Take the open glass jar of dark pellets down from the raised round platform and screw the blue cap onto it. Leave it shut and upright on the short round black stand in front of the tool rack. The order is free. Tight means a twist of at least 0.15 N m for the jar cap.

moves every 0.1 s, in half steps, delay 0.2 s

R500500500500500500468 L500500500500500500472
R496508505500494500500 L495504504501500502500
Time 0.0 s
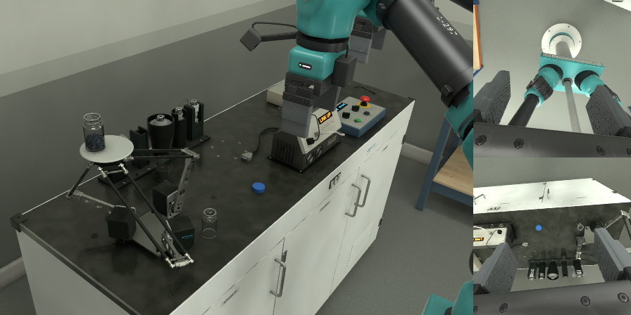C532 R570576481500600500448500414094 L532577405500600500552500585094

R492520513500484500500 L485508511502498506500
R481540529500466500500 L468516521505498514500
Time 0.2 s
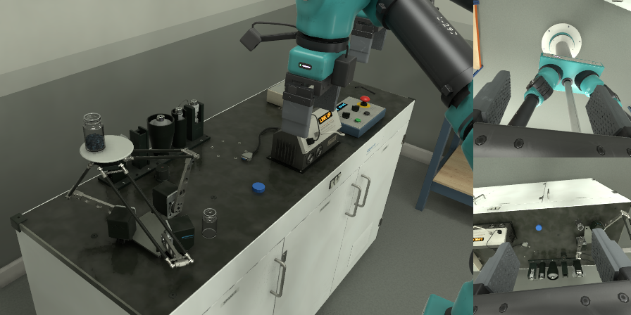C532 R569577481499600500450500414080 L531577406500600500552500585084

R472564546500446500500 L452526533509496523500
R464580556500434500500 L440534539512494526500
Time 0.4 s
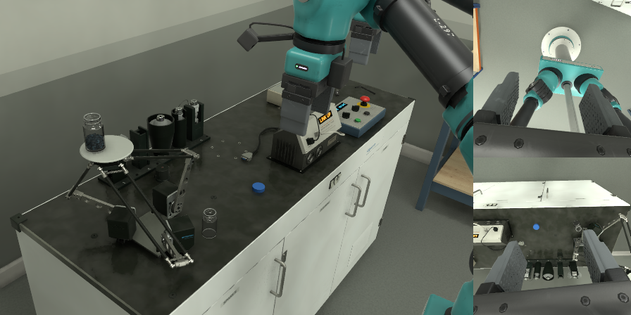C532 R568580484499600500460500408062 L528578408495600501551501586066

R464582556500432500500 L436534542513494528500
R463584557500430500500 L435534543513494528500
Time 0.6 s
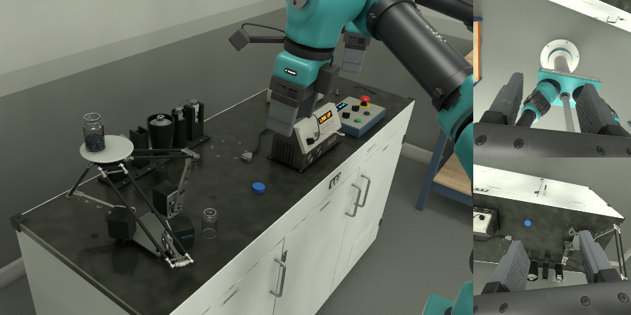C532 R564589490500600500484500401062 L522582412486599505549502587066

R464582559500430500500 L439532542513494528500
R464582559501430502500 L439532542513494528500
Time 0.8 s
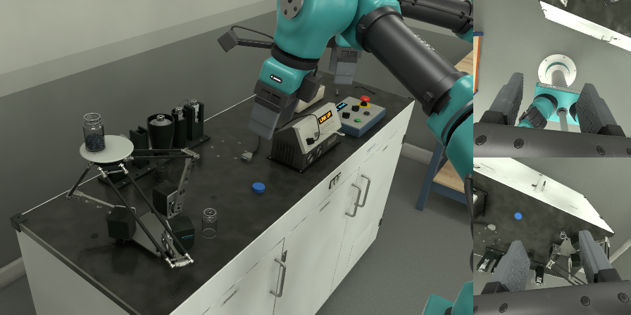C532 R560599496500600499510499401062 L515586416476597509547503588066

R463584557501430502500 L436534542511496529500
R464584559501430502500 L436534542511496529500
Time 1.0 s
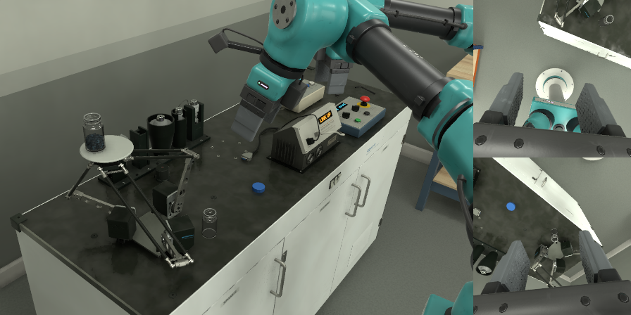C532 R556608503500600499536499407062 L508589421466593513545504589066

R464584559500432500500 L438532543513494528500
R464582559500432500500 L439532542514494529500
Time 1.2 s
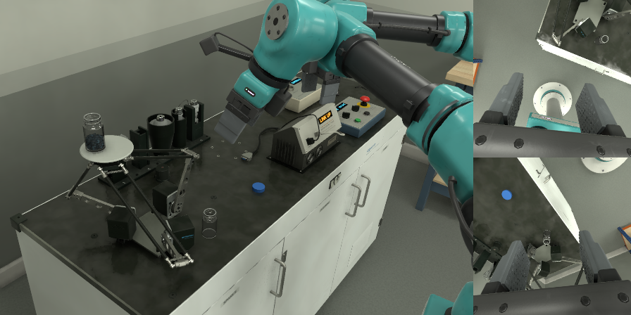C532 R552617509500600499559500419062 L501593425456588516543505590066

R461584558501430502500 L436532542513494531500
R464582556501430502500 L438530541511494529500
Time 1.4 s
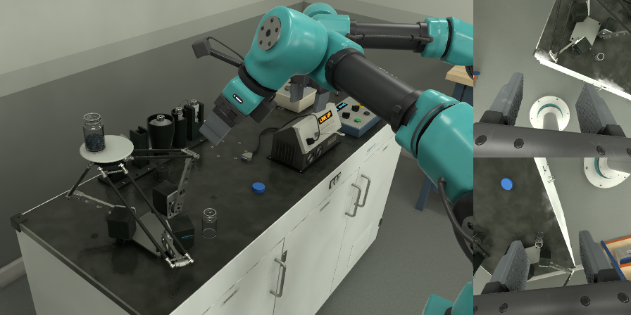C532 R548626516500600499578499437062 L495597430447582519540505591066

R464584556501430502500 L436532542513494528500
R464586556501430502500 L436532542513494528500
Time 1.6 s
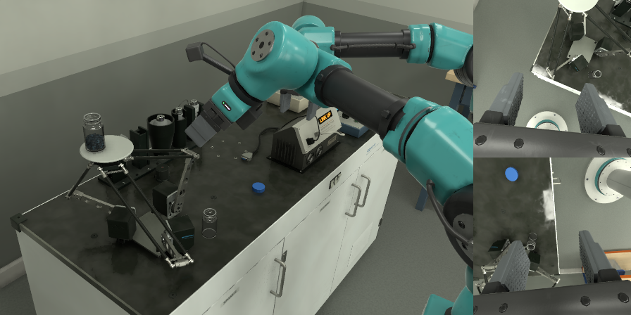C532 R544635522500600499591499459062 L488600434438576521538505593066

R467588554501430502500 L438530541513496528500
R468590551500430500500 L437530539513496528500
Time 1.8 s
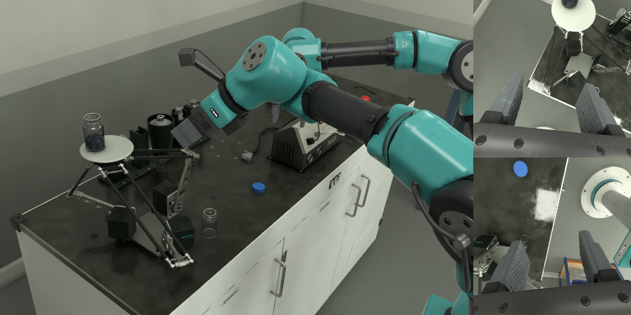C532 R540644528500600500599500485062 L481603439430568523535505594066

R469590545500430500500 L437530536513494531500
R470594544501432502500 L436532537513494531500
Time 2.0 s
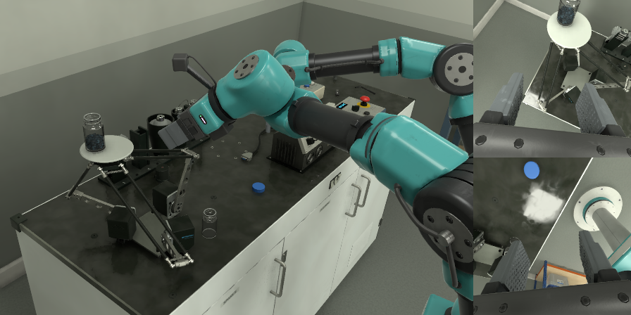C532 R536654533500600499599500511062 L474606443424560524533504594066

R475594541501432502500 L436530535513496528500
R476600538501432502500 L430530534513496528500
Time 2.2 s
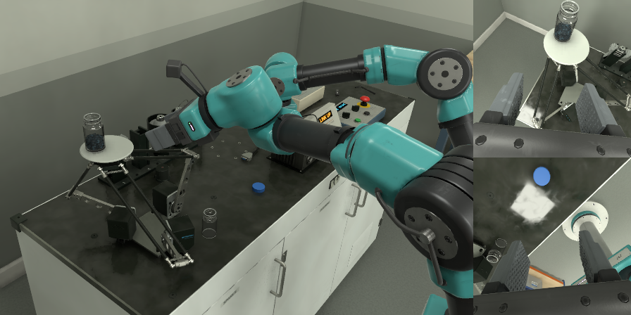C532 R533664538500600500593500536062 L468610447417550525530503595066

R479602533501438502500 L433528530514494529500
R483590525500458500500 L439524525511496525500
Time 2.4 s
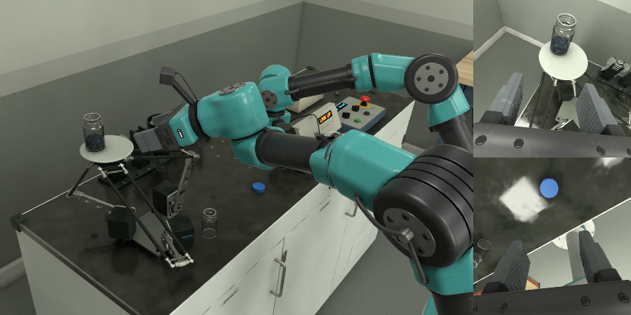C532 R531675542500600500581500559062 L460613450412540525528502596066

R487576517500480500500 L447522519506498515500
R493554510 L461516511
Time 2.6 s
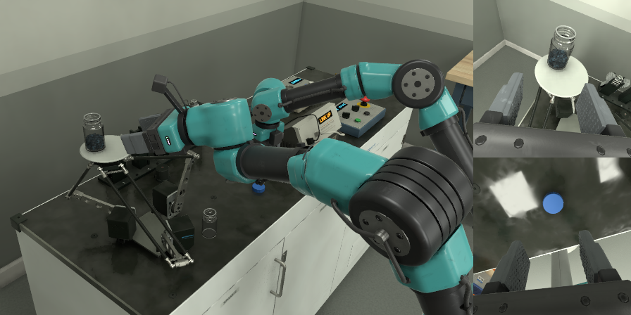C532 R529686545500600500570500572062 L454616453408531525526501596066

R496534508 L476510508
R498516504 L487502502501500502500
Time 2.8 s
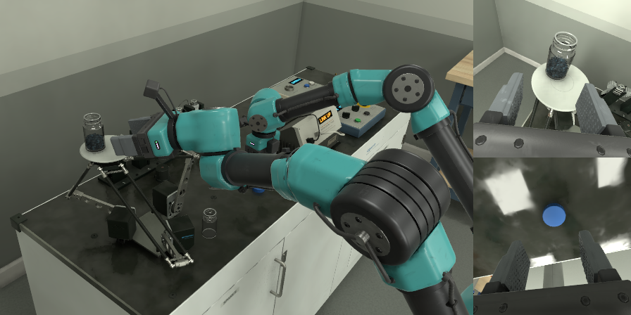C532 R528692546500600500568500574062 L449618455407528525526500597066

hold
R500500500
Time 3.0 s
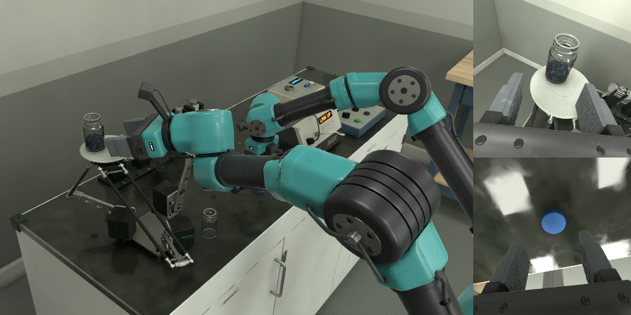C532 R527694547500600500568500574062 L447618455407528525526500597066

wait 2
R502508499 L494504505
R502522499 L482510513
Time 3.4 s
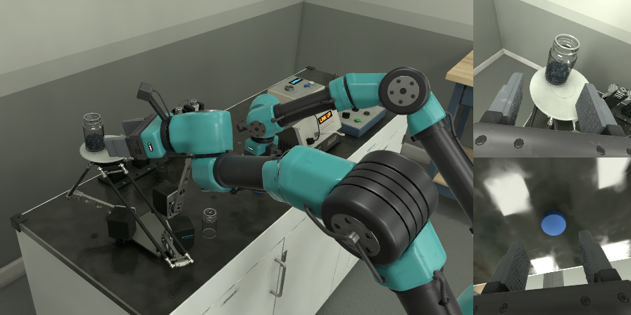C532 R527694547500600500568500573062 L447618455407528525526500597066

R503540500 L467516522
R503554500500502500500 L452518526
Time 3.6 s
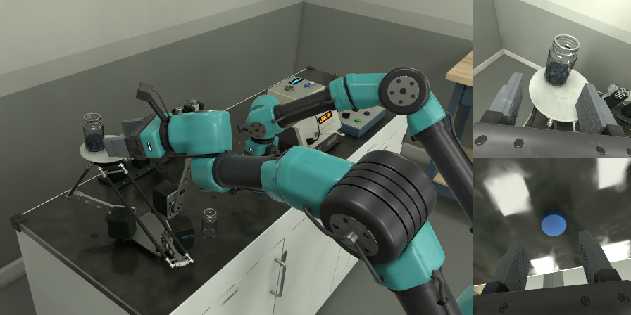C532 R528696547500600500568500573062 L446619456407528525526500597066

R503556500 L449516525
R502548499 L456510518
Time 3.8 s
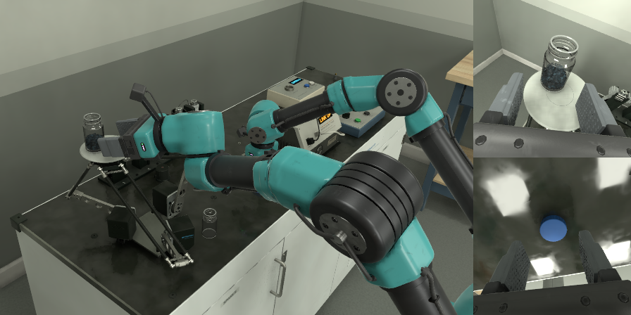C532 R528702547500600500568500573062 L441621459407528525526500597066

R500532500 L468504511
R500522500 L479502505
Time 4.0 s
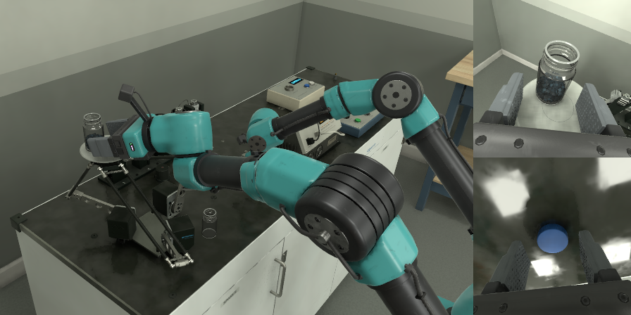C532 R528707547500600500569500573062 L436622461407528525526500597066

R500512500 L490500503
hold
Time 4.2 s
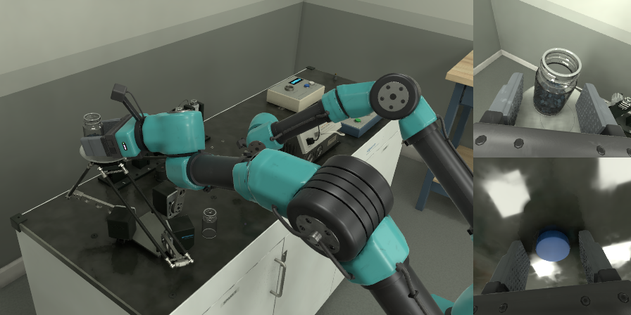C532 R528710547500600500568500573062 L433623462407528525526500597066

hold
R500498500500500500460 L500500500500500500460
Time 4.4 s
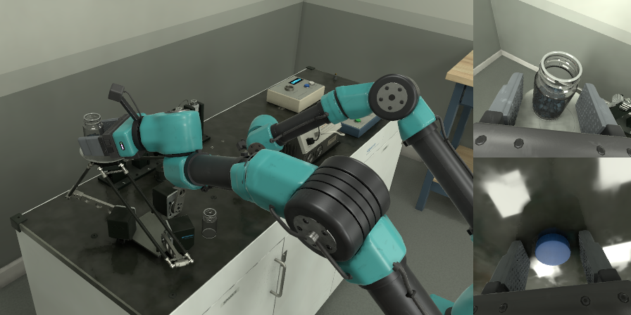C532 R528710547500600500568500573062 L433623462407528525526500597066

R500500500500500500460 L500500500500500500460
R500500500500500500460 L500500500500500500460
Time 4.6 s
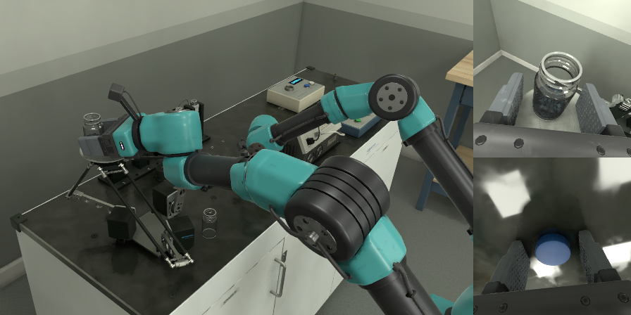C532 R528710547500600500568500573062 L433623462407528525526500597063

R500500500500500500460 L500500500500500500460
R500500500500500500460 L500500500500500500460
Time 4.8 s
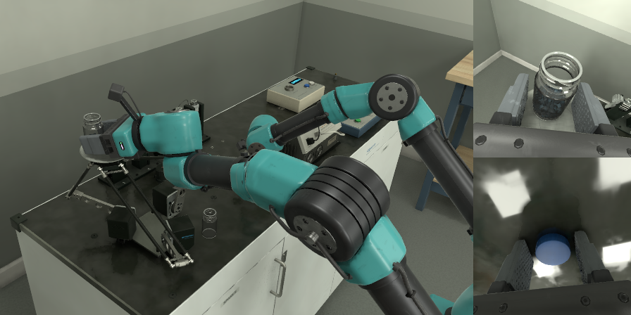C532 R528710547500600500568500573044 L433623462407528525526500597045

R500500500500500500490 L500500500500500500461
R500500500500500500490
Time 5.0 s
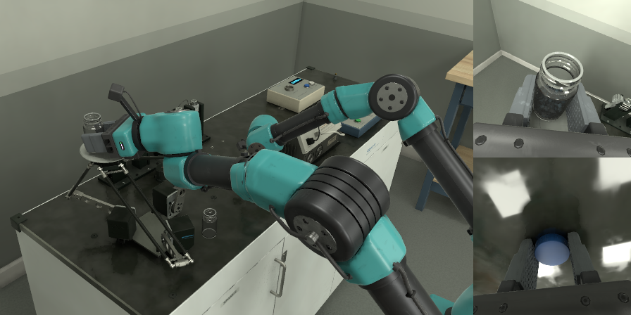C532 R528710547500600500568500573038 L433623462407528525526500597039

R500492500500500500490 L502494499
R500482500 L502482499
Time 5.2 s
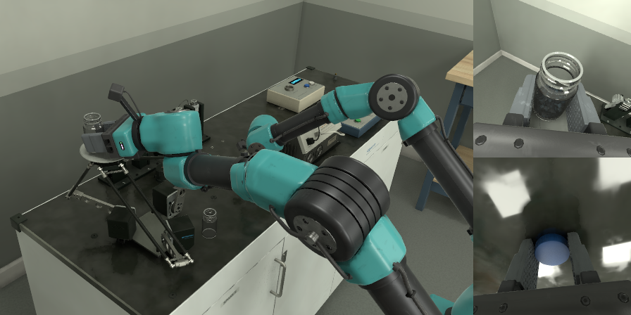C532 R528710547500600500568500573038 L433623462407528525526500597039

R500462500 L516470495
R500442500 L537466490
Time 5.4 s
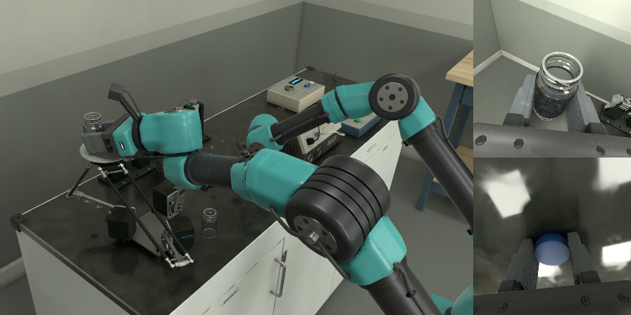C532 R528708547500600500569500573038 L433621462407528525526500597039

R500418497 L564472483500502500500
R499406496 L583488478500506500500
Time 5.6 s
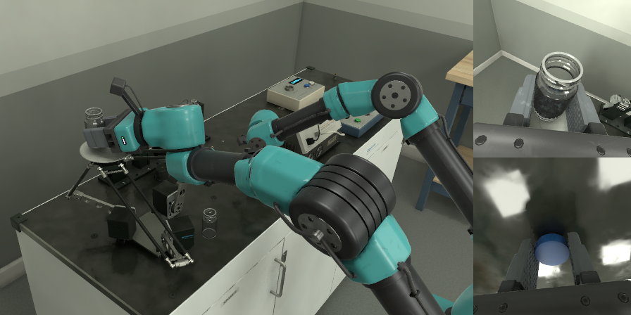C532 R528702547500600500568500573038 L437617461407527525526500597039

R501400492500496500500 L599500482500508500500
R502400489500490500500 L601510493500510500500
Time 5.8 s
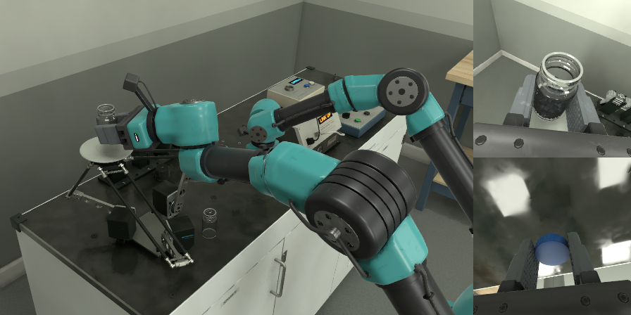C532 R528692546500600500568500573038 L445616459408527527528500596039

R503400483500486500500 L601520505500510500500
R502402479499484498500 L595528522499510498500
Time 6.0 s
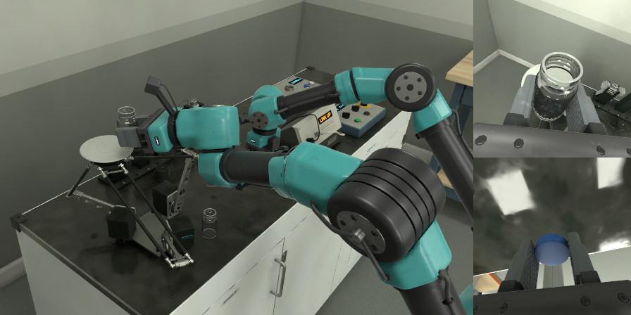C532 R528681545500600500566500575038 L456617458409527530531500595039

R502402476499484498500 L589534536499508498500
R503402473500484500500 L586538546500508500500
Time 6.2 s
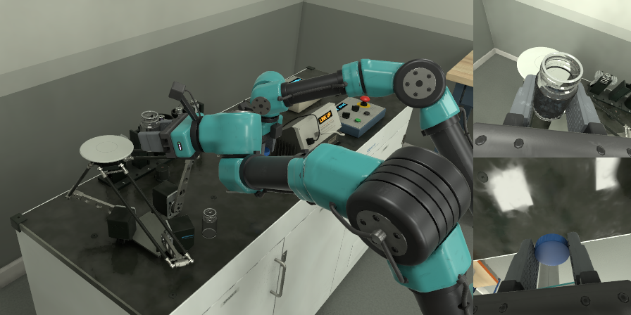C532 R529670543500600500561500579038 L467619460410527533535500594039

R501402472500484500500 L582542551500510500500
R501404472500484500500 L579544554500510500500
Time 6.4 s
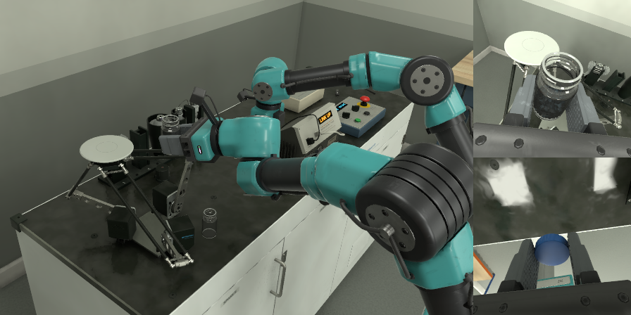C532 R529660540500600500556500583038 L477623464411527536537500593039

R503404470500484500500 L579542554500508500500
R503404470500482500500 L580540555500508500500
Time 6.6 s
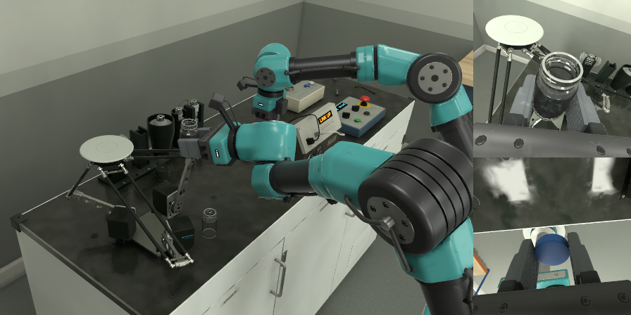C532 R529649537500600500551500586038 L485628470412527539541500591038

R502406466499482498500 L579536554500510500500
R504408458499484498500 L583536556500510500500
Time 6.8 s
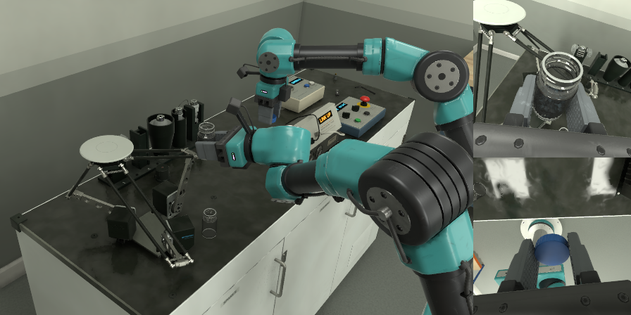C532 R530639534500600500546500589038 L494632476413527541543500590038

R505424442500484500500 L583536556500510500500
R507444425500484500500 L583530556500508500500
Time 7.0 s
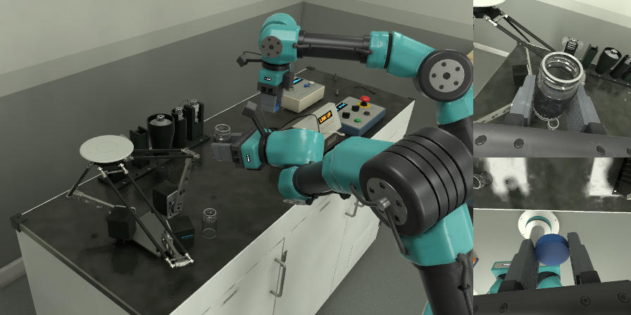C532 R530628529500600500540500592038 L503636482415527545546500589038

R508466410500484500500 L585530554499508498500
R509490404500484500500 L583526556500508500500
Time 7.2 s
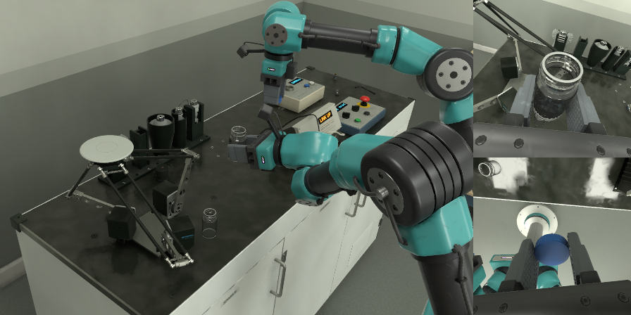C532 R531622521500600500534500594038 L512640488416527547549500587038

R508508412500484500500 L577522550500506500500
R506520434497488500500 L562518541
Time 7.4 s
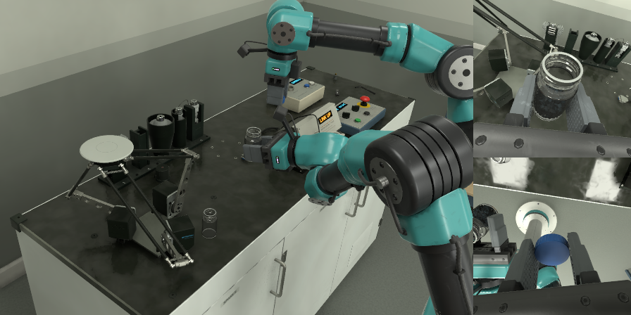C532 R532620510500600501528499596038 L521643494418527550552500586038

R504522458497494500500 L543512528
R501522482 L526508518
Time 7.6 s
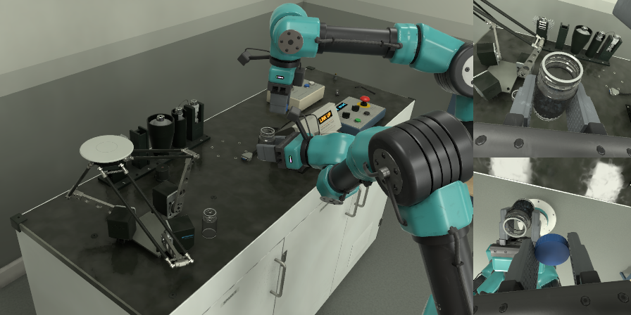C532 R533622503500600500524500597038 L528645498418528550553500585038

R502516496 L514504509
hold
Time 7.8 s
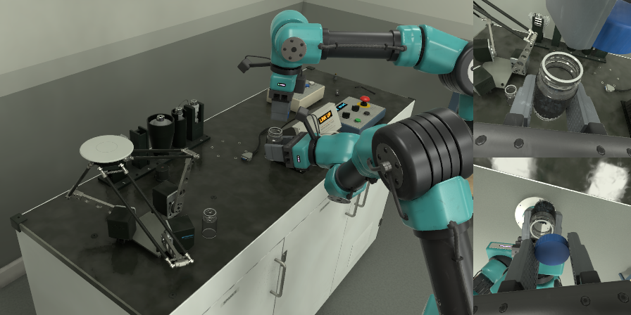C532 R533625500500600500523500597038 L531646500418528551553500585038

hold
R498502501
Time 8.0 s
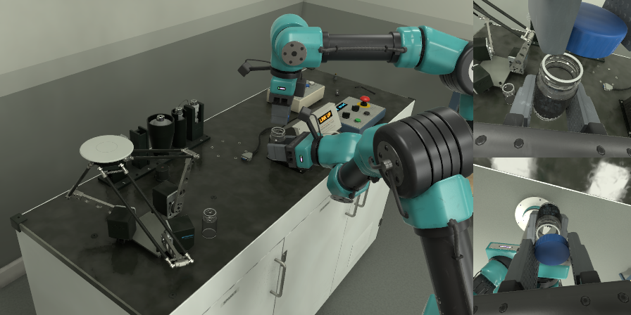C532 R533625500500600500523500597038 L532646501418528551553500585038

R498510497
R498520494
R498524494
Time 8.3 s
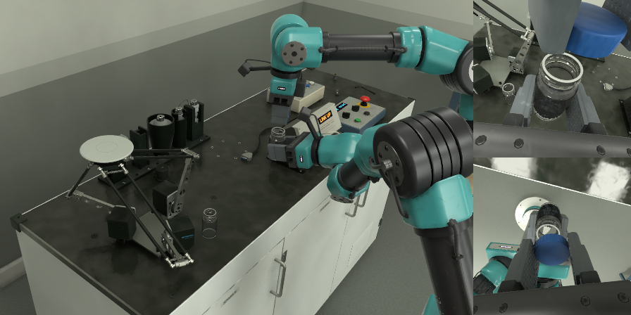C532 R533626501500600500523500597038 L532646501418528551553500585038

R498524497501500502500
R498522497
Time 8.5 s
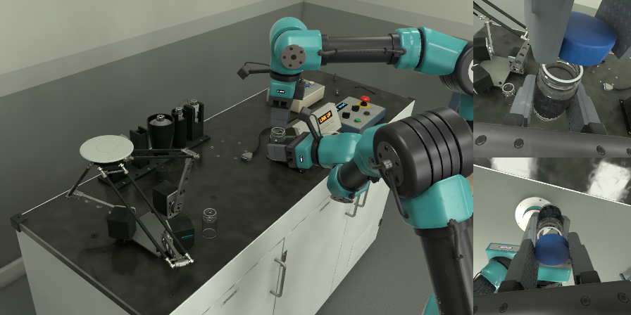C532 R532628500500600500523500597038 L532646501418528551553500585038

R499518498
R500514500
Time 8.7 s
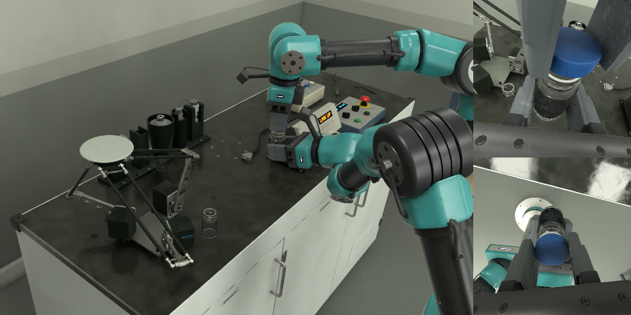C532 R532631499500600500523500597038 L532646501418528551553500585038

R500508500500504500500
R500506500500522500500
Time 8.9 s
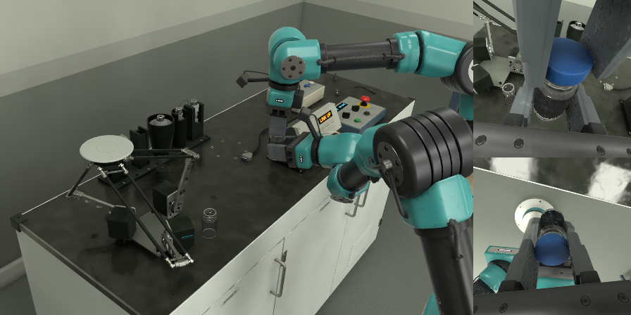C532 R532633499500600500523500597038 L532646501418528551553500585039

R500504500500546500500
R500504500500576500500
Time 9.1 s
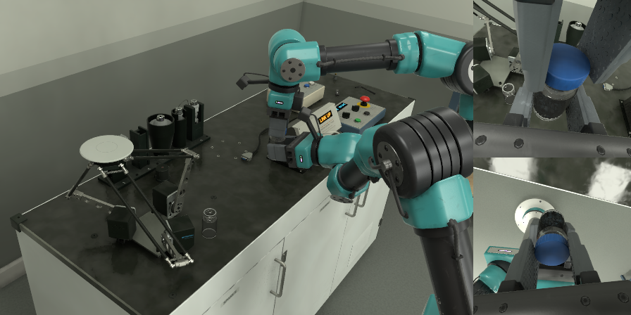C532 R532633499500600500526500597038 L532646501418528551553500585039

R500502500500596500500
R500502500500604500500
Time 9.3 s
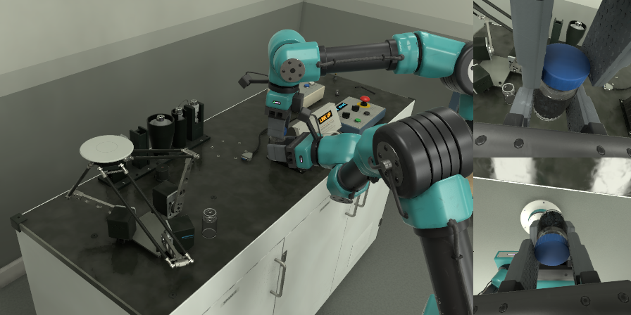C532 R532634499500600500546500589038 L532646501418528551553500585039

R500504500502606499500
R500504500502606499500
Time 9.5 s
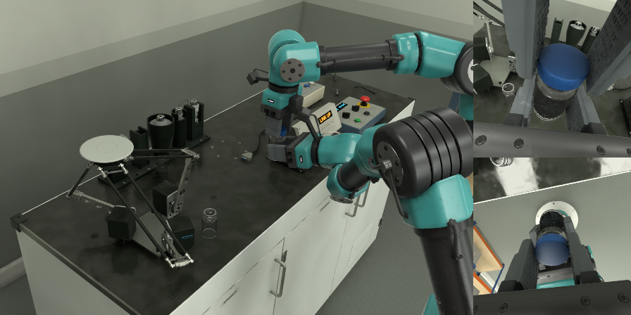C532 R532634499500600500575500566038 L532646501418528551553500585039

R500504500500608500500
R500504500500606500500
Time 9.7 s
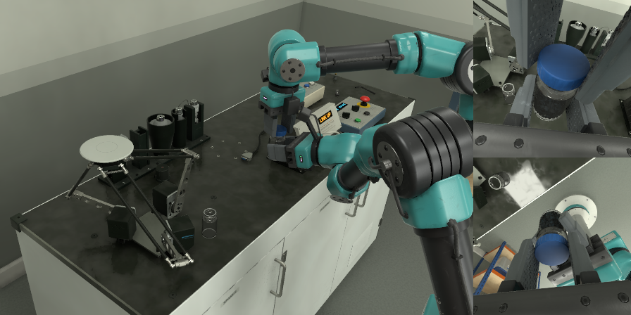C532 R532634499500600500595500532038 L532646501418528551553500585039

R500504500500608500500
R500504500500608500500
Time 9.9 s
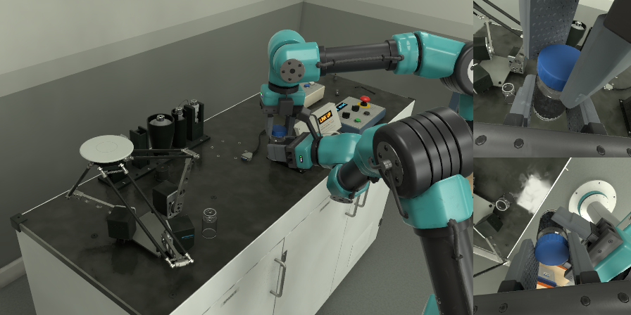C532 R532634499500600500600500493038 L532646501418528551553500585038

R500504500500606500500
R500504500502606499500
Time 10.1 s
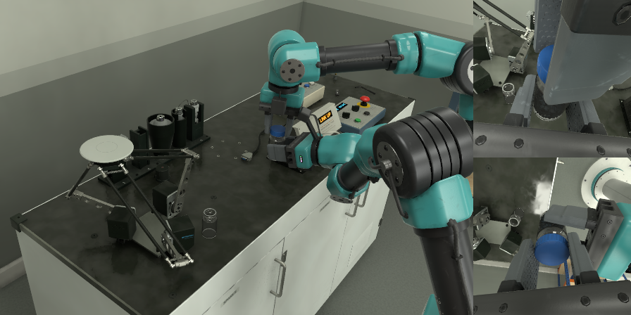C532 R532634499500600500589500454038 L532646501418528551553500585038

R500504500502606499500
R500504500500606500500
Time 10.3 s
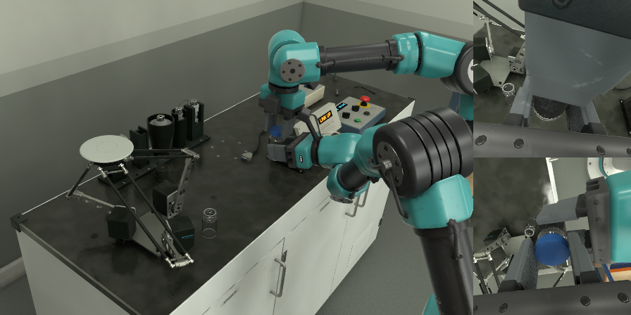C532 R532634499500600500564500424038 L532646501418528551553500585038

R502504499500608500500
R502504499500608500500
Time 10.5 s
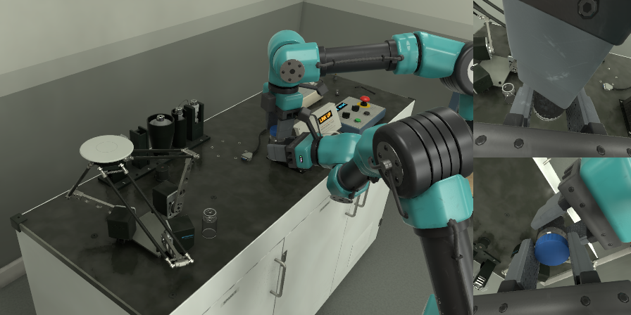C532 R532634499500600500530500405038 L532646501418528551553500585038

R500504500500606500500
R500504500500606500500
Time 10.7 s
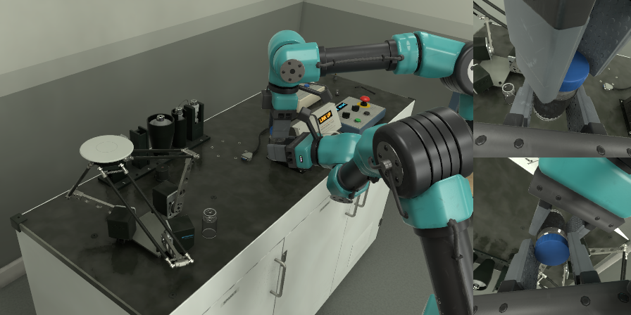C532 R532634499500600500491500400038 L532646501418528551553500585038

R500504500500606500500
R500504500500606500500
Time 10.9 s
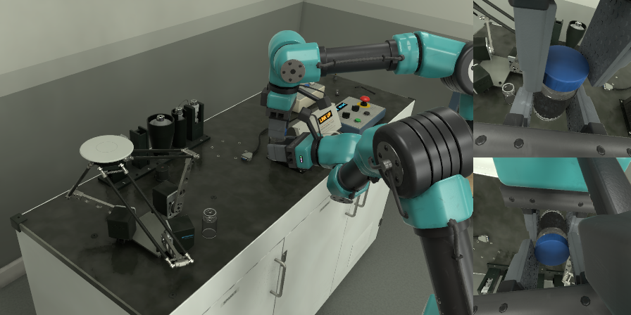C532 R532634499500600500453500412038 L532646501418528551553500585038

R500504500500608500500
R500504500500608500500
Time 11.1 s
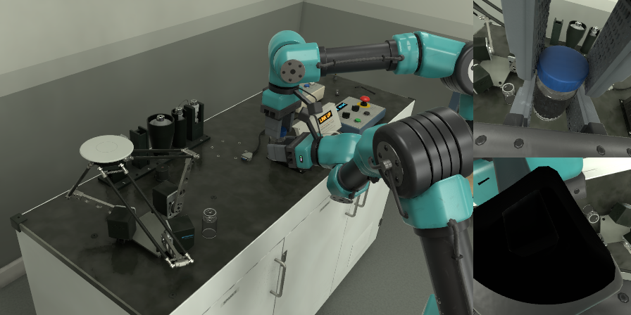C532 R532634499500600500423500436038 L532646501418528551553500585038

R500504500500608500500
R500504500502606499500
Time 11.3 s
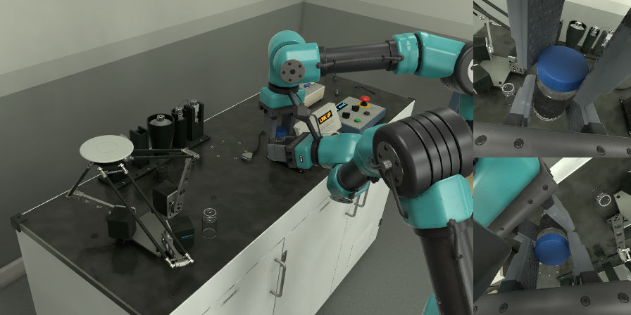C532 R532634499500600500404500472038 L532646501418528551553500585038

R500504500502608499500
R500504500500606500500
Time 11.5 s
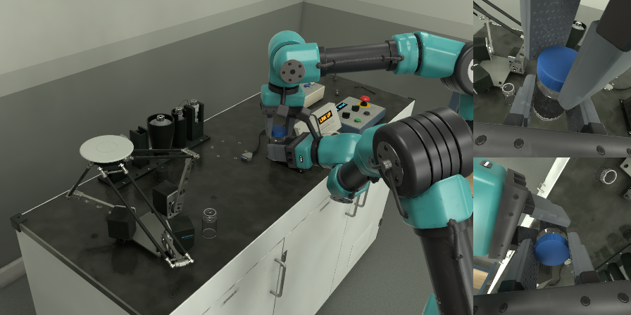C532 R532634499500600500401500511038 L532646501418528551553500585038

R500504500500608500500
R500504500500606500500
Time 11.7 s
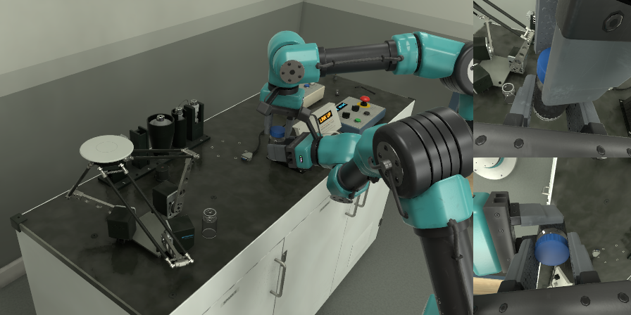C532 R532634499500600500413500549038 L532646501418528551553500585038

R500504500500590500500
R500504500500570500500
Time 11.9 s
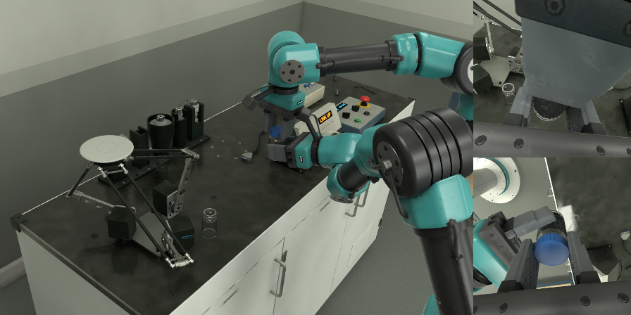C532 R532634499500600500438500579038 L532646501418528551553500585038

R500504500502544499500
hold
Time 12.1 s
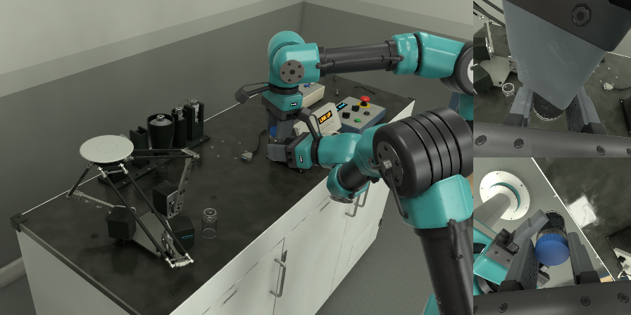C532 R532634499500600500465500594038 L532646501418528551553500585038

R500502500500504500500
hold
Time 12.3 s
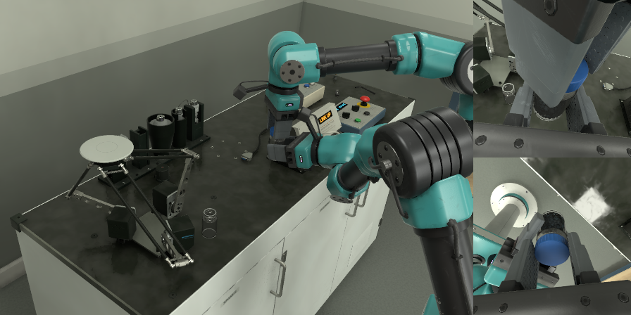C532 R532634499500600500478500598038 L532646501418528551553500585038

R500504500500500500515
R500504500500500500508
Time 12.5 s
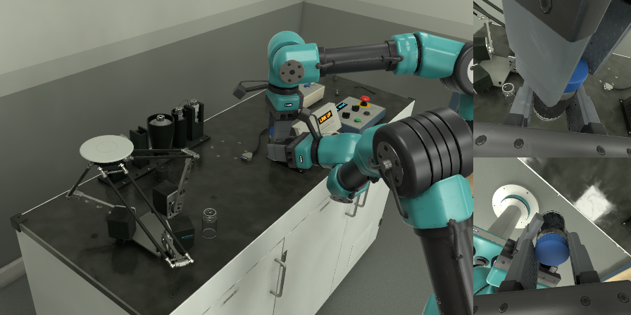C532 R532634499500600500478500598038 L532646501418528551553500585038

hold
hold
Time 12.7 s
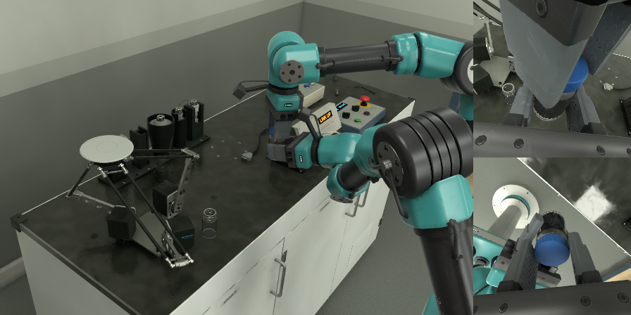C532 R532635499500600500478500598048 L532646501418528551553500585038

hold
R499498498500482500500
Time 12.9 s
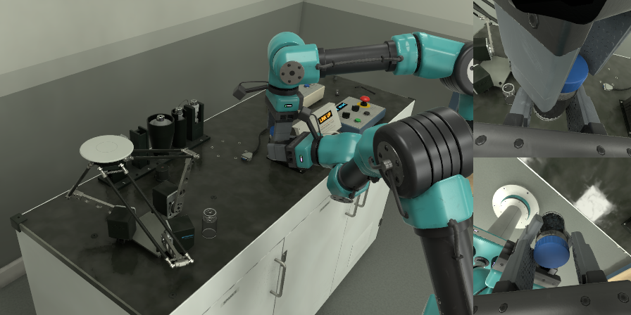C532 R532635499500600500478500598046 L532646501418528551553500585038

R499498498500456500500
R499498498498438504500
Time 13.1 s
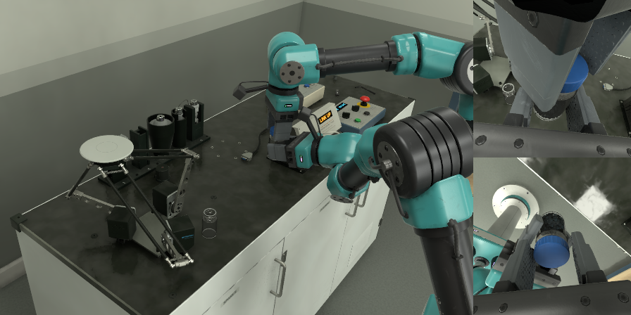C532 R532635499500600500473500596046 L532646501418528551553500585038

R499498498494428512500
R499498498481430524500
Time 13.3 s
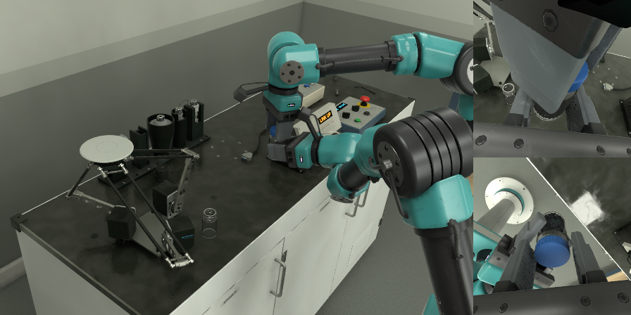C532 R532635499499600499452500588046 L532646501418528551553500585038

R498500497464438536500
R498500494451442538500
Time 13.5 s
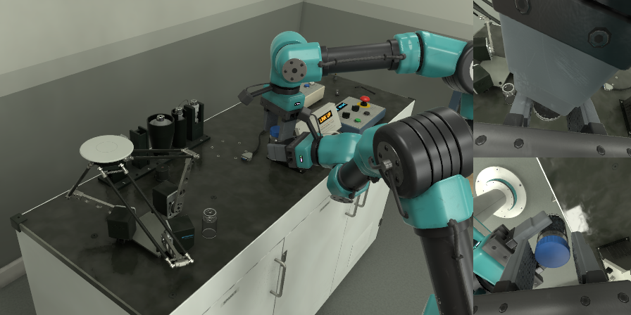C532 R532634499492599492431500572046 L532646501418528551553500585038

R500496493446444535500
R498494494441448531500
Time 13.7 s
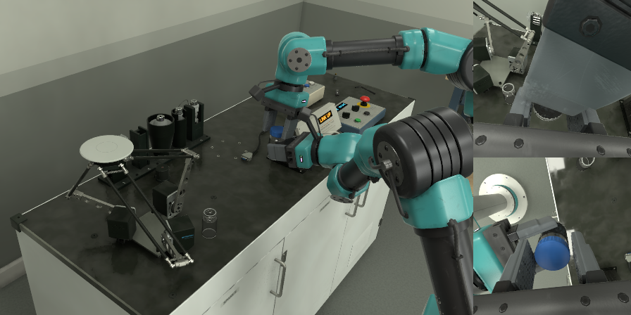C532 R532635498482594472416501555046 L532646501418528551553500585038

R500492493435454526500
R499492496443470520500
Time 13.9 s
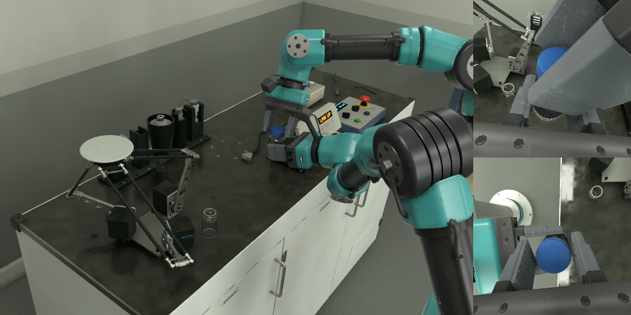C532 R532634497480584449407500537046 L532646501418528551553500585038

R500492500455488513500
R500494500470496507500
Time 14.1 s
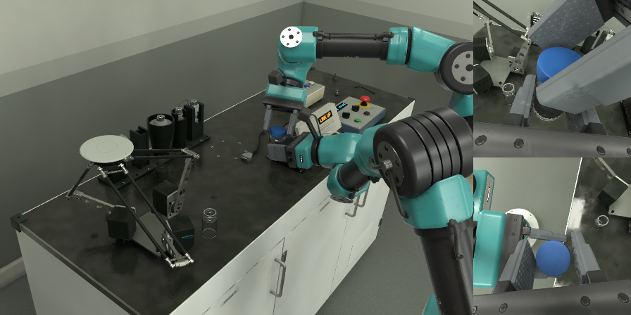C532 R532633497482569430403500525046 L532646501418528551553500585038

hold
hold
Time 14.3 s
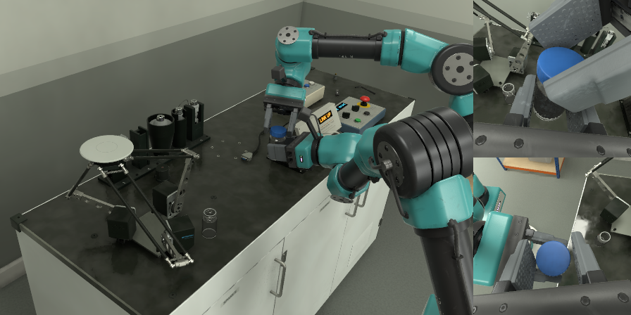C532 R532633497481560422403499523046 L532646501418528551553500585038

R500502500500500500460
R500502500500500500460
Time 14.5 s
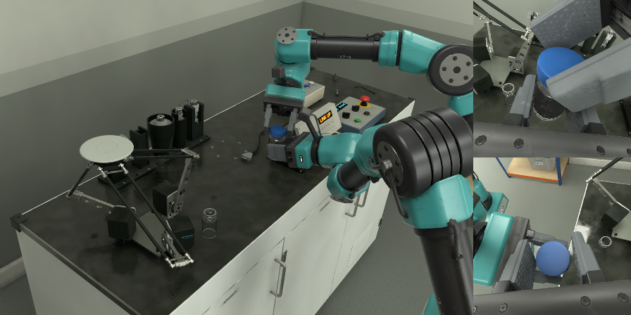C532 R532632497481559422403500523046 L532646501418528551553500585038

R500500500500500500460
hold
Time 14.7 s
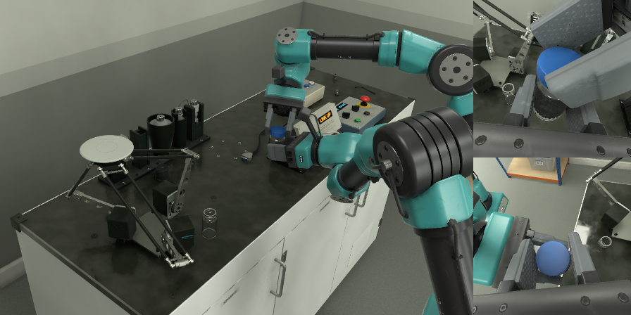C532 R532633497481559422403500523038 L532646501418528551553500585038

R500500500500502500500
R500500500500510500500
R499500498500522500500
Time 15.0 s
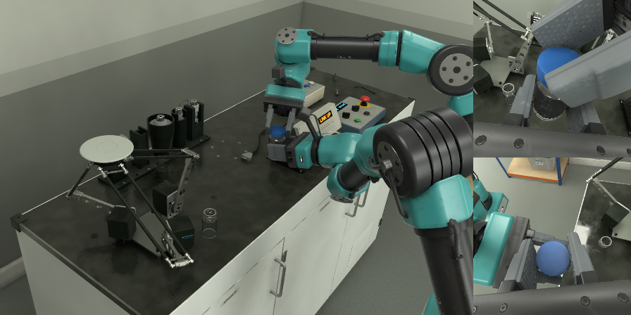C532 R532633497481559422403500523038 L532646501418528550553500585038

R497500500500528500500
R498500501500530500500
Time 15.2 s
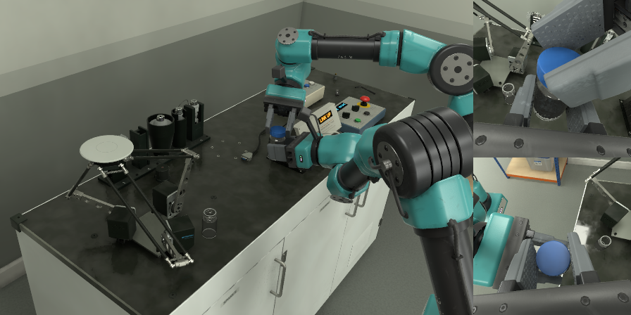C532 R532633497477559423404500528038 L532646501418528551553500585038

R498502501500530500500
R498500501500532500500
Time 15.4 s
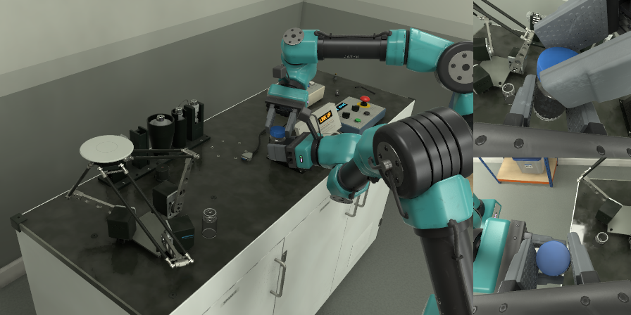C532 R531633497469559426408499538038 L532646501418528551553500585038

R497500500499530498500
R498500501500526500500
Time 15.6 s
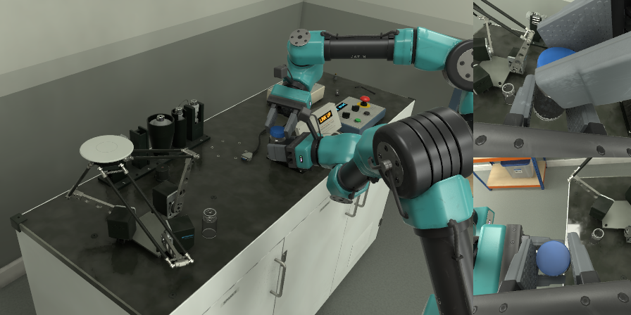C532 R531633497461559429412499548038 L532646501419527551553500585038

R498502501500518500500
R500502500500514500500
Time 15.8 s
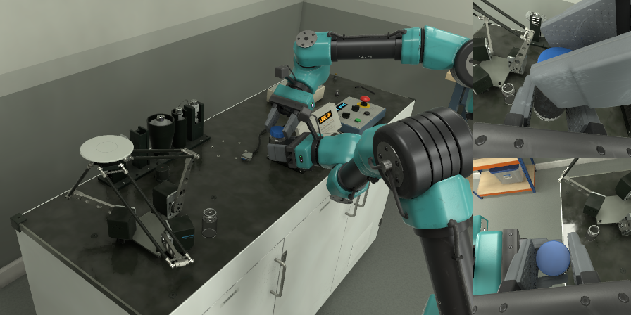C532 R531633497454559434418500557038 L532646501419528551553500585038

hold
L500498500
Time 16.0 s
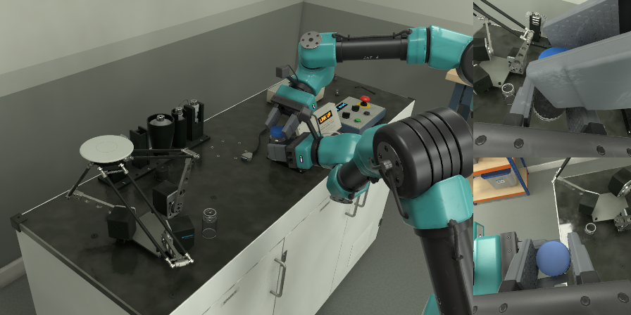C532 R531633497450559437421500562038 L532646501419528551553500585038

hold
hold
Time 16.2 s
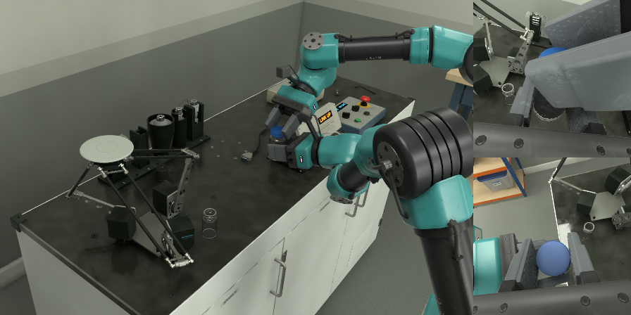C532 R531633497449559438423499563038 L532646501419527551553500585038

L498500501500498500524
hold
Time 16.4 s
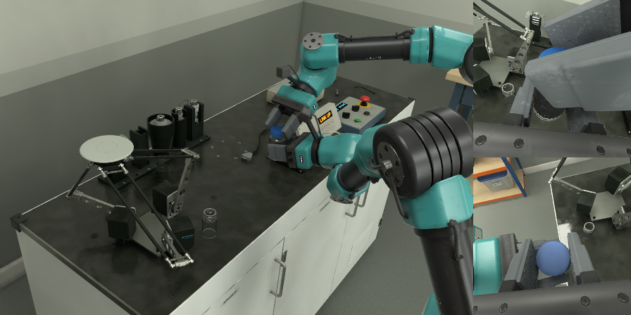C532 R531633497449559438422499563038 L532646501419527551553500585038

hold
L500500500
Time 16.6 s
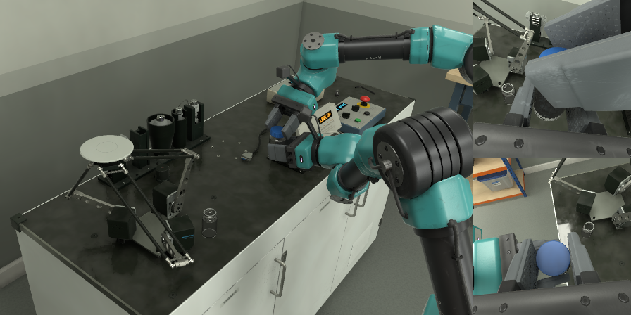C532 R531633497449559438423499564038 L532646501418527551553500585048

hold
hold
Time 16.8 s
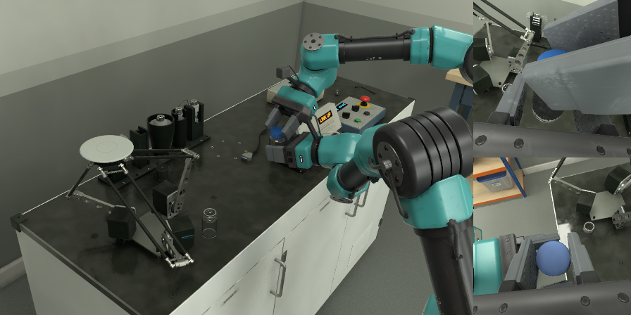C532 R531633497448559438423499564038 L532646501418527551553500585062

hold
R494500505 L509500496
R483500510 L522500486
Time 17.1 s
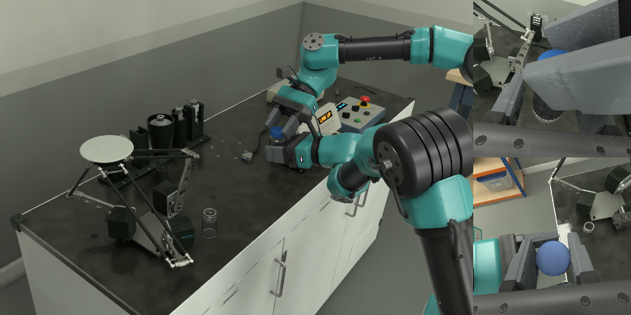C532 R531633497448559438423499564038 L532646501418527551553500585062

R467500522 L537498463
R452500536500504500500 L548494437
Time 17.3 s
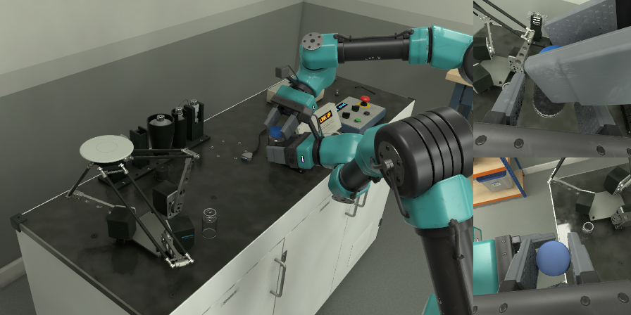C532 R529633498449559438423500564038 L534646499418527551553500585062

R441504551500514500500 L525488419500496500500
R437506563500526500500 L485482412500492500500
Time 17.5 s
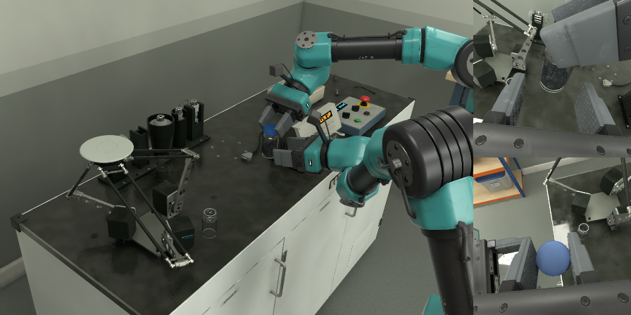C532 R524633502448559438423500564038 L539645493418527551553500585062

R438510571500534500500 L455480412499490498500
R442510573500536500500 L443478413499490498500
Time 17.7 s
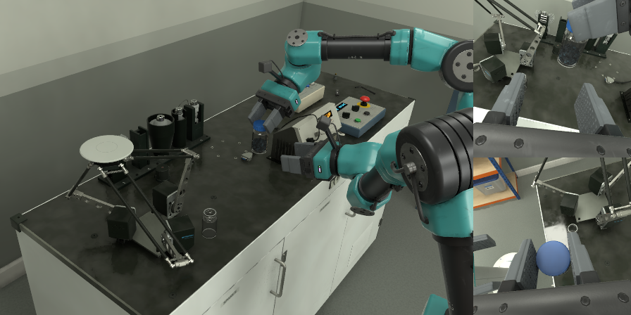C532 R517634509443559443429500571038 L538643483417527548550500586062

R441512575500536500500 L440478412500488500500
R443510574501536502500 L443478415500488500500
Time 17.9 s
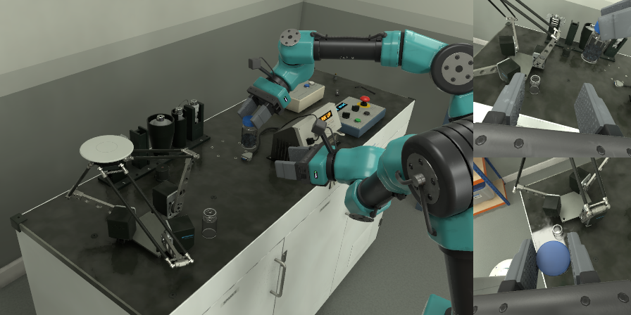C532 R511635516436559451439500580038 L532641474415528545547500588062

R441514575501538502500 L447482425500490500500
R442518573501536502500 L458484439500492500500
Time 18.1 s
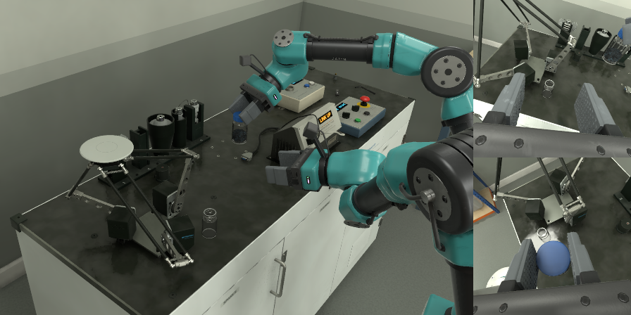C532 R504636524430559460450500587038 L526638465413528542543500590062

R439528569500536500500 L470488455
R440532564500538500500 L483492473500496500500
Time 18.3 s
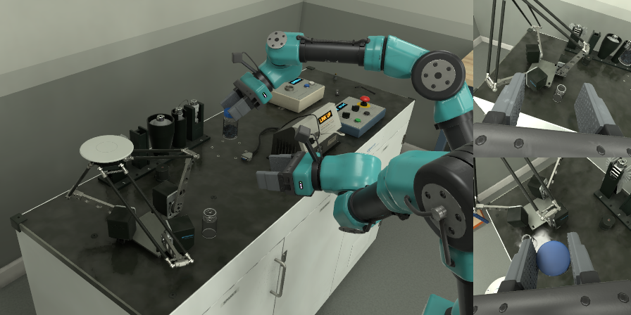C532 R498638532426559469462500592038 L521637458412528539541500591062

R438542558500538500500 L491498487
R439550552501536502500
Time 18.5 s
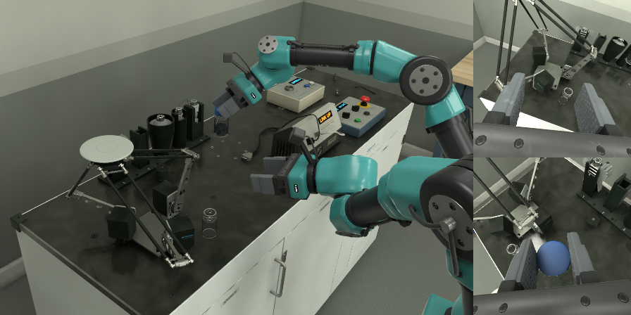C532 R491642539422560479475500597038 L519636455412528538540500592062

R439556542501536502500
R442562535501538502500
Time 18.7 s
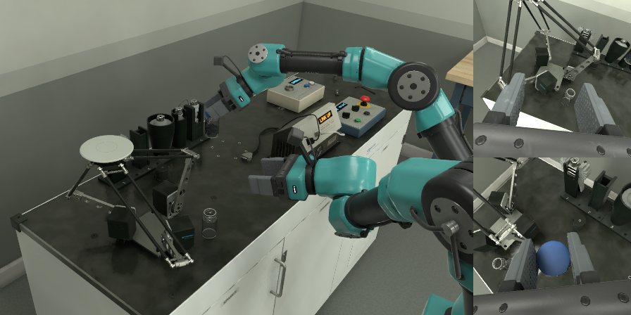C532 R485647545420560490487500599038 L519636454412528538539500592062

R445568526501536502500
R448576521500534500500
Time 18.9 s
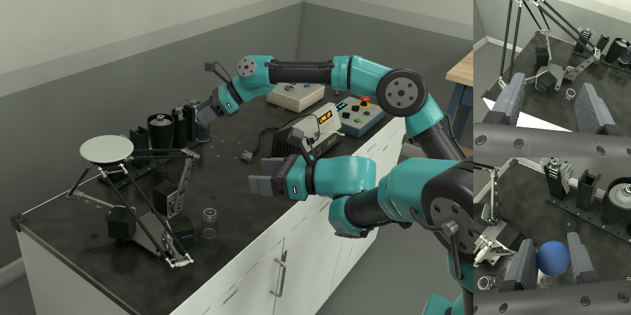C532 R478653549420559500501500600038 L519636454412528538539500592062

R454568512500524500500
R460558507
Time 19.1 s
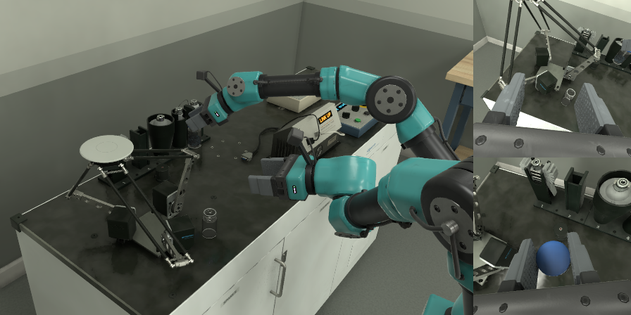C532 R473661551420560510513500599038 L519636454412528538539500592062

R472540503
R482528503
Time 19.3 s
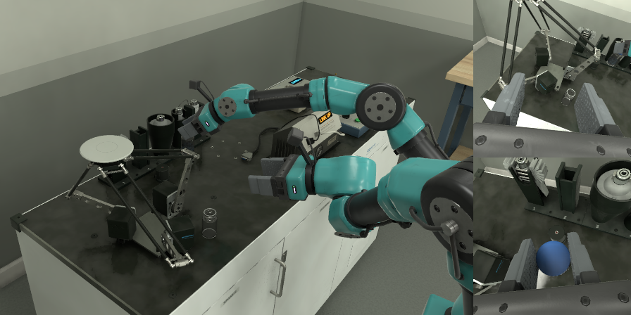C532 R468668552421559514518500598038 L519636454412528538539500592062

R491512502
hold
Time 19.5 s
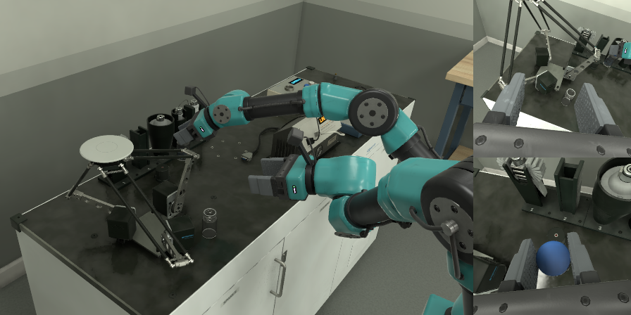C532 R466671552421559514518500598038 L519636454412528538539500592062

hold
hold
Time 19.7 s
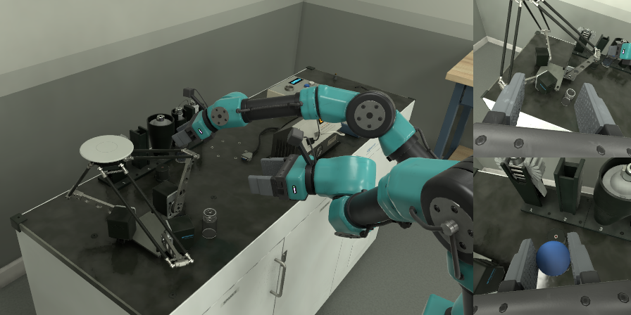C532 R466672552421559514518500598038 L519636454412528538539500592062

R490502500
R480506503
R466510505
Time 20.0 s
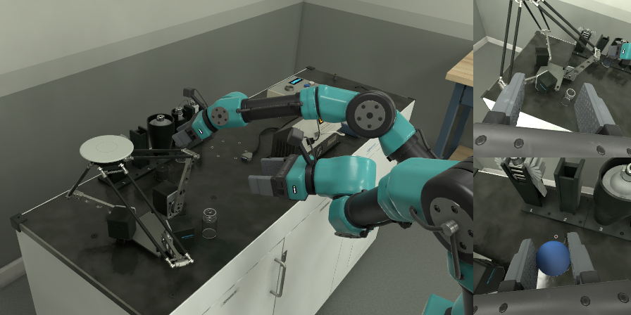C532 R466672552421559514518500598038 L519636454412528538539500592062

R458512506
R452514506
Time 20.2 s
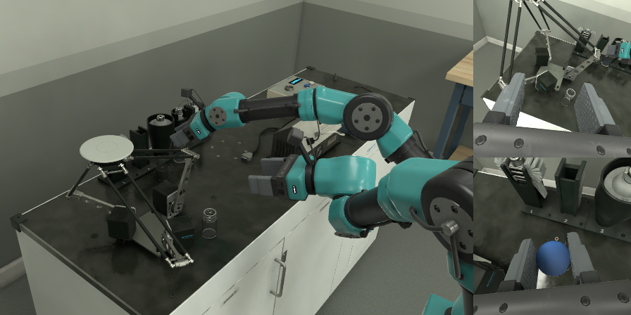C532 R463673553421559514518500598038 L519636454412528538539500592062

R455516506
R464522504
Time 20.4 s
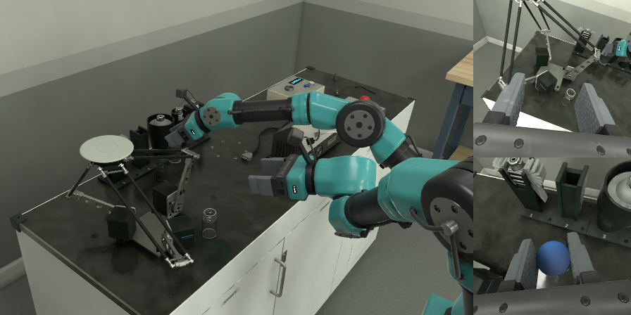C532 R458674553421560514518500598038 L519636454412528538539500592062

R475526503
R487524502
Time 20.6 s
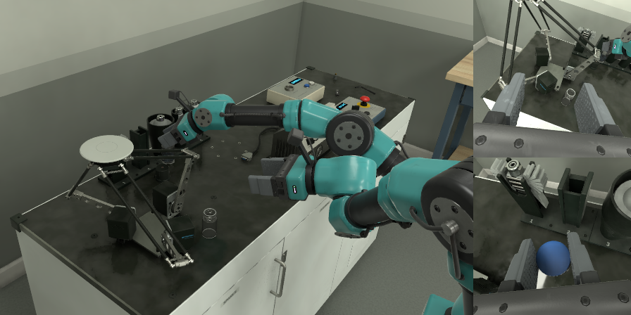C532 R453676554421560514518500598038 L519636454412528538539500592062

R496522501
R500514500
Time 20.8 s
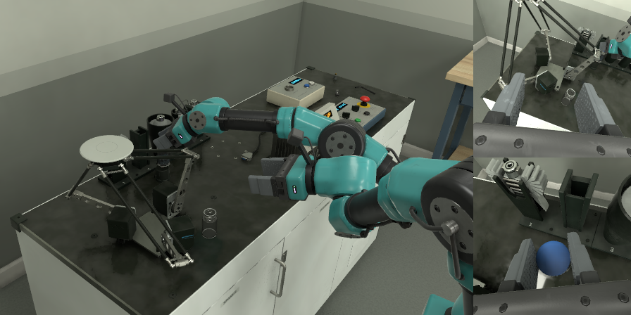C532 R451679554421559514518500598038 L519636454412528538539500592062

R500510500
hold
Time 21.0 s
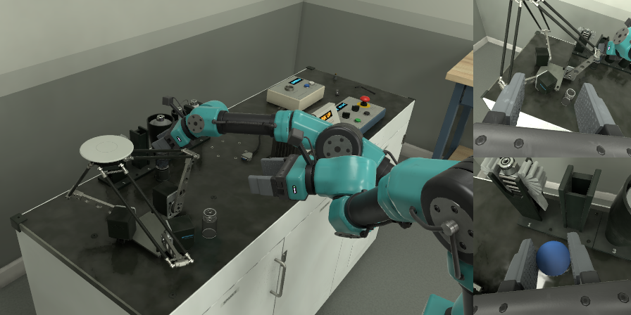C532 R451681554421559514518500598038 L519636454412528538539500592062

hold
R500502500500500500524
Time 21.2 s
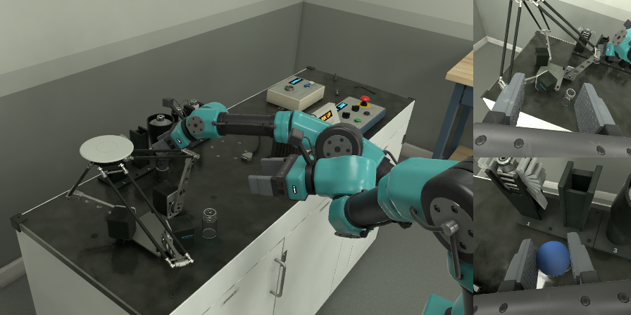C532 R451681554421559514518500598038 L519636454412528538539500592062

hold
hold
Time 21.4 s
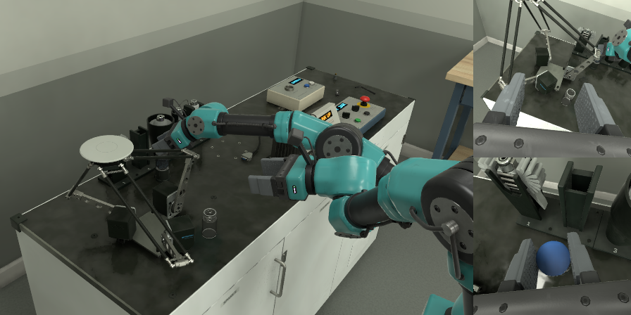C532 R451681554421559514518500598043 L519636454412528538539500592062

hold
hold
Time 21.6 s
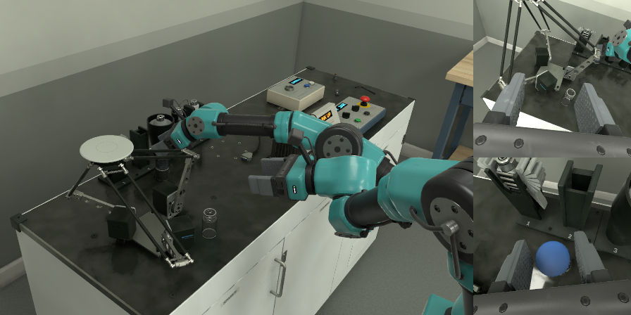C532 R451682554421559514518500598061 L519636454412528538539500592062

hold
R504496499
R513486498
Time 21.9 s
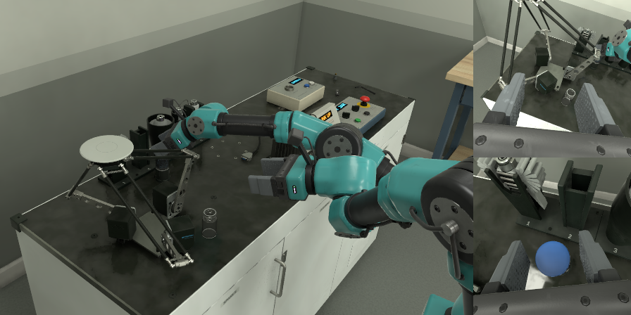C532 R451682554421559514518500598062 L519636454412528538539500592062

R528470494
R546452491
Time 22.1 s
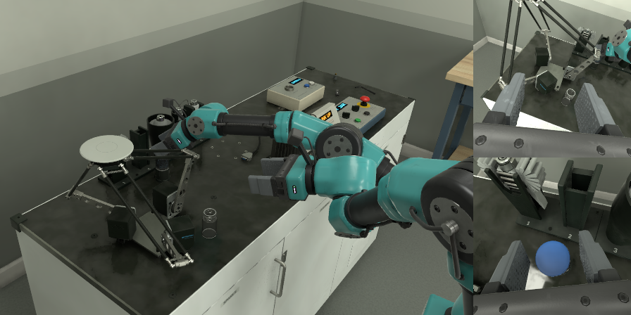C532 R452681554421559514518500598062 L519636454412528538539500592062

R560442491
R566444489
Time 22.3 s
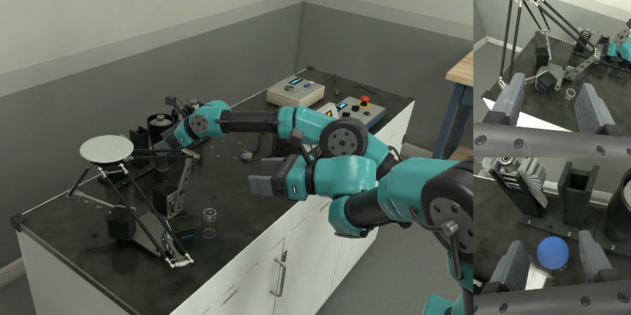C532 R455677553421559514518500598062 L519636454412528538539500592062

R565450487
R558458487
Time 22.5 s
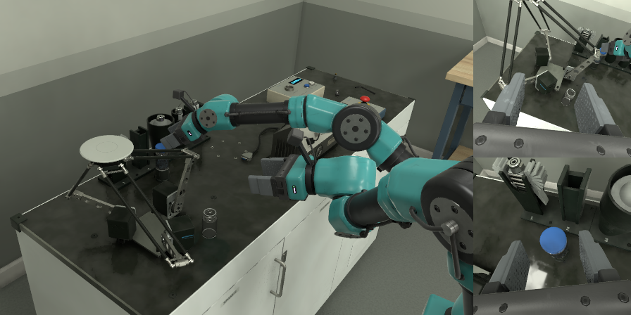C532 R462671552421559514518500598062 L519636454412528538539500592062

R547466490
R531478495
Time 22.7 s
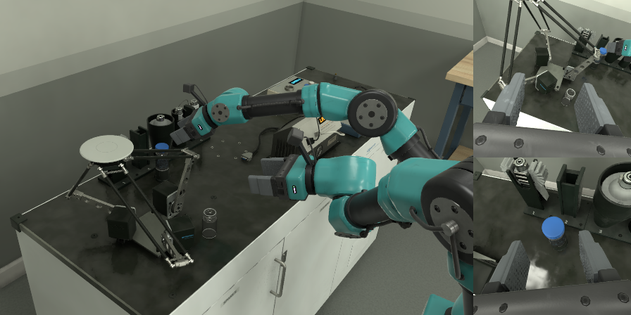C532 R469666551420559514518500598062 L519636454412528538539500592062

R516488498
hold
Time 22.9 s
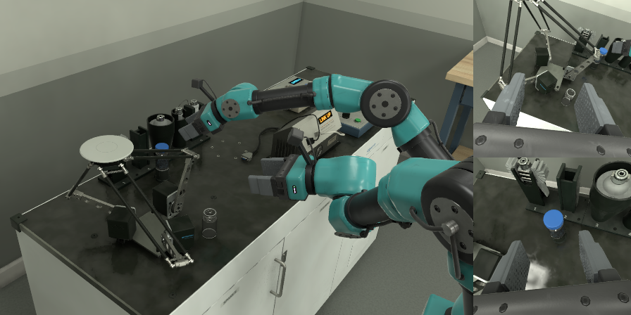C532 R474662550421559514518500598062 L519636454412528538539500592062

hold
R500500500
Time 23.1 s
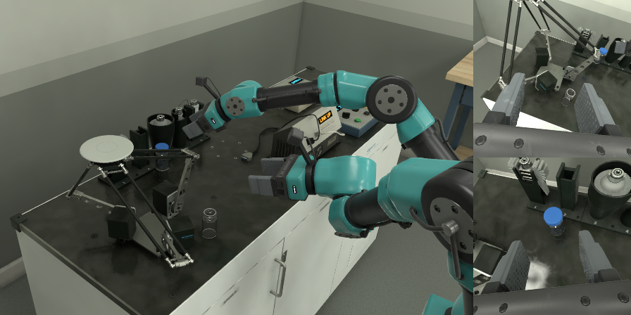C532 R475661550421559514518500598062 L519636454412528538539500592062

hold
hold
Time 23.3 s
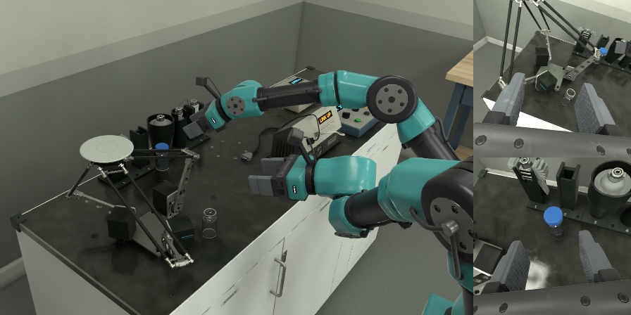C532 R475661550421559514518500598062 L519636454412528538539500592062

hold
hold
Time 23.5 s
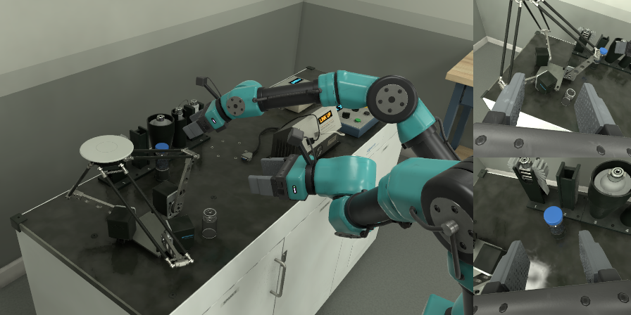C532 R475661550421559514518500598062 L519636454412528538539500592062

hold
hold
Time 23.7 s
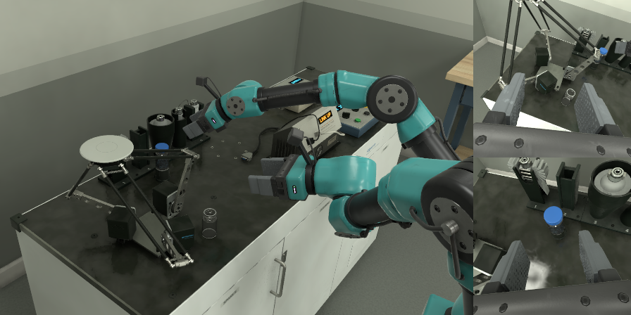C532 R475661550421559514518500598062 L519636454412528538539500592062

hold
hold
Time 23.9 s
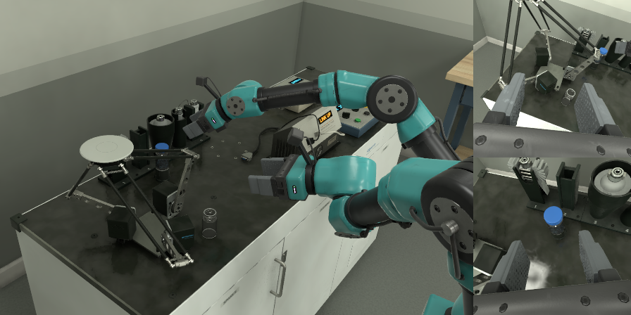C532 R475661550421559514518500598062 L519636454412528538539500592062

done
